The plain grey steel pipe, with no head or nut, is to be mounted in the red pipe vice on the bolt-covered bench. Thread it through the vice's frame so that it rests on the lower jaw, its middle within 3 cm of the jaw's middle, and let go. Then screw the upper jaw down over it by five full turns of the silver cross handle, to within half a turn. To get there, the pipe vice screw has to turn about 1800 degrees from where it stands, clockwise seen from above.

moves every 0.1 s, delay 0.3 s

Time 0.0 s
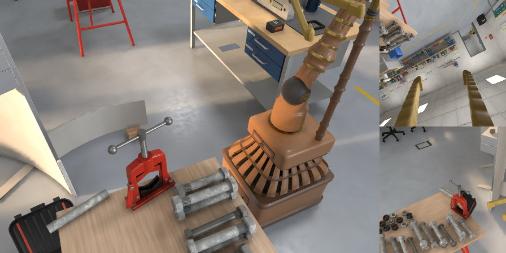C544 R614604464530507405591467527140

hold
R498501500501500500500
R495504500502500501500
R490509500504501501500
R484514500506502501500
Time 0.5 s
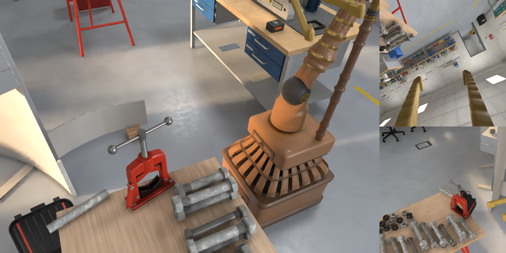C544 R613604464530508405591467526140

R477521500509502503500
R470527501511503504500
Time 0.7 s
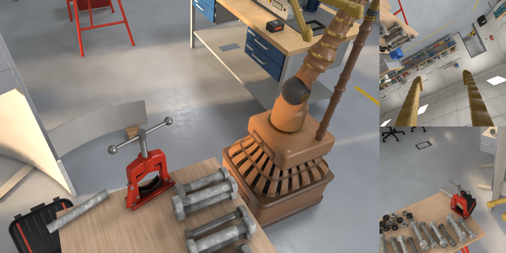C544 R611606464530510405591467525140

R464531502513504504500
R460533503515504504500
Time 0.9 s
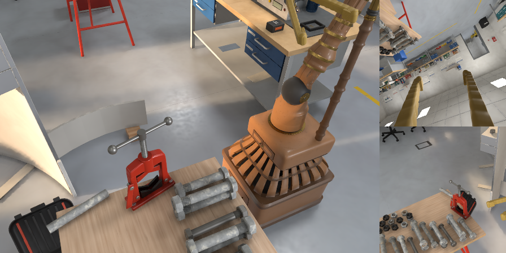C544 R607611464528517405592468522140

R458535503515504504500
R458534503514504504500
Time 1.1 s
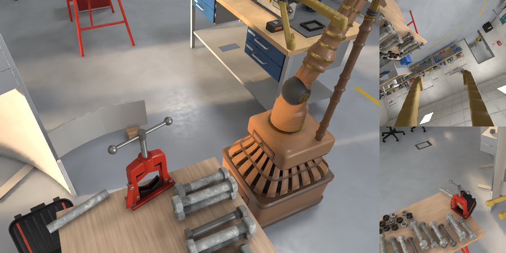C544 R599617464525526407593468516140

R457534504514504504500
R456533504513505504500
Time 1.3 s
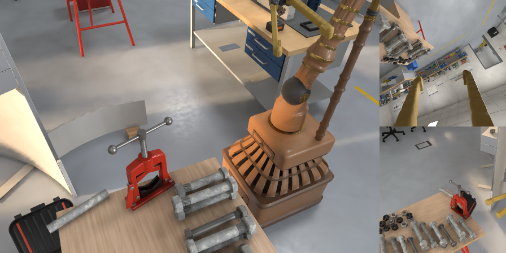C544 R590625465522536409595469511140

R456533504512505504500
R457532504510505504495
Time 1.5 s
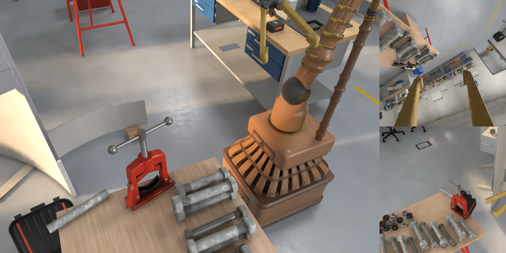C544 R580633466519546413596471505140

R456532504509505504500
R455531503509505503490
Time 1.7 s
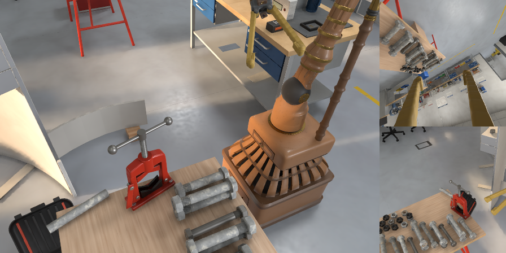C544 R571640467515553417596473500140

R455531503508505503500
R455530503506506503487
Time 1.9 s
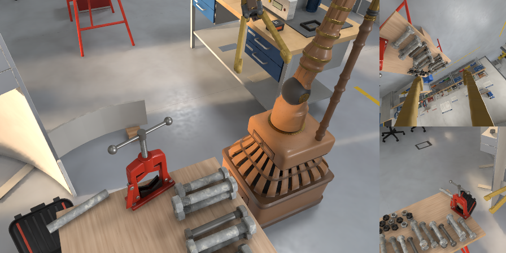C544 R561647468511559420597476495140

R455529503505506503500
R454529502505505503495
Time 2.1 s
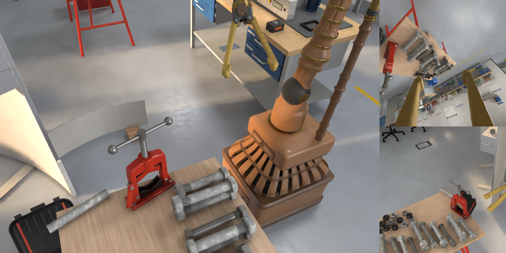C544 R551654469508563423597477491131

R454529502504505503500
R454529502503506503494
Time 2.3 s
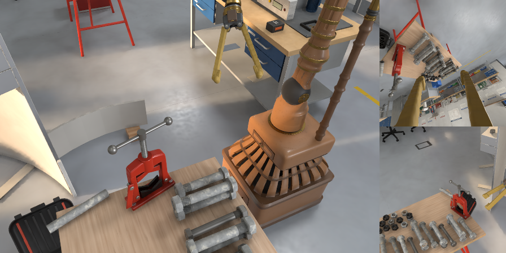C544 R541660469504566425597479487125

R454528501503506504500
R454528501503506504495
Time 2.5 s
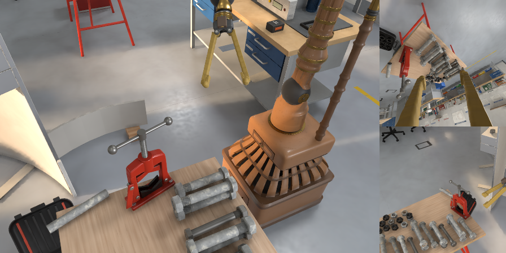C544 R531667470501568427597481483120

R454528500503506503500
R454528500502506503494
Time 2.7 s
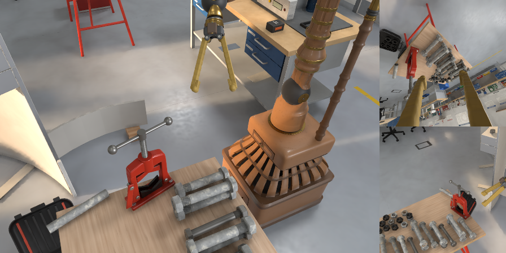C544 R521673470497570428596483479115

R454527499502506503500
R454526499502506503494
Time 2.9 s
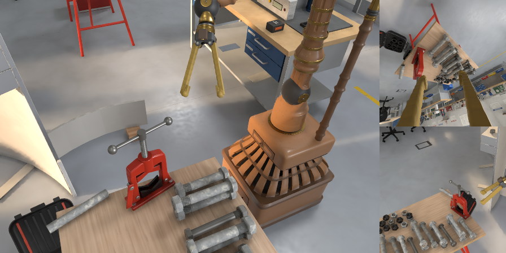C544 R511679470493571430596485476111

R453526497501506503500
R452526496501506503494
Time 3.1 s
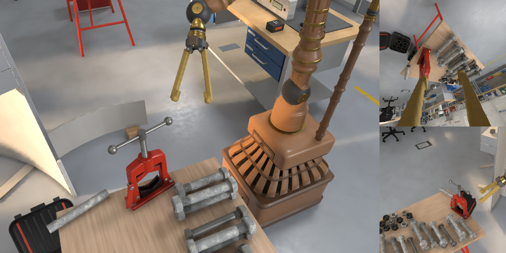C544 R501685470489572431595487472105

R452525495501507503500
R453524493501507503494
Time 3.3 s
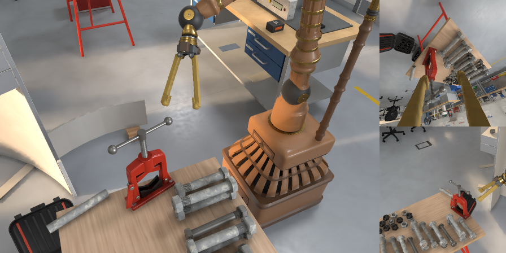C544 R491691470486572432594489468101

R453524490501506504500
R453523488500506504494
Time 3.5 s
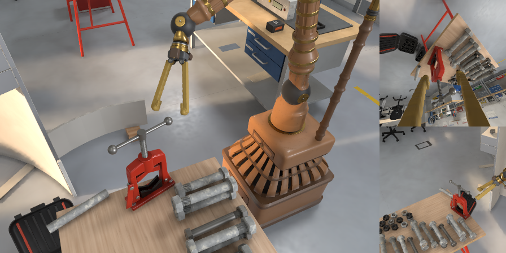C544 R480697469482573434593490464095

R453522486500507503500
R454522483500507503496
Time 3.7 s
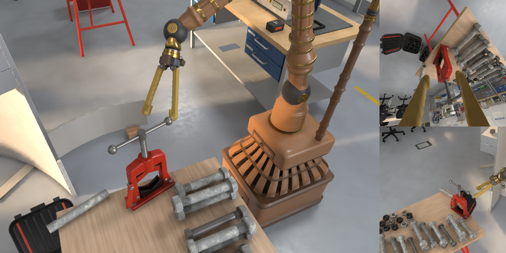C544 R470702467478573435592493461091

R456523480500507503500
R457524479500507503500
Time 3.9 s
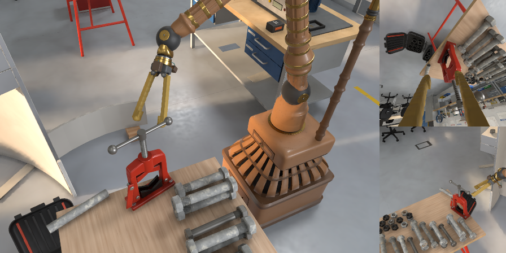C544 R459707464474573437590494457085

R458524477500506503500
R460524474499506503500
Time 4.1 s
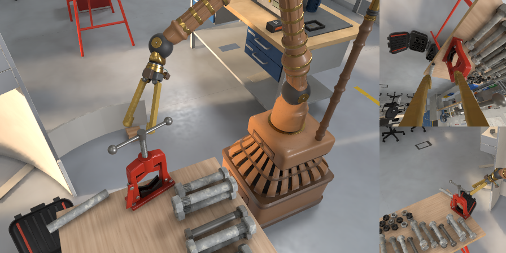C544 R450713460471573438588495453082

R461524472499506503500
R462525471500506502500
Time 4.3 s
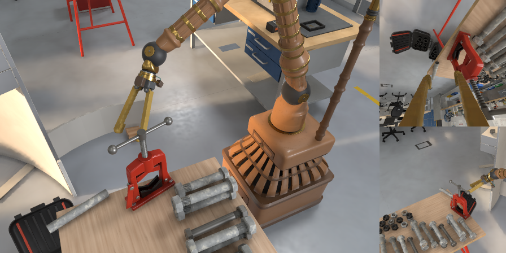C544 R440718456467573440586497449082

R465526469500506502500
R468527466499506503500
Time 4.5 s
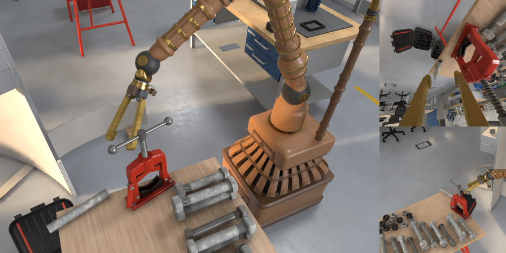C544 R432724450464572441584498446082

R472525466499505503500
R477523465499504502500
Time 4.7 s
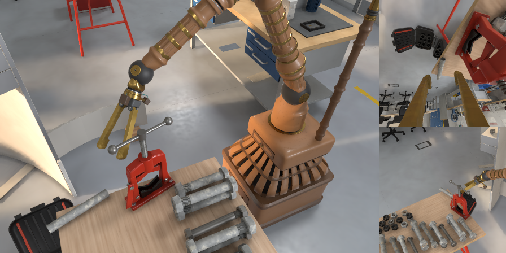C544 R424730444461573443582499443082

R483520469499504501500
R489516473499503501500
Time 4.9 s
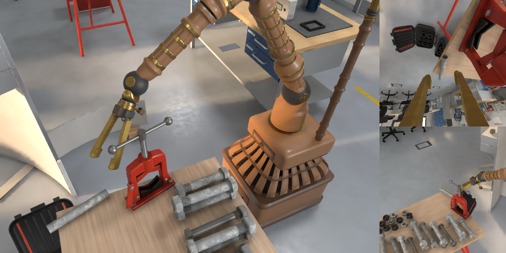C544 R417736436458572444580500440082

R493510481
R496506488499501501500
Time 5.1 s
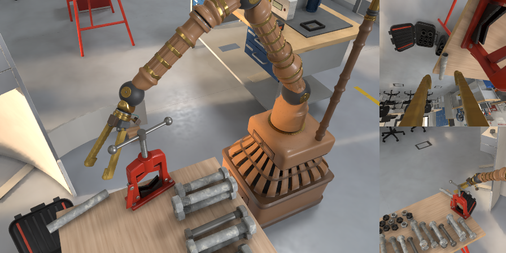C544 R413741430457572446578500438082

R499503493499501501500
R500501497
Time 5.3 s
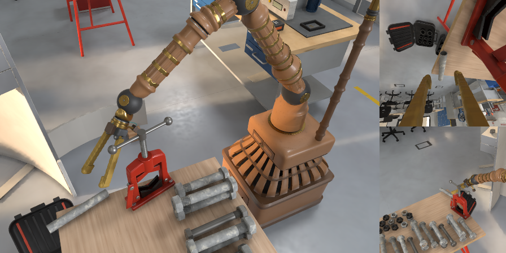C544 R412744425456572446578500437082

hold
hold
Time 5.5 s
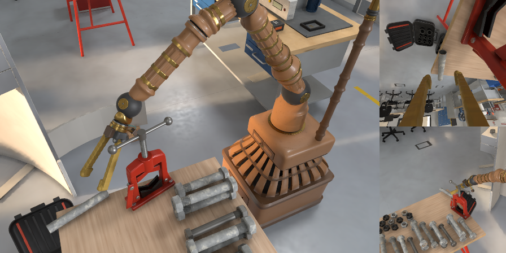C544 R411745424455571446577500436082

hold
hold
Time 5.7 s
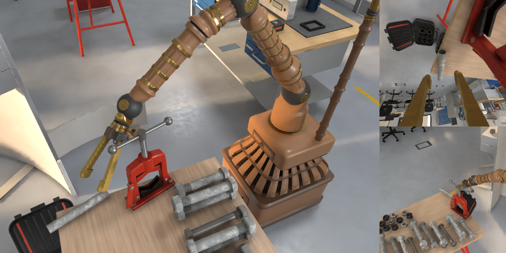C544 R411745424455571446577500436082

R499503499
R499507498
R498515497
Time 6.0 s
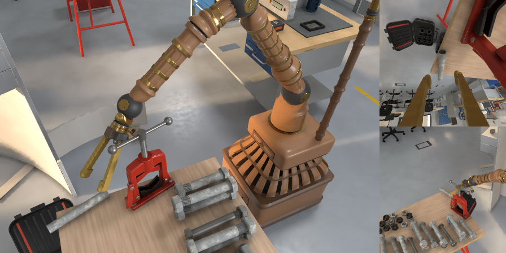C544 R411745424455571446577500436082

R496521495
R495528494
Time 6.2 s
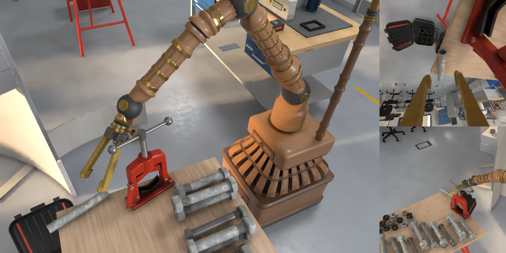C544 R411746423455571446577500436082

R495531493
R495529494
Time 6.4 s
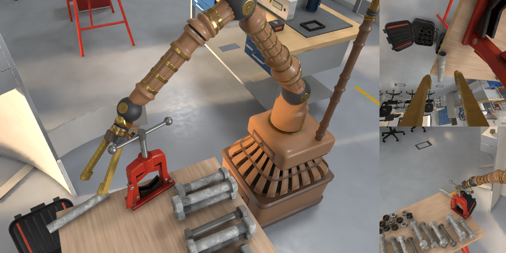C544 R410751422455571446577500436082

R496526495
R497520496
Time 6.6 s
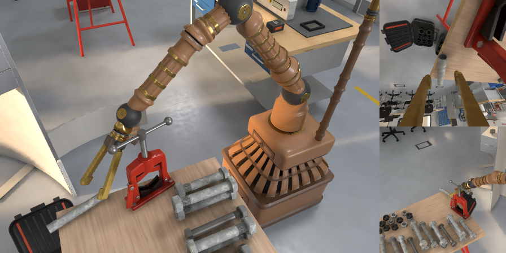C544 R409758421455571446577500436082

R498516497
R498511498
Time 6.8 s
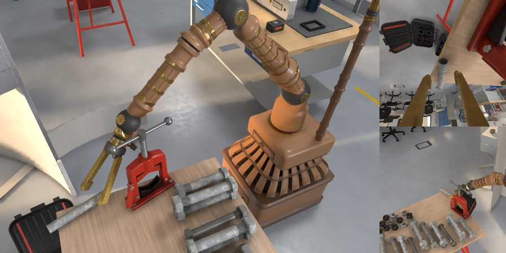C544 R408764419455571446577500436082

R499507499
hold
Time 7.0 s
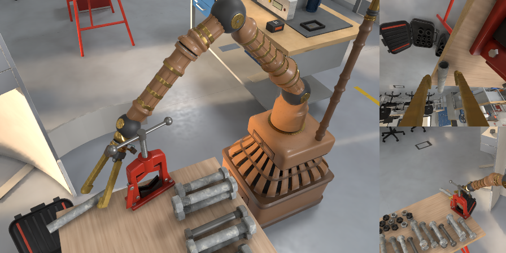C544 R408767419455571446577500436082

hold
hold
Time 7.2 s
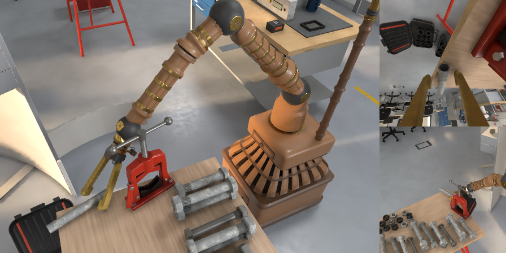C544 R407769418455571446577500436082

R500500500500500500460
R500500500500500500460
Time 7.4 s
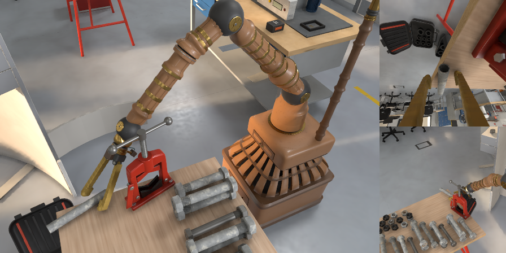C544 R407769418455571446577500436082

R500499500500500500460
R500499500
R500500500500500500460
R500500500500500500460
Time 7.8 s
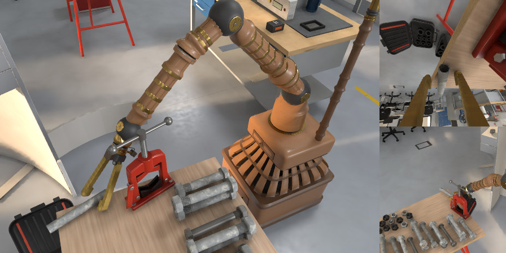C544 R407769418455571446577500436079

R500500501500500500460
R499500500500500500460
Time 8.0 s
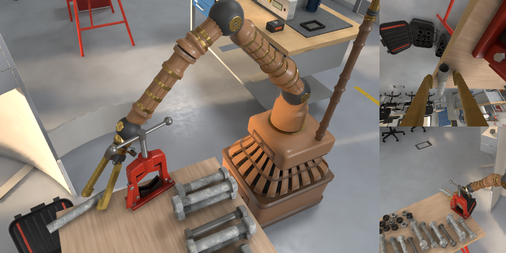C544 R407769418455571446577500436064

R499500500500500500460
R500500500500500500490
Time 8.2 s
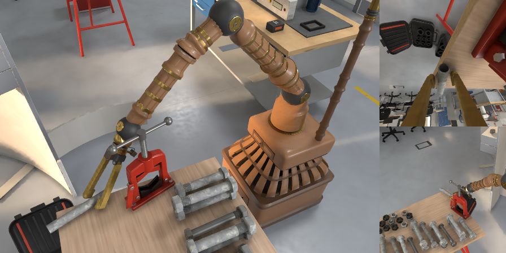C544 R407769418455571446577500436047

R501501500500499500490
R500500500500499500490
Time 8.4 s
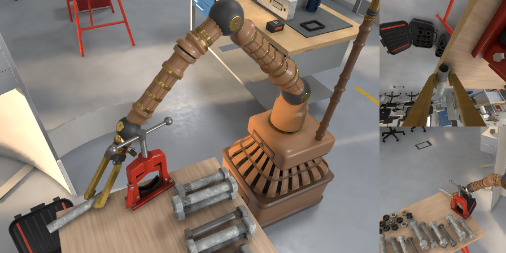C544 R407769418455571446577500436037

R500500500500499500490
R500500500500500500490
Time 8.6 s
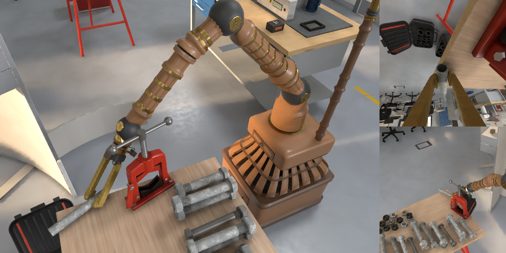C544 R407769418455571446577500436032

hold
hold
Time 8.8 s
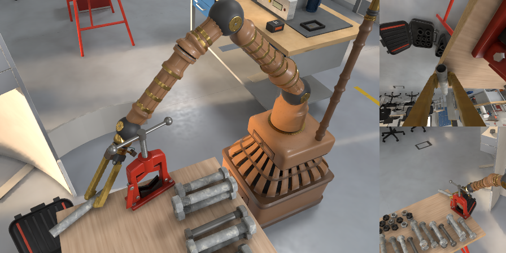C544 R407769418455571446577500436032

hold
hold
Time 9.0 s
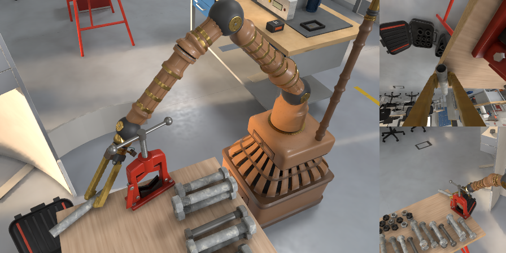C544 R407769418455571446577500436032

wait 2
R499500501501499501500
R499499502503498502500
R497497505506496504500
R496495508508494505500
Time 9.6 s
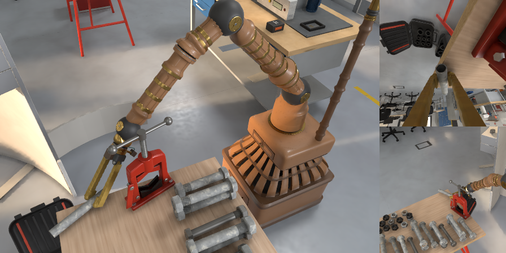C544 R407769418455571446577500436032

R493492511510493507500
R491489512512492509500
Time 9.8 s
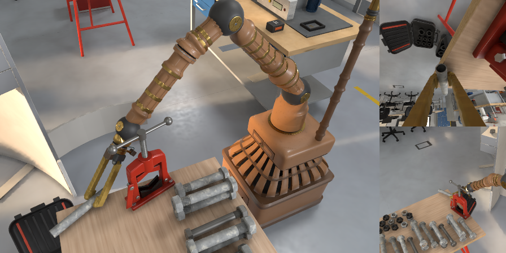C544 R407769419455572447579505439032

R491486513514491511500
R491485514515490512500
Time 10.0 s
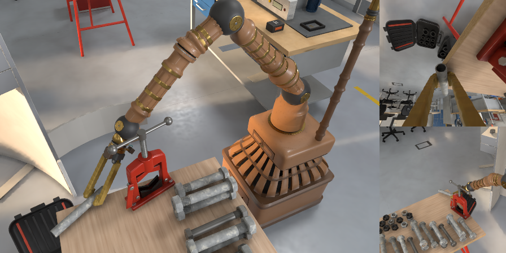C544 R405768422454574450582513444032

R491485513515489512500
R491486512515489511500
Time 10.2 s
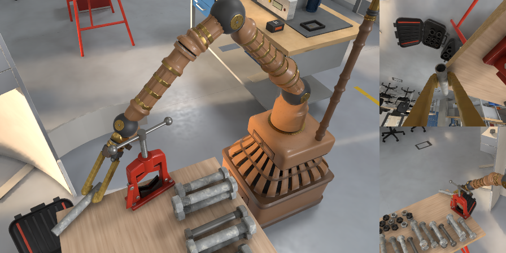C544 R403765425452575454584524452032

R491486511515489511500
R491485510514489511500
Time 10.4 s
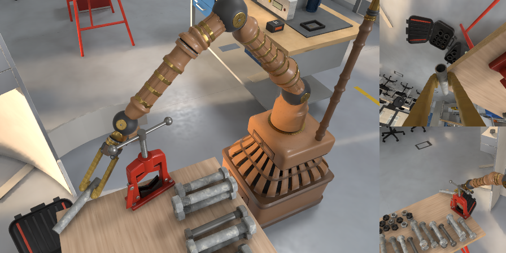C544 R401762427449576459585537463032

R491484509514488512500
R491484509515488512500
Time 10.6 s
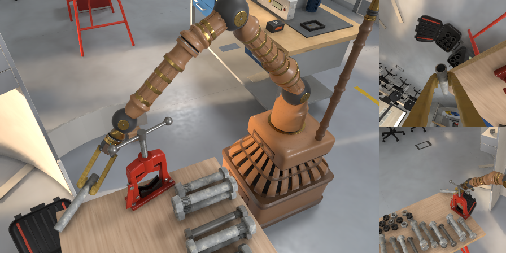C544 R399760430447576463585547475032

R492484508515488512500
R492484507514487512500
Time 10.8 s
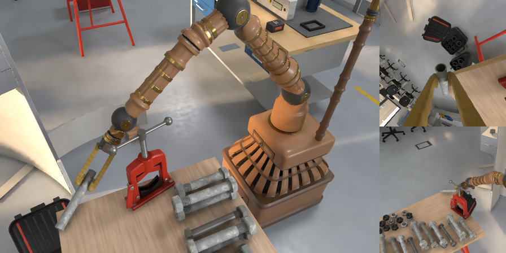C544 R397757432444576466582556488032

R492484506514487512500
R492483505514487512500
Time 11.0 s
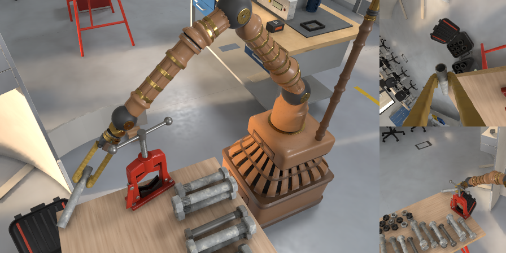C544 R395753434441574469578563503032

R492482503515487511500
R492482502515487511500
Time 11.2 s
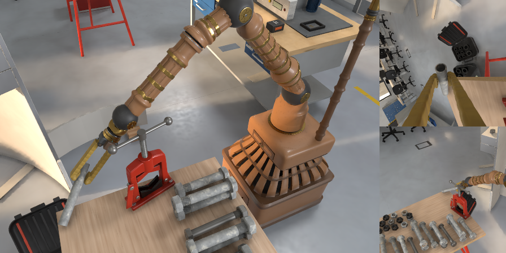C544 R394750435437572471571568517032

R492483501514487512500
R491483500514486512500
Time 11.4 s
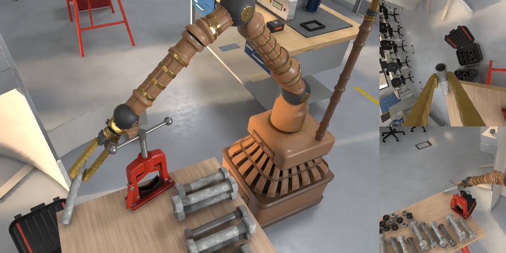C544 R392747435434570472563571532032

R491483498514486511500
R491484497514486511500
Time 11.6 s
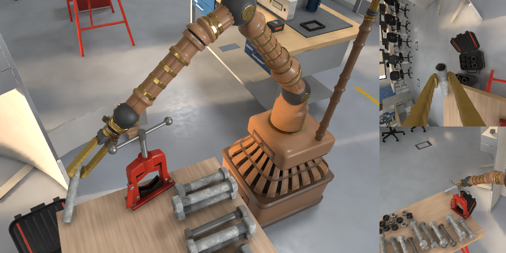C544 R391744436431568473553572545032

R491483497514486511500
R492482497514486511500
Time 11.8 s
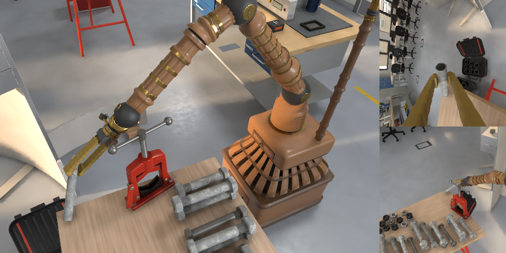C544 R389741435429565473542570558032

R495480500512485509500
R498478503509484506500
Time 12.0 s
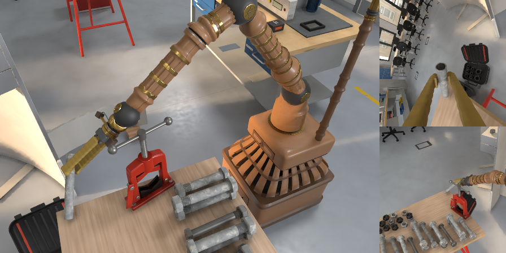C544 R387738434427562472529566569032

R501478507504485503500
R502481509500488500500
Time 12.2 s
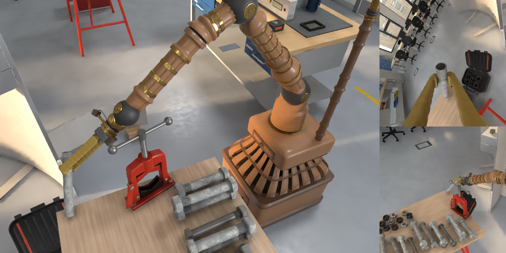C544 R386734434426560470517560578032

R502485509499491499500
R502490505499494499500
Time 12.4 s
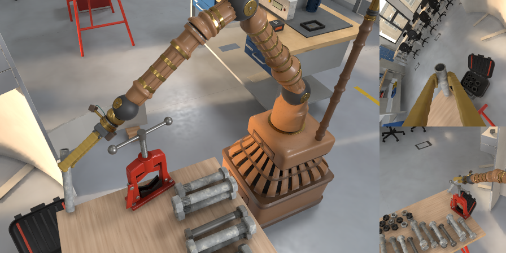C544 R386731436428560464506557582033

R501492503499498499500
hold
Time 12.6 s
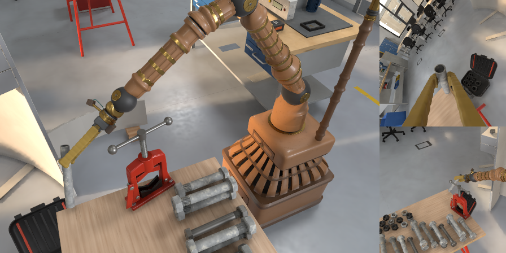C544 R387728438432560458500557582032

hold
hold
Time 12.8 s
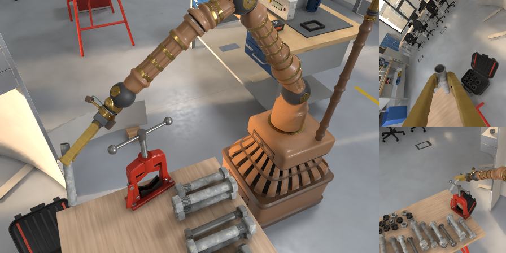C544 R387727439433561457499557582032

hold
hold
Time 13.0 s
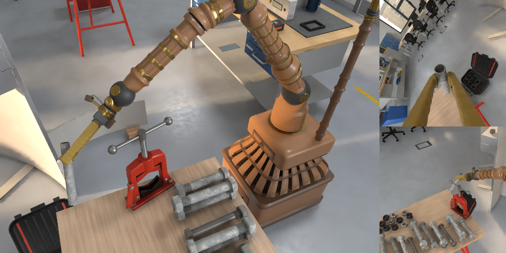C544 R387727439433561457499557582032

hold
R499496499498500500500
hold
R500496499
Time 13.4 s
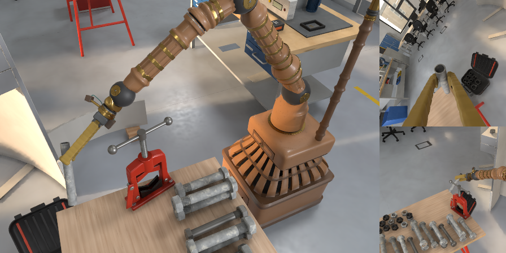C544 R387727439433561457499557582032

hold
hold
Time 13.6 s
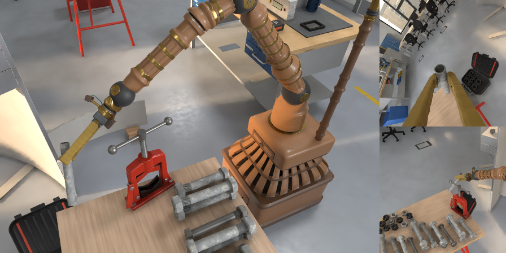C544 R387726438433560456499558581032

R501498502499499500500
R502498504498498499500
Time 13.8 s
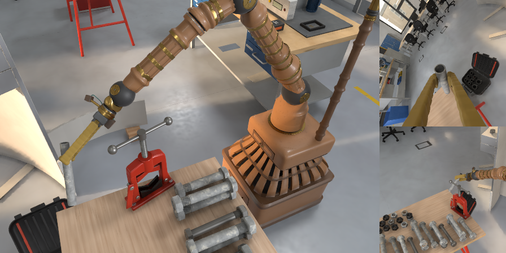C544 R387726438433560456499558581032

R504498507495495497500
R507499510493493497500
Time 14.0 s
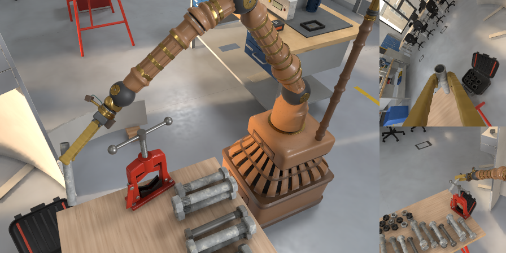C544 R387727439434560456499558581032

R511501515489491497500
R515504520486490497500
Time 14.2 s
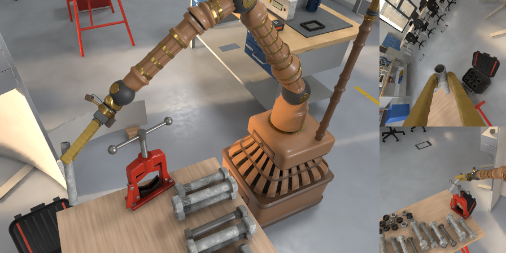C544 R388727440436561452497560580032

R518508525484489496500
R522512528483489496500
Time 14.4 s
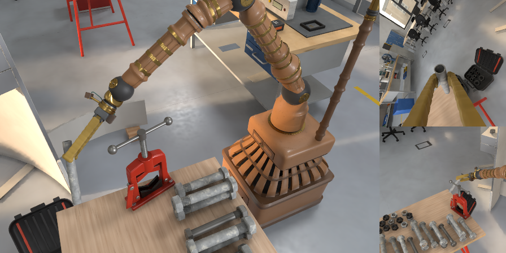C544 R391727442441558444494566575032

R525516530481490495500
R526518531481490493500
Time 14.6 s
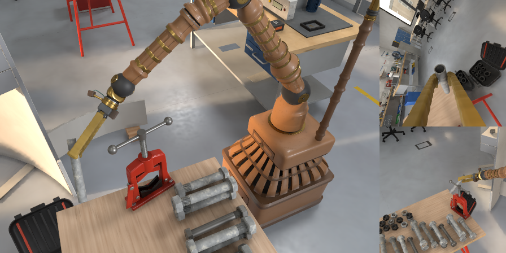C544 R395729447448552433490575566032

R527520531481490492500
R528520532481490492500
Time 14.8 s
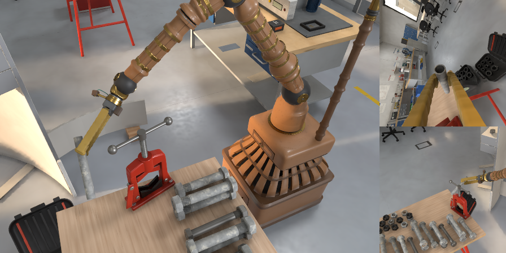C544 R400732454454544423488583554032

R529521532481490491500
R529520531481490491500
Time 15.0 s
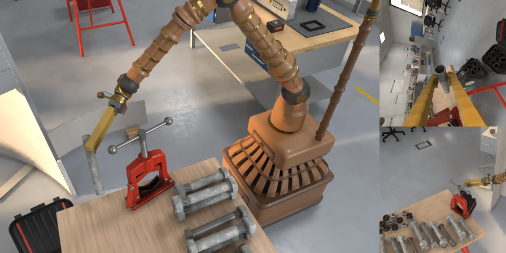C544 R406737460463535414490590542032

R529519528483491491500
R527516524484492491500
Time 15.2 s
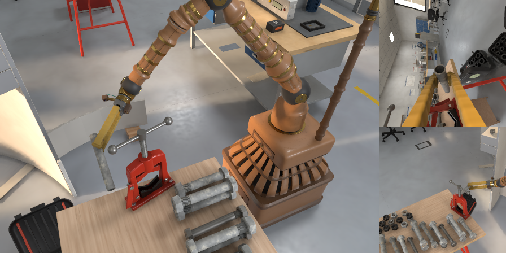C544 R412741467470525408493596528032

R523513519487493492500
R518511515490494494500
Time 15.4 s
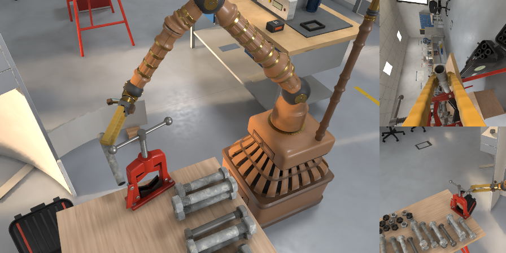C544 R418745473478515404497599516032

R512507509493496496500
R508504506495497497500
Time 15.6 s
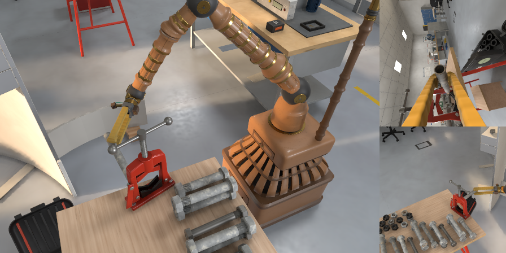C544 R423748477483507402502600507032

hold
hold
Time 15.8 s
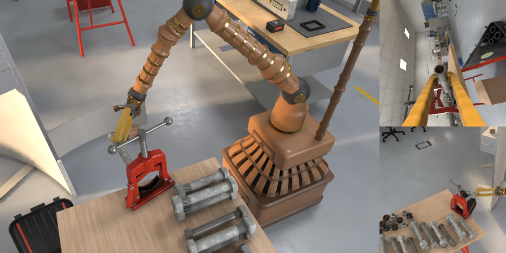C544 R426750480486503401505600502032

R501499499498500499500
hold
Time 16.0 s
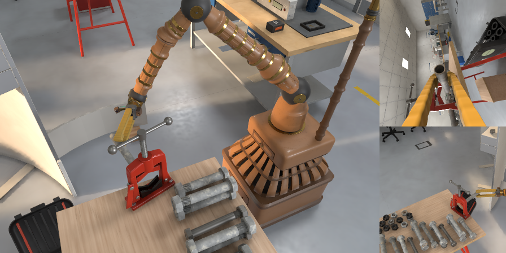C544 R427751480488501401506600501032

hold
R500499500
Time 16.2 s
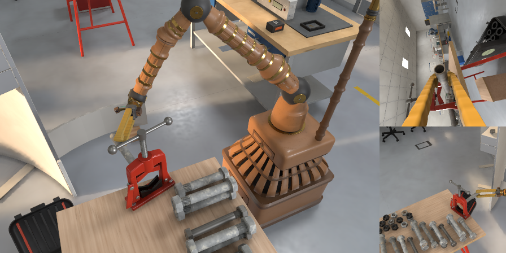C544 R427751480488501401506600501032

hold
R500499501
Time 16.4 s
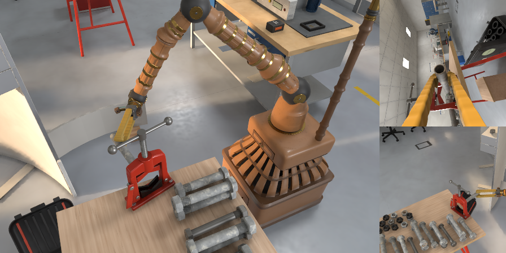C544 R427751480488501401506600500032

R501500501
hold
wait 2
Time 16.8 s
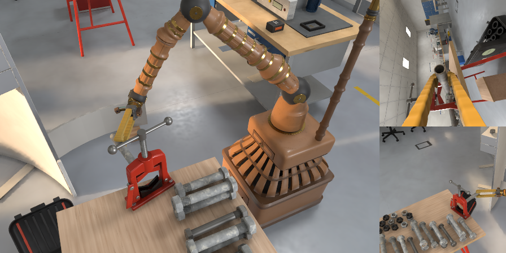C544 R427751480488501401506600500032

R502498497498499499500
R505499493
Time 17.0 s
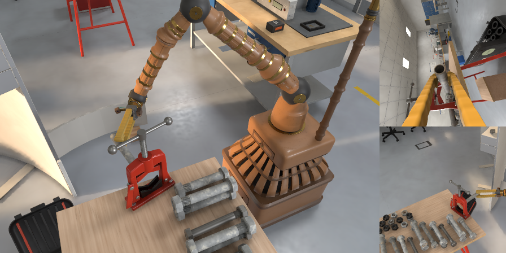C544 R427751480488501401506600500032

R510500486498499498500
R514500480498498498500
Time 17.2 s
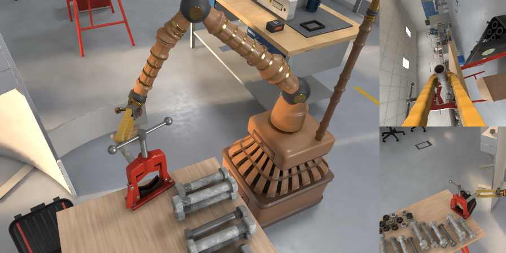C544 R428751480489501401506600500032

R519500475498497499500
R522501472
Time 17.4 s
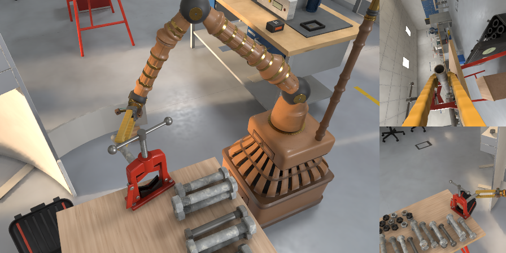C544 R429752477489500401507600499032

R523501471
R524501470
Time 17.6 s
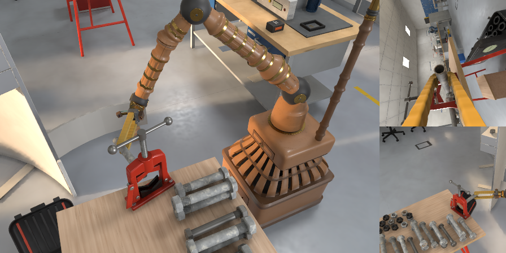C544 R433752472491500400507600499032

R524501470
R523502471
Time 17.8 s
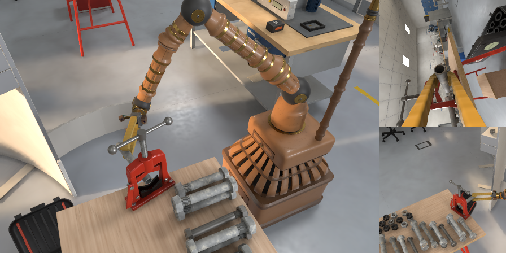C544 R438753465491500400507600499032

R521502474
R520502476
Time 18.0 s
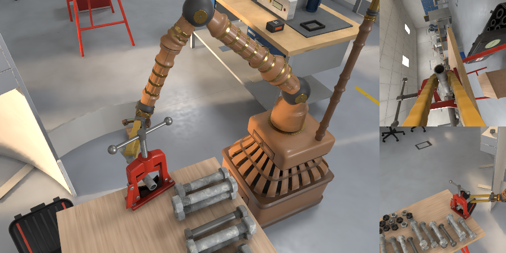C544 R444753458491500400507600499032

R516503480
R513504484
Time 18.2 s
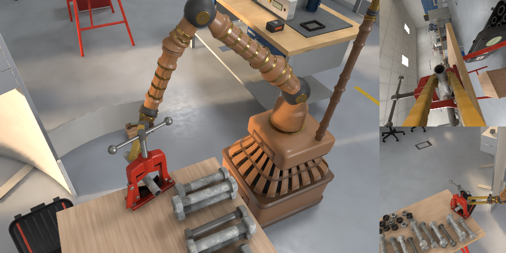C544 R448754452491500400507600499032

R509505489
R506506493
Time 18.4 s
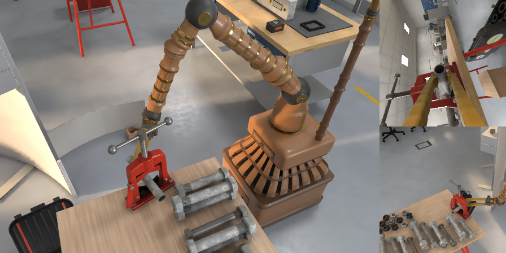C544 R452755448491500400507600499032

R503507496
R501506499
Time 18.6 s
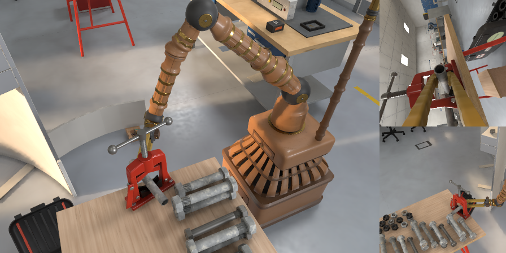C544 R454756445491500400507600499032

R500504500
R500502501
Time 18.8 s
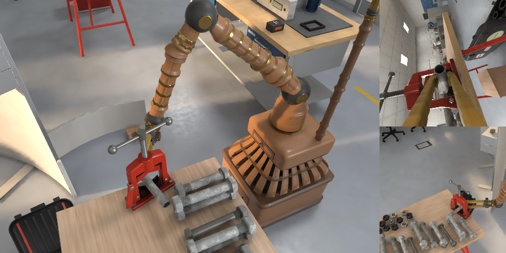C544 R455758444492500400507600499032

R500501500
hold
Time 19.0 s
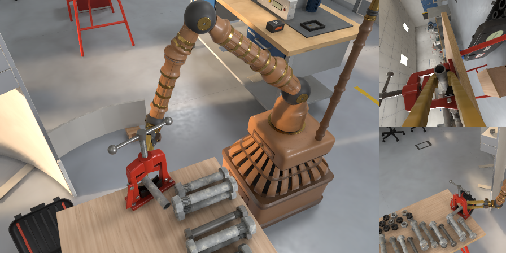C544 R455759444492500400507600499032

hold
R500501500501500500516
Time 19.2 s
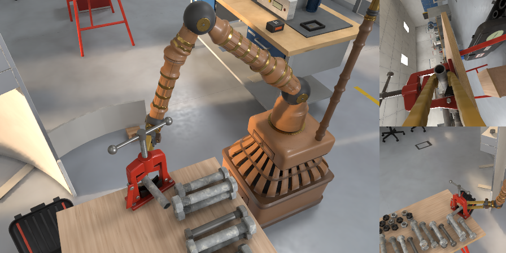C544 R455760444492499400507600498032

hold
hold
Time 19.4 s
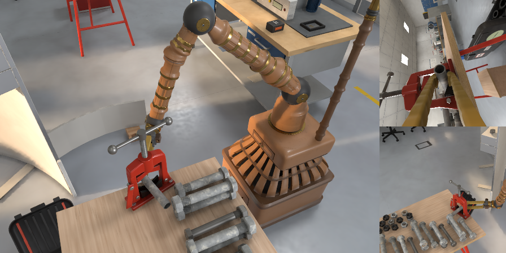C544 R455760444492499400507600498032

hold
hold
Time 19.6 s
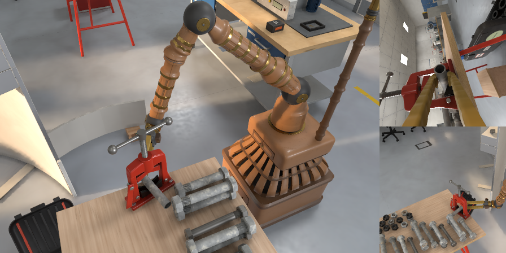C544 R455760444492500400507600499032

hold
hold
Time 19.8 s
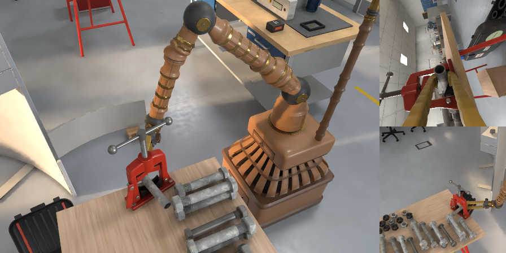C544 R454760444492500400507600499043

hold
hold
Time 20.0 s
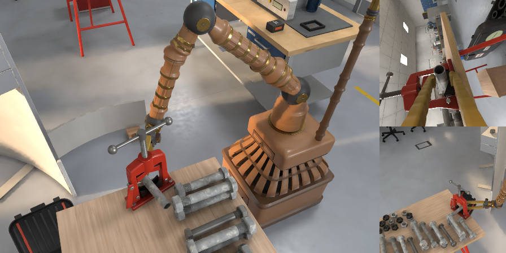C544 R455760444492500400507600499049

hold
R501499503501500501500
R502499508504499502500
R503499515507498503500
R504497520510497504500
R507494525514496506500
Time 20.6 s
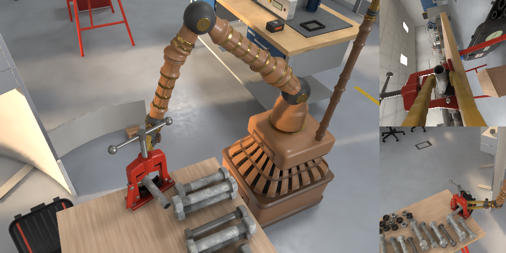C544 R455760445492501400506600500049

R510490527517494509495
R512482522519493511500
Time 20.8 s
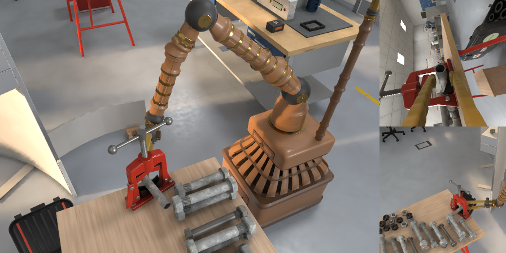C544 R456760449494506400504600506049

R511474517520493513484
R508467511520493515500
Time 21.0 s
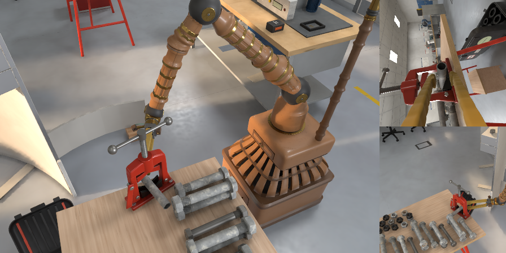C544 R457758455496517401498599517049

R506463505519492517473
R503460499518492518500
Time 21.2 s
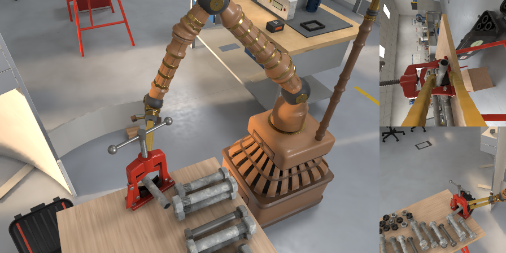C544 R460754459499530404488595530049

R502458496517493518474
R500456493516494518500
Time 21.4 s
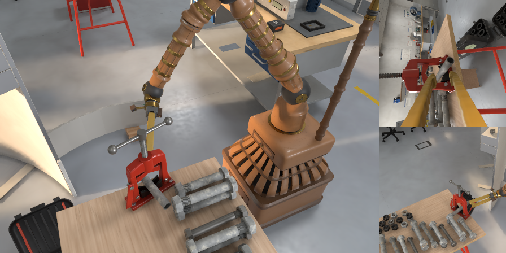C544 R462746461500543410476588541041

R499455491516493519481
R498453490515493520500
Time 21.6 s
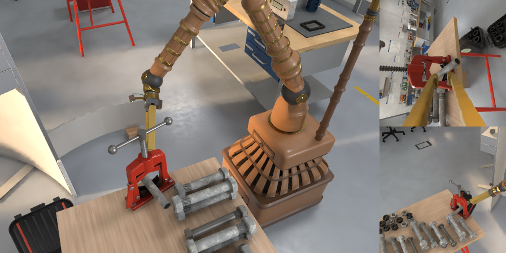C544 R462738461498554416461577550023

R498453489513493520500
R499453487512493520500
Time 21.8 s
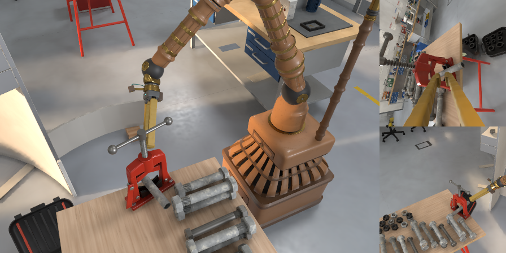C544 R462728459494563422449565556009

R499454486512493520500
R499456485511494520500
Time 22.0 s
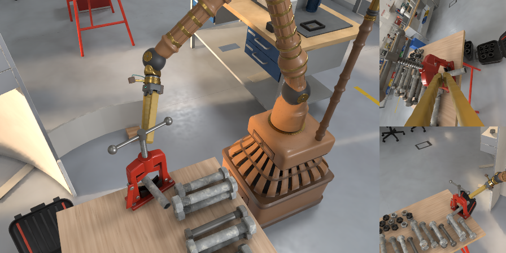C544 R462718457488570429437550559000

R500460485510494518500
R501467487508495515500
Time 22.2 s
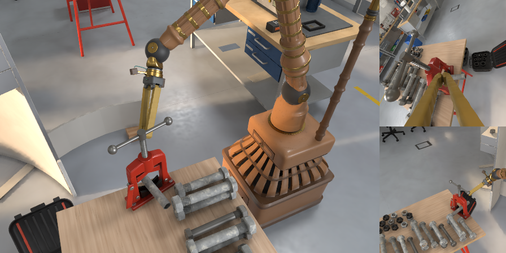C544 R461708454481574435427534560000

R502476489505496511500
R502484492503497508500
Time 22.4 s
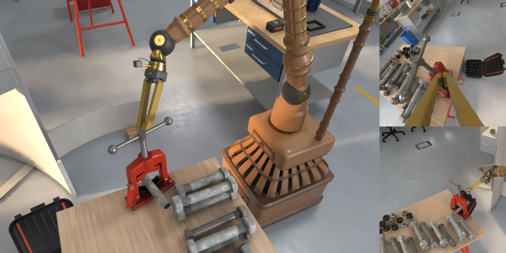C544 R461698451474576440421518558000

R501490495502498505500
R500495498
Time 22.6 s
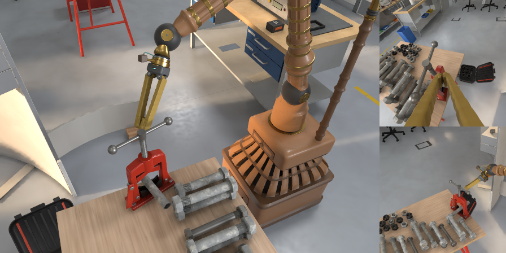C544 R461692448468576444417507556000

hold
R501500500
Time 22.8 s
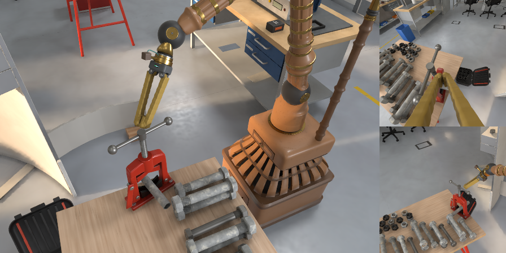C544 R462689446465576445416501554000

hold
hold
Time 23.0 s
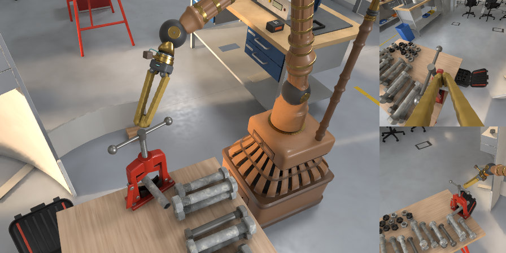C544 R461688446465576445416500554000

hold
R505499499
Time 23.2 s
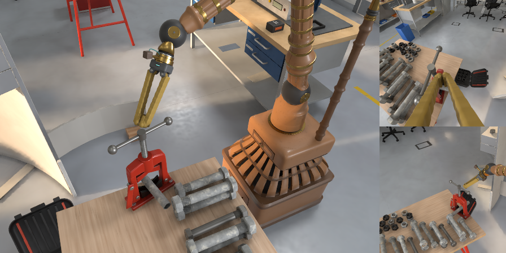C544 R462688446465576445416500554000

R513499498
R524500493
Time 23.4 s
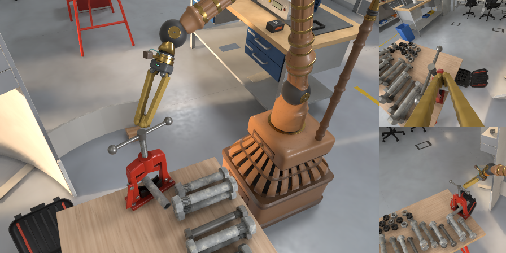C544 R462688446465576445416500554000

R532501486
R533501473
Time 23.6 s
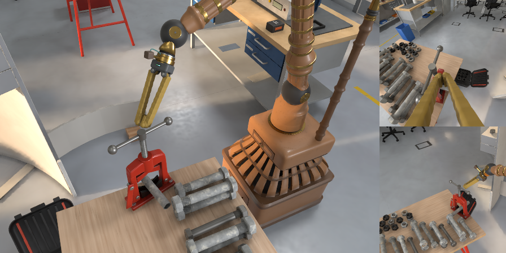C544 R464688446465576445416500554000

R529501460
R515502451
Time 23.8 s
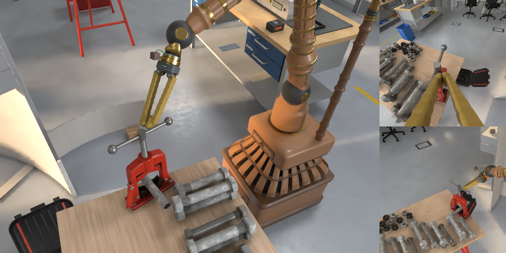C544 R471688443465575445416500554000

R499501448
R482502453
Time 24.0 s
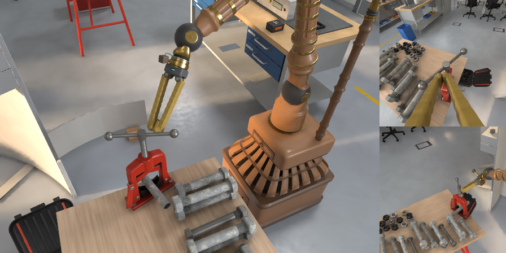C544 R477688435464576445416500554000

R467502461
R455501474
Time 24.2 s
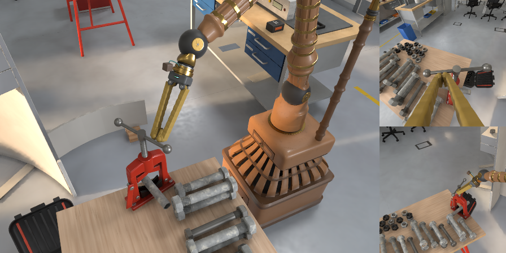C544 R477688423465576445416500554000

R449502489
R449501509
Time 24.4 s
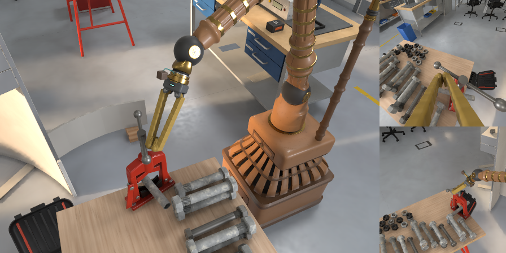C544 R471689415465576446416500554000

R454500525
R467500540
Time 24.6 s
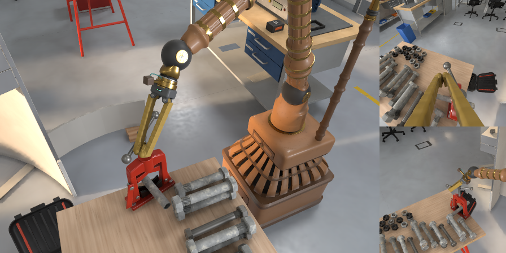C544 R460689412466576446416500554000

R481501549
R500501552
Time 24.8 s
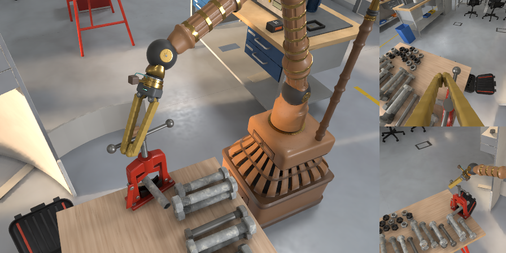C544 R450689417466576445416501554000

R517501549
R532501540
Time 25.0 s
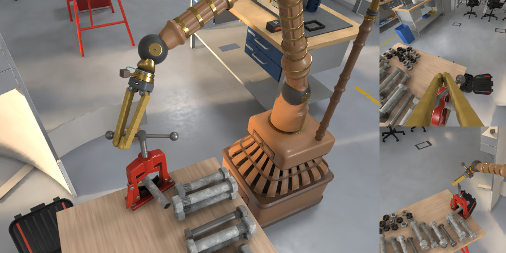C544 R446689427466576445415501553000

R543502529
R551501511
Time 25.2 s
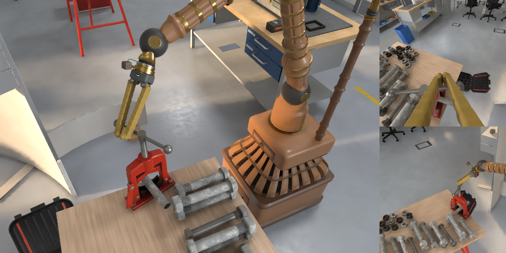C544 R449689438465575444416501554000

R552501495
R545501477
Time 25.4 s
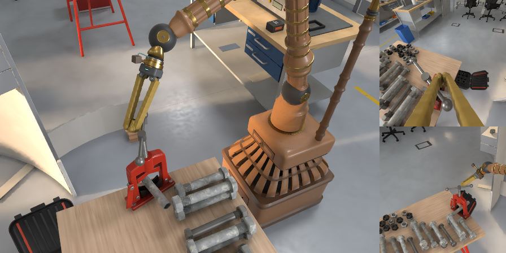C544 R458690444465575444416500554000

R536501462
R519502452
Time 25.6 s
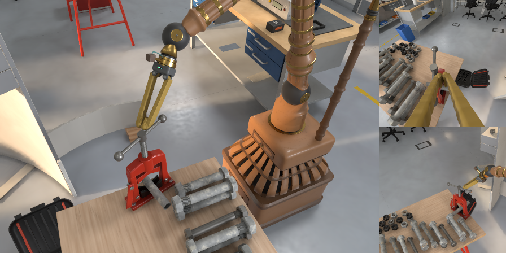C544 R469690444464575444416500554000

R503502448
R486501450
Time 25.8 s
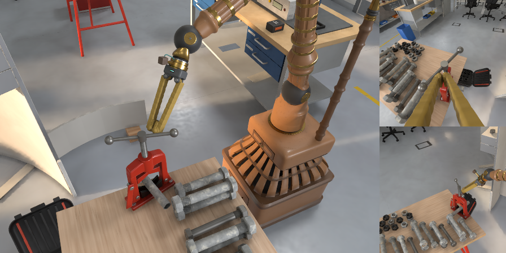C544 R477690436464575445416500554000

R471501456
R458501470
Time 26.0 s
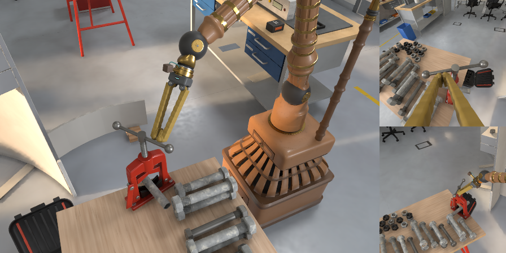C544 R478691425464576446416499555000

R450503485
R448501504
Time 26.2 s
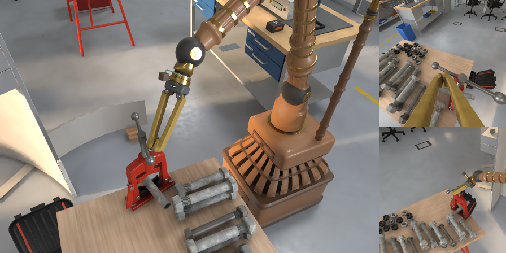C544 R472690416464576446416499555000

R453500520
R463500536
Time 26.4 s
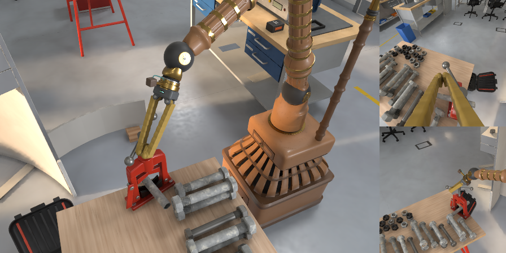C544 R461691412465576446416500554000

R477501547
R495501551
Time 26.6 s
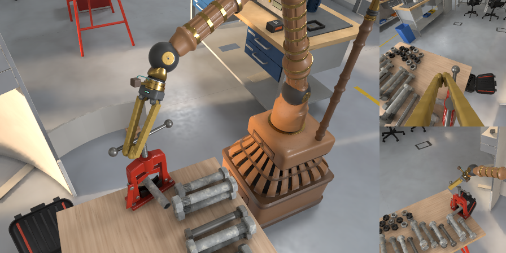C544 R451691416466576445416501554000

R513501550
R529501542
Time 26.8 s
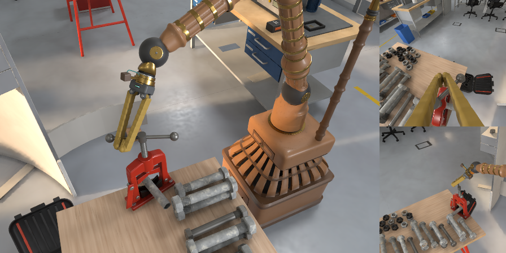C544 R446691426466576445415501553000

R541502533
R550502517
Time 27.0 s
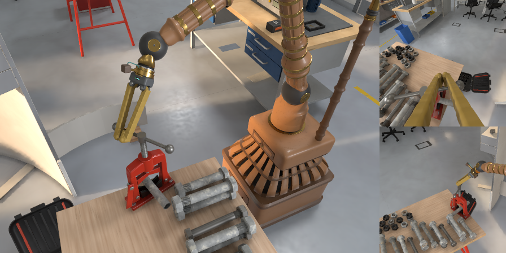C544 R448691436465575444416501554000

R552501500
R547501481
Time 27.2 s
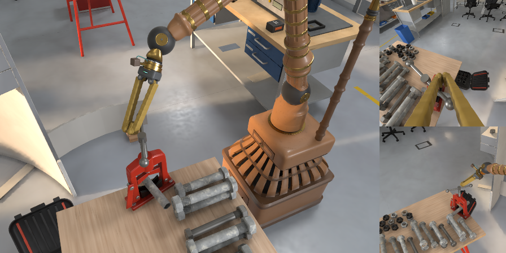C544 R456692444465575444416500554000

R539501466
R524502454
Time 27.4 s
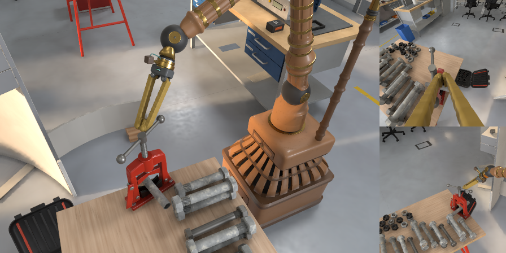C544 R467692444464575444416500554000

R509502447
R491502449
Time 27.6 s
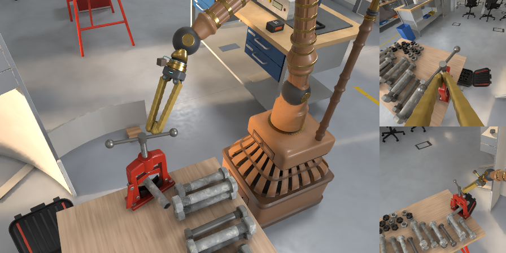C544 R476692438463575445417499555000

R475501454
R461501467
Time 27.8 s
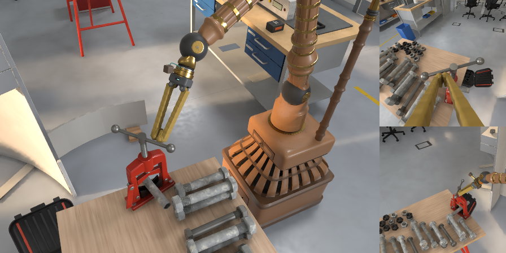C544 R478693427464576445416499555000

R452501481
R449501500
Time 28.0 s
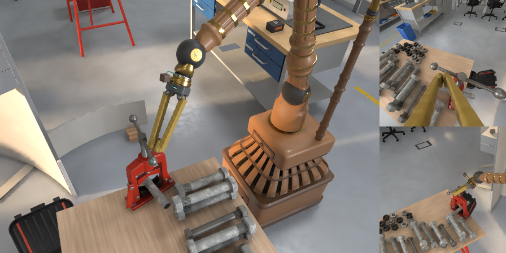C544 R473693417465576446416500554000

R451501517
R460500533
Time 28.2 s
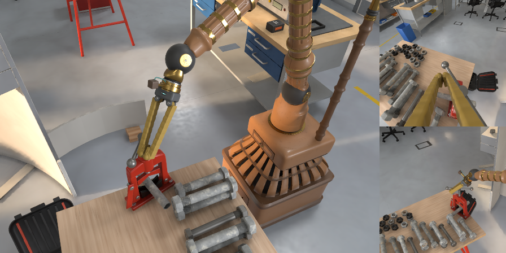C544 R463693412465576446416500554000

R473500544
R491501550
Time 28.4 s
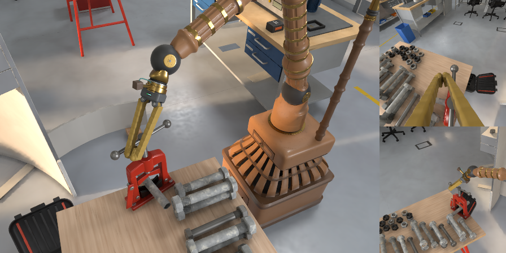C544 R452693415466576445416501554000

R508501550
R525501545
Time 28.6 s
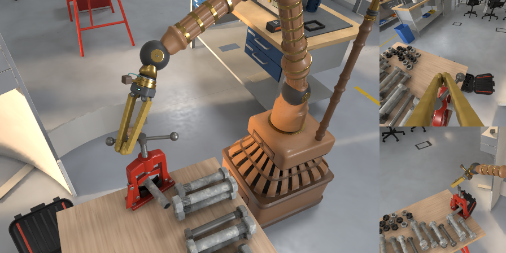C544 R446693425466576445415501553000

R536502537
R542502522
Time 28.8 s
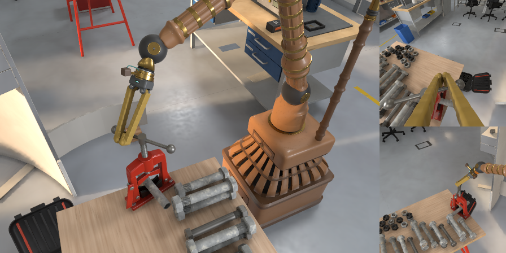C544 R448693435465575444416501553000

R541501509
R531500501
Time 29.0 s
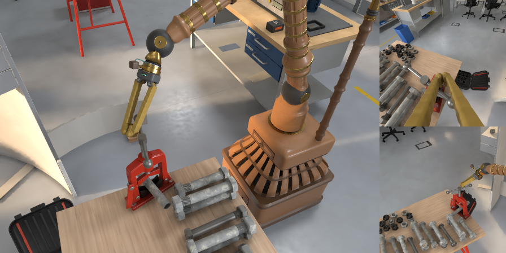C544 R455694443465575444416501554000

R519500497
R510500497
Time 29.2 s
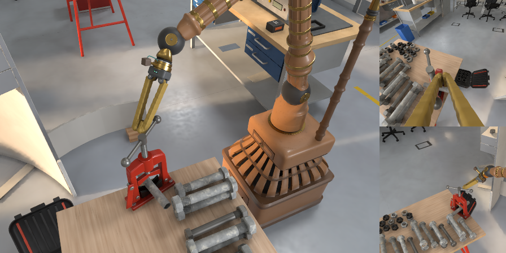C544 R464694446464575444416500554000

hold
hold
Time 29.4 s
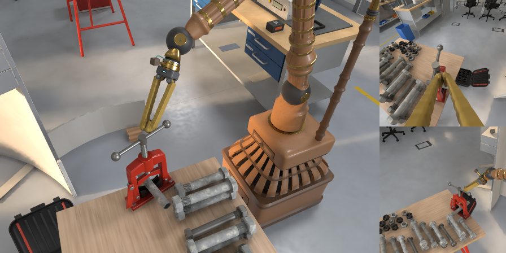C544 R468694445464575445416500554000

hold
R505500497
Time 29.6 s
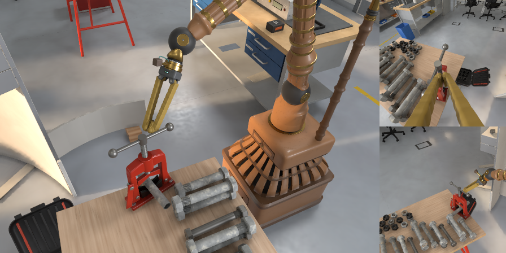C544 R469694445464575445416500554000

R511500493
R519500484
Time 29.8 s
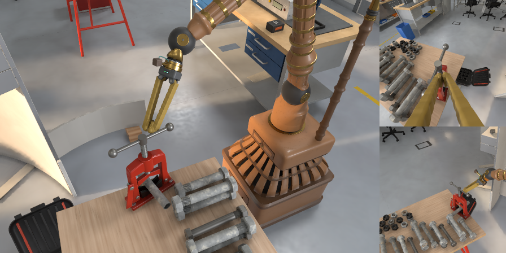C544 R469694445465576445416500554000

R524501474
R520502462
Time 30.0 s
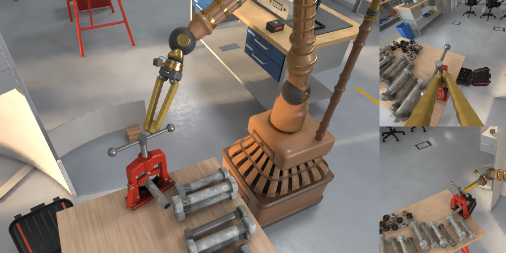C544 R471694444465575445416500554000

R512502452
R497501451
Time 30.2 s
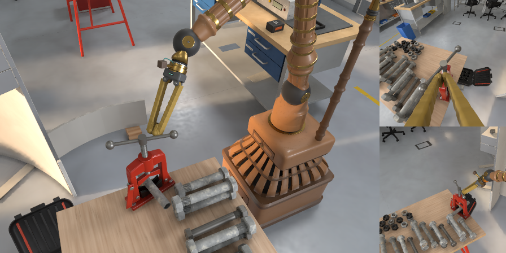C544 R475694439464575445416500554000

R483500453
R469501461
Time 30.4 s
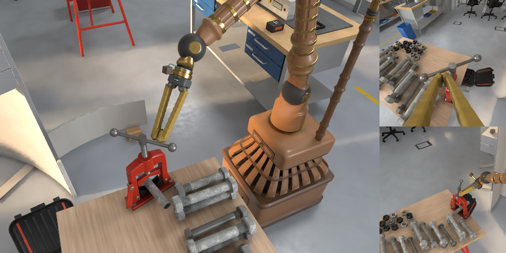C544 R478695429465576445416500554000

R458501474
R451501490
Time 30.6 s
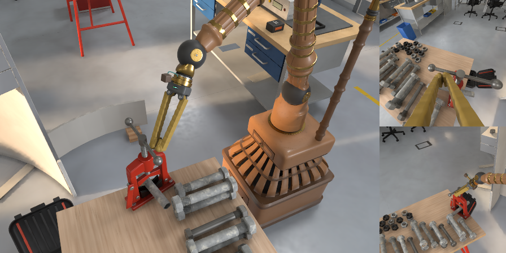C544 R475695419465576445416500554000

R450501506
R455500522
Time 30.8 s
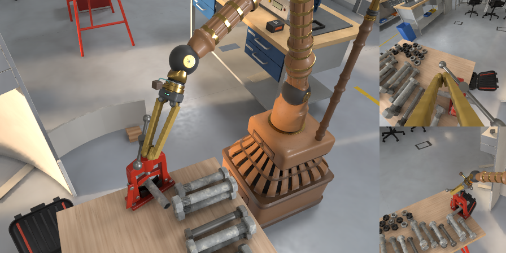C544 R466695413465576446416500554000

R464501536
R479501545
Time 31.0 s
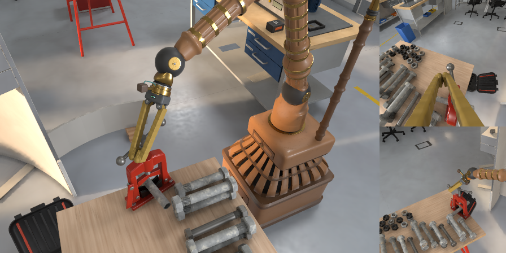C544 R456695413466576445416501554000

R494502550
R511501548
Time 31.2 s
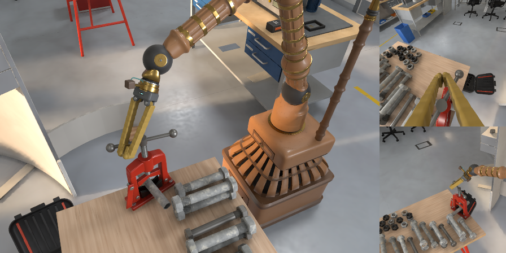C544 R448695421466576445415501553000

R526501543
R539502533
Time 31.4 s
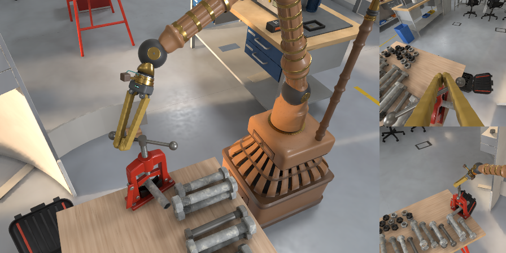C544 R446696431466575444415501553000

R547502520501500500500
R550502503
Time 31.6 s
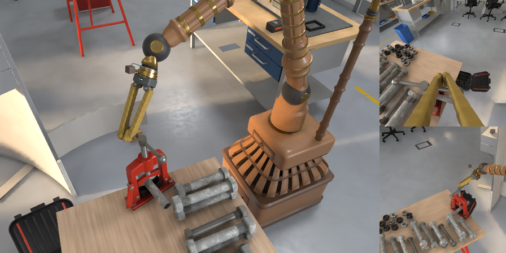C544 R451696440465575444416500554000

R549501487
R541501471
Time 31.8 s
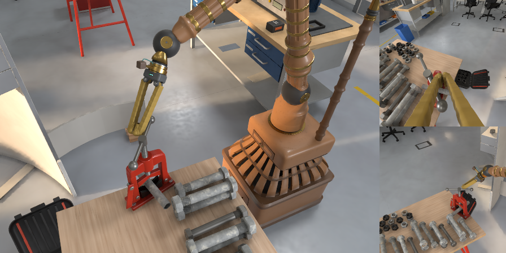C544 R461696445464575444416500554000

R529502459
R513502452
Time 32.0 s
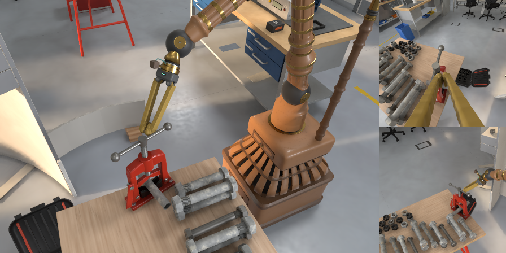C544 R471696442464575445416500554000

R498501449
R482500454
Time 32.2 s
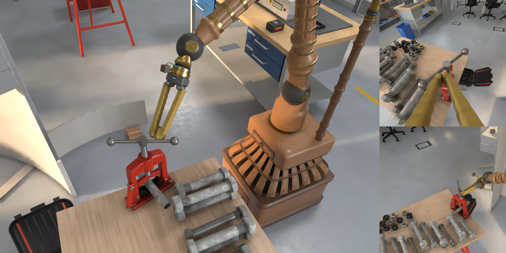C544 R477697434463575445416499555000

R468500462
R457502474
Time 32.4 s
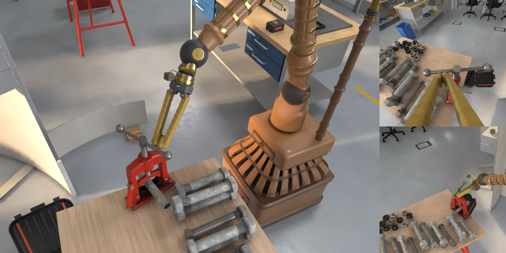C544 R477697423464576446416499554000

R451502488
R451500506
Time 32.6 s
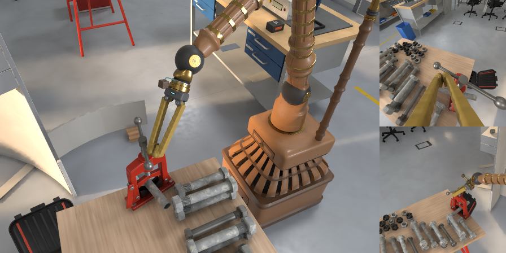C544 R471697415464576446416499554000

R455500522
R465500536
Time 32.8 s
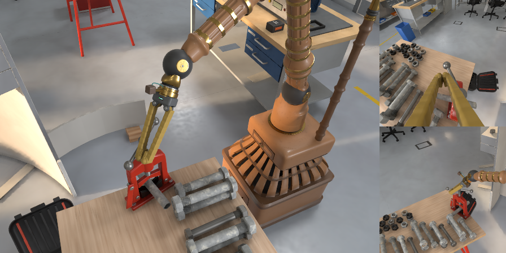C544 R461697412465576446416500554000

R478501545
R495501549
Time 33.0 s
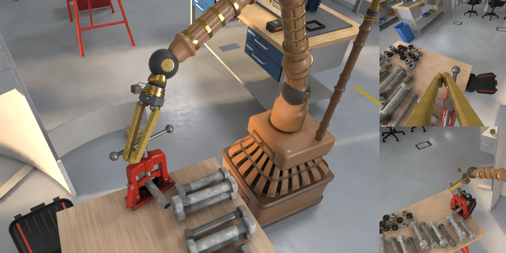C544 R451697416465576445416500554000

R511501549
R527501542
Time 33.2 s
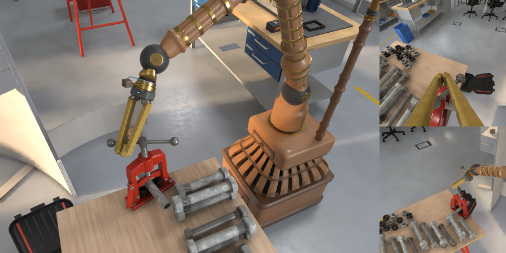C544 R446697426465576445416500554000

R537503533
R542502520
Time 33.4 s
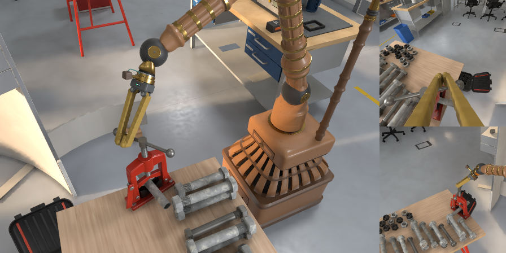C544 R448697436465575444416500554000

R540501509
R529500501
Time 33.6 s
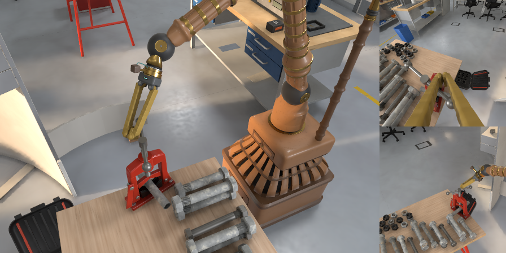C544 R455698443464575444416500554000

R518500497
R509500498
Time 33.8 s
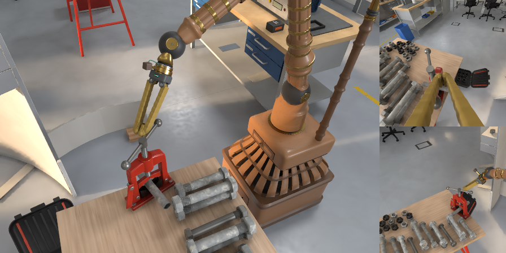C544 R464698446464575444416500554000

hold
R501500499
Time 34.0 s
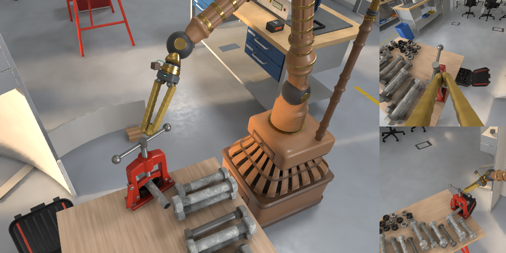C544 R468698445464575445416500554000

hold
hold
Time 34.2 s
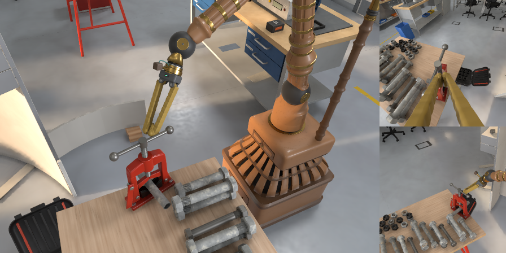C544 R469698445464575445416500554000

R500498501
R500495504
R499488509
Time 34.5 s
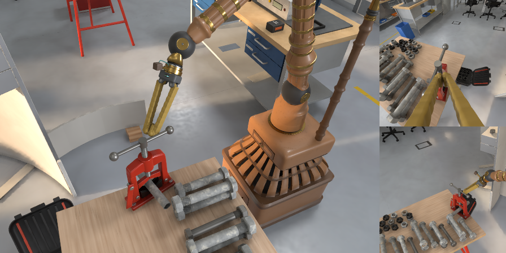C544 R469698445465576445416500554000

R499482513500500500514
R501475518500500500512
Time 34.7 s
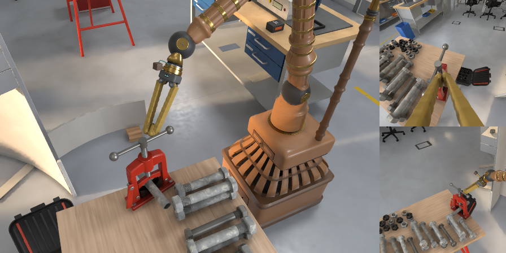C544 R469698445465576445416500554000

R503469521500500500534
R506466523
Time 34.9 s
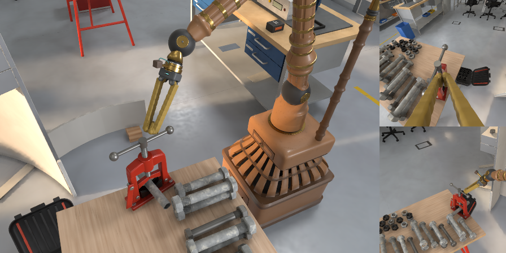C544 R468695448465576445416500554000

R507467524500500500540
R509467523500500500540
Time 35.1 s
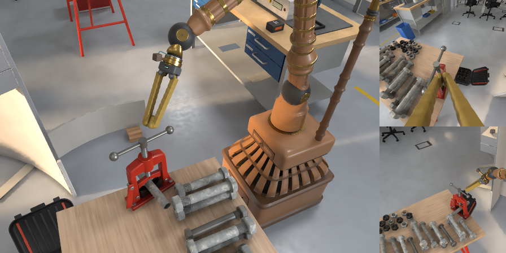C544 R469689452465575445416500554000

R509469523501500500540
R509472521501500500540
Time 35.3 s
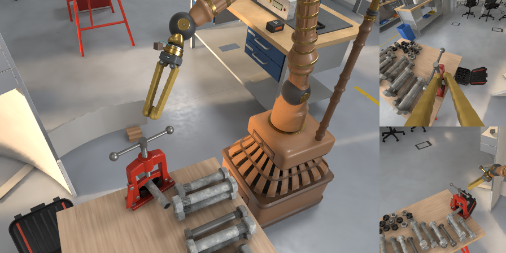C544 R470681457465575444416500554012

R507476517500500500540
R504484512500500500540
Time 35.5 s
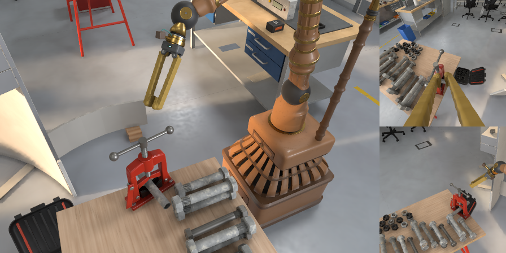C544 R472674462465575444416500554018

R503490507501500500540
R502495503501500500540
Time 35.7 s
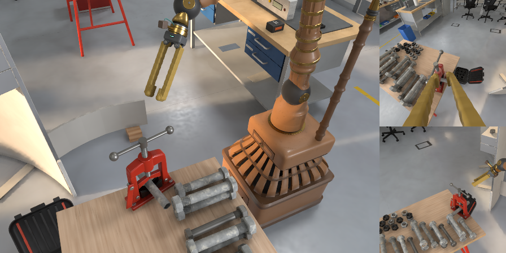C544 R474669466465575444416500554034

R501499501500500500534
hold
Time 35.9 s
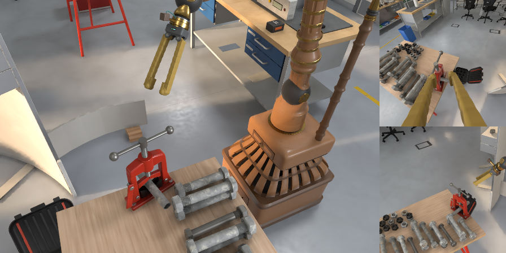C544 R475666469465575444416500554052

R500500500
hold
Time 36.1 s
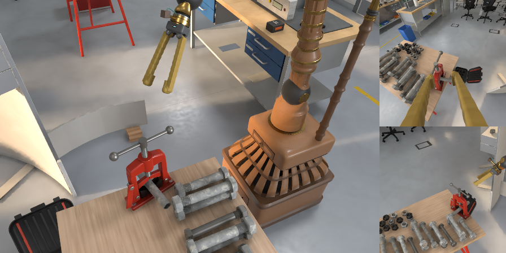C544 R475665469464575445416500554070

hold
hold
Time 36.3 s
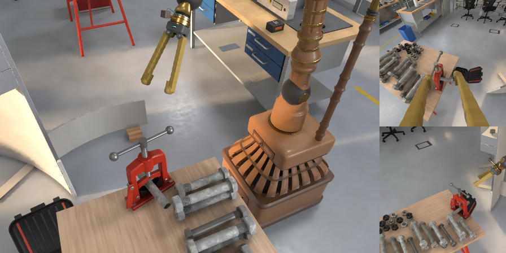C544 R475665469464575445416500554088

hold
hold
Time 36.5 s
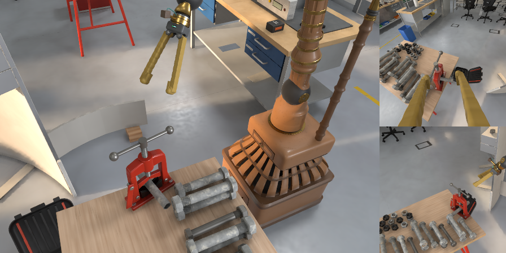C544 R475665469464575445416500554091

hold
hold
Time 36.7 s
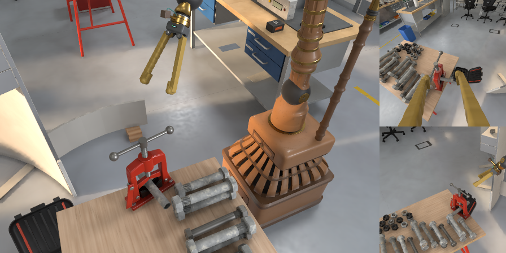C544 R475665469464575445416500554091

hold
hold
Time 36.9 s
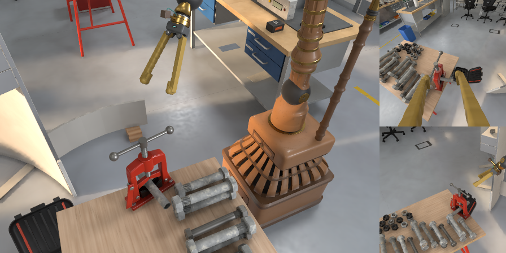C544 R475665469464575445416500554091

hold
hold
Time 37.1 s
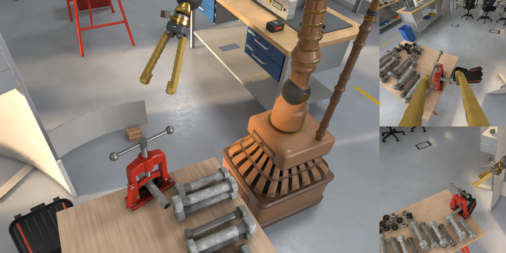C544 R475665469464575445416500554091

done
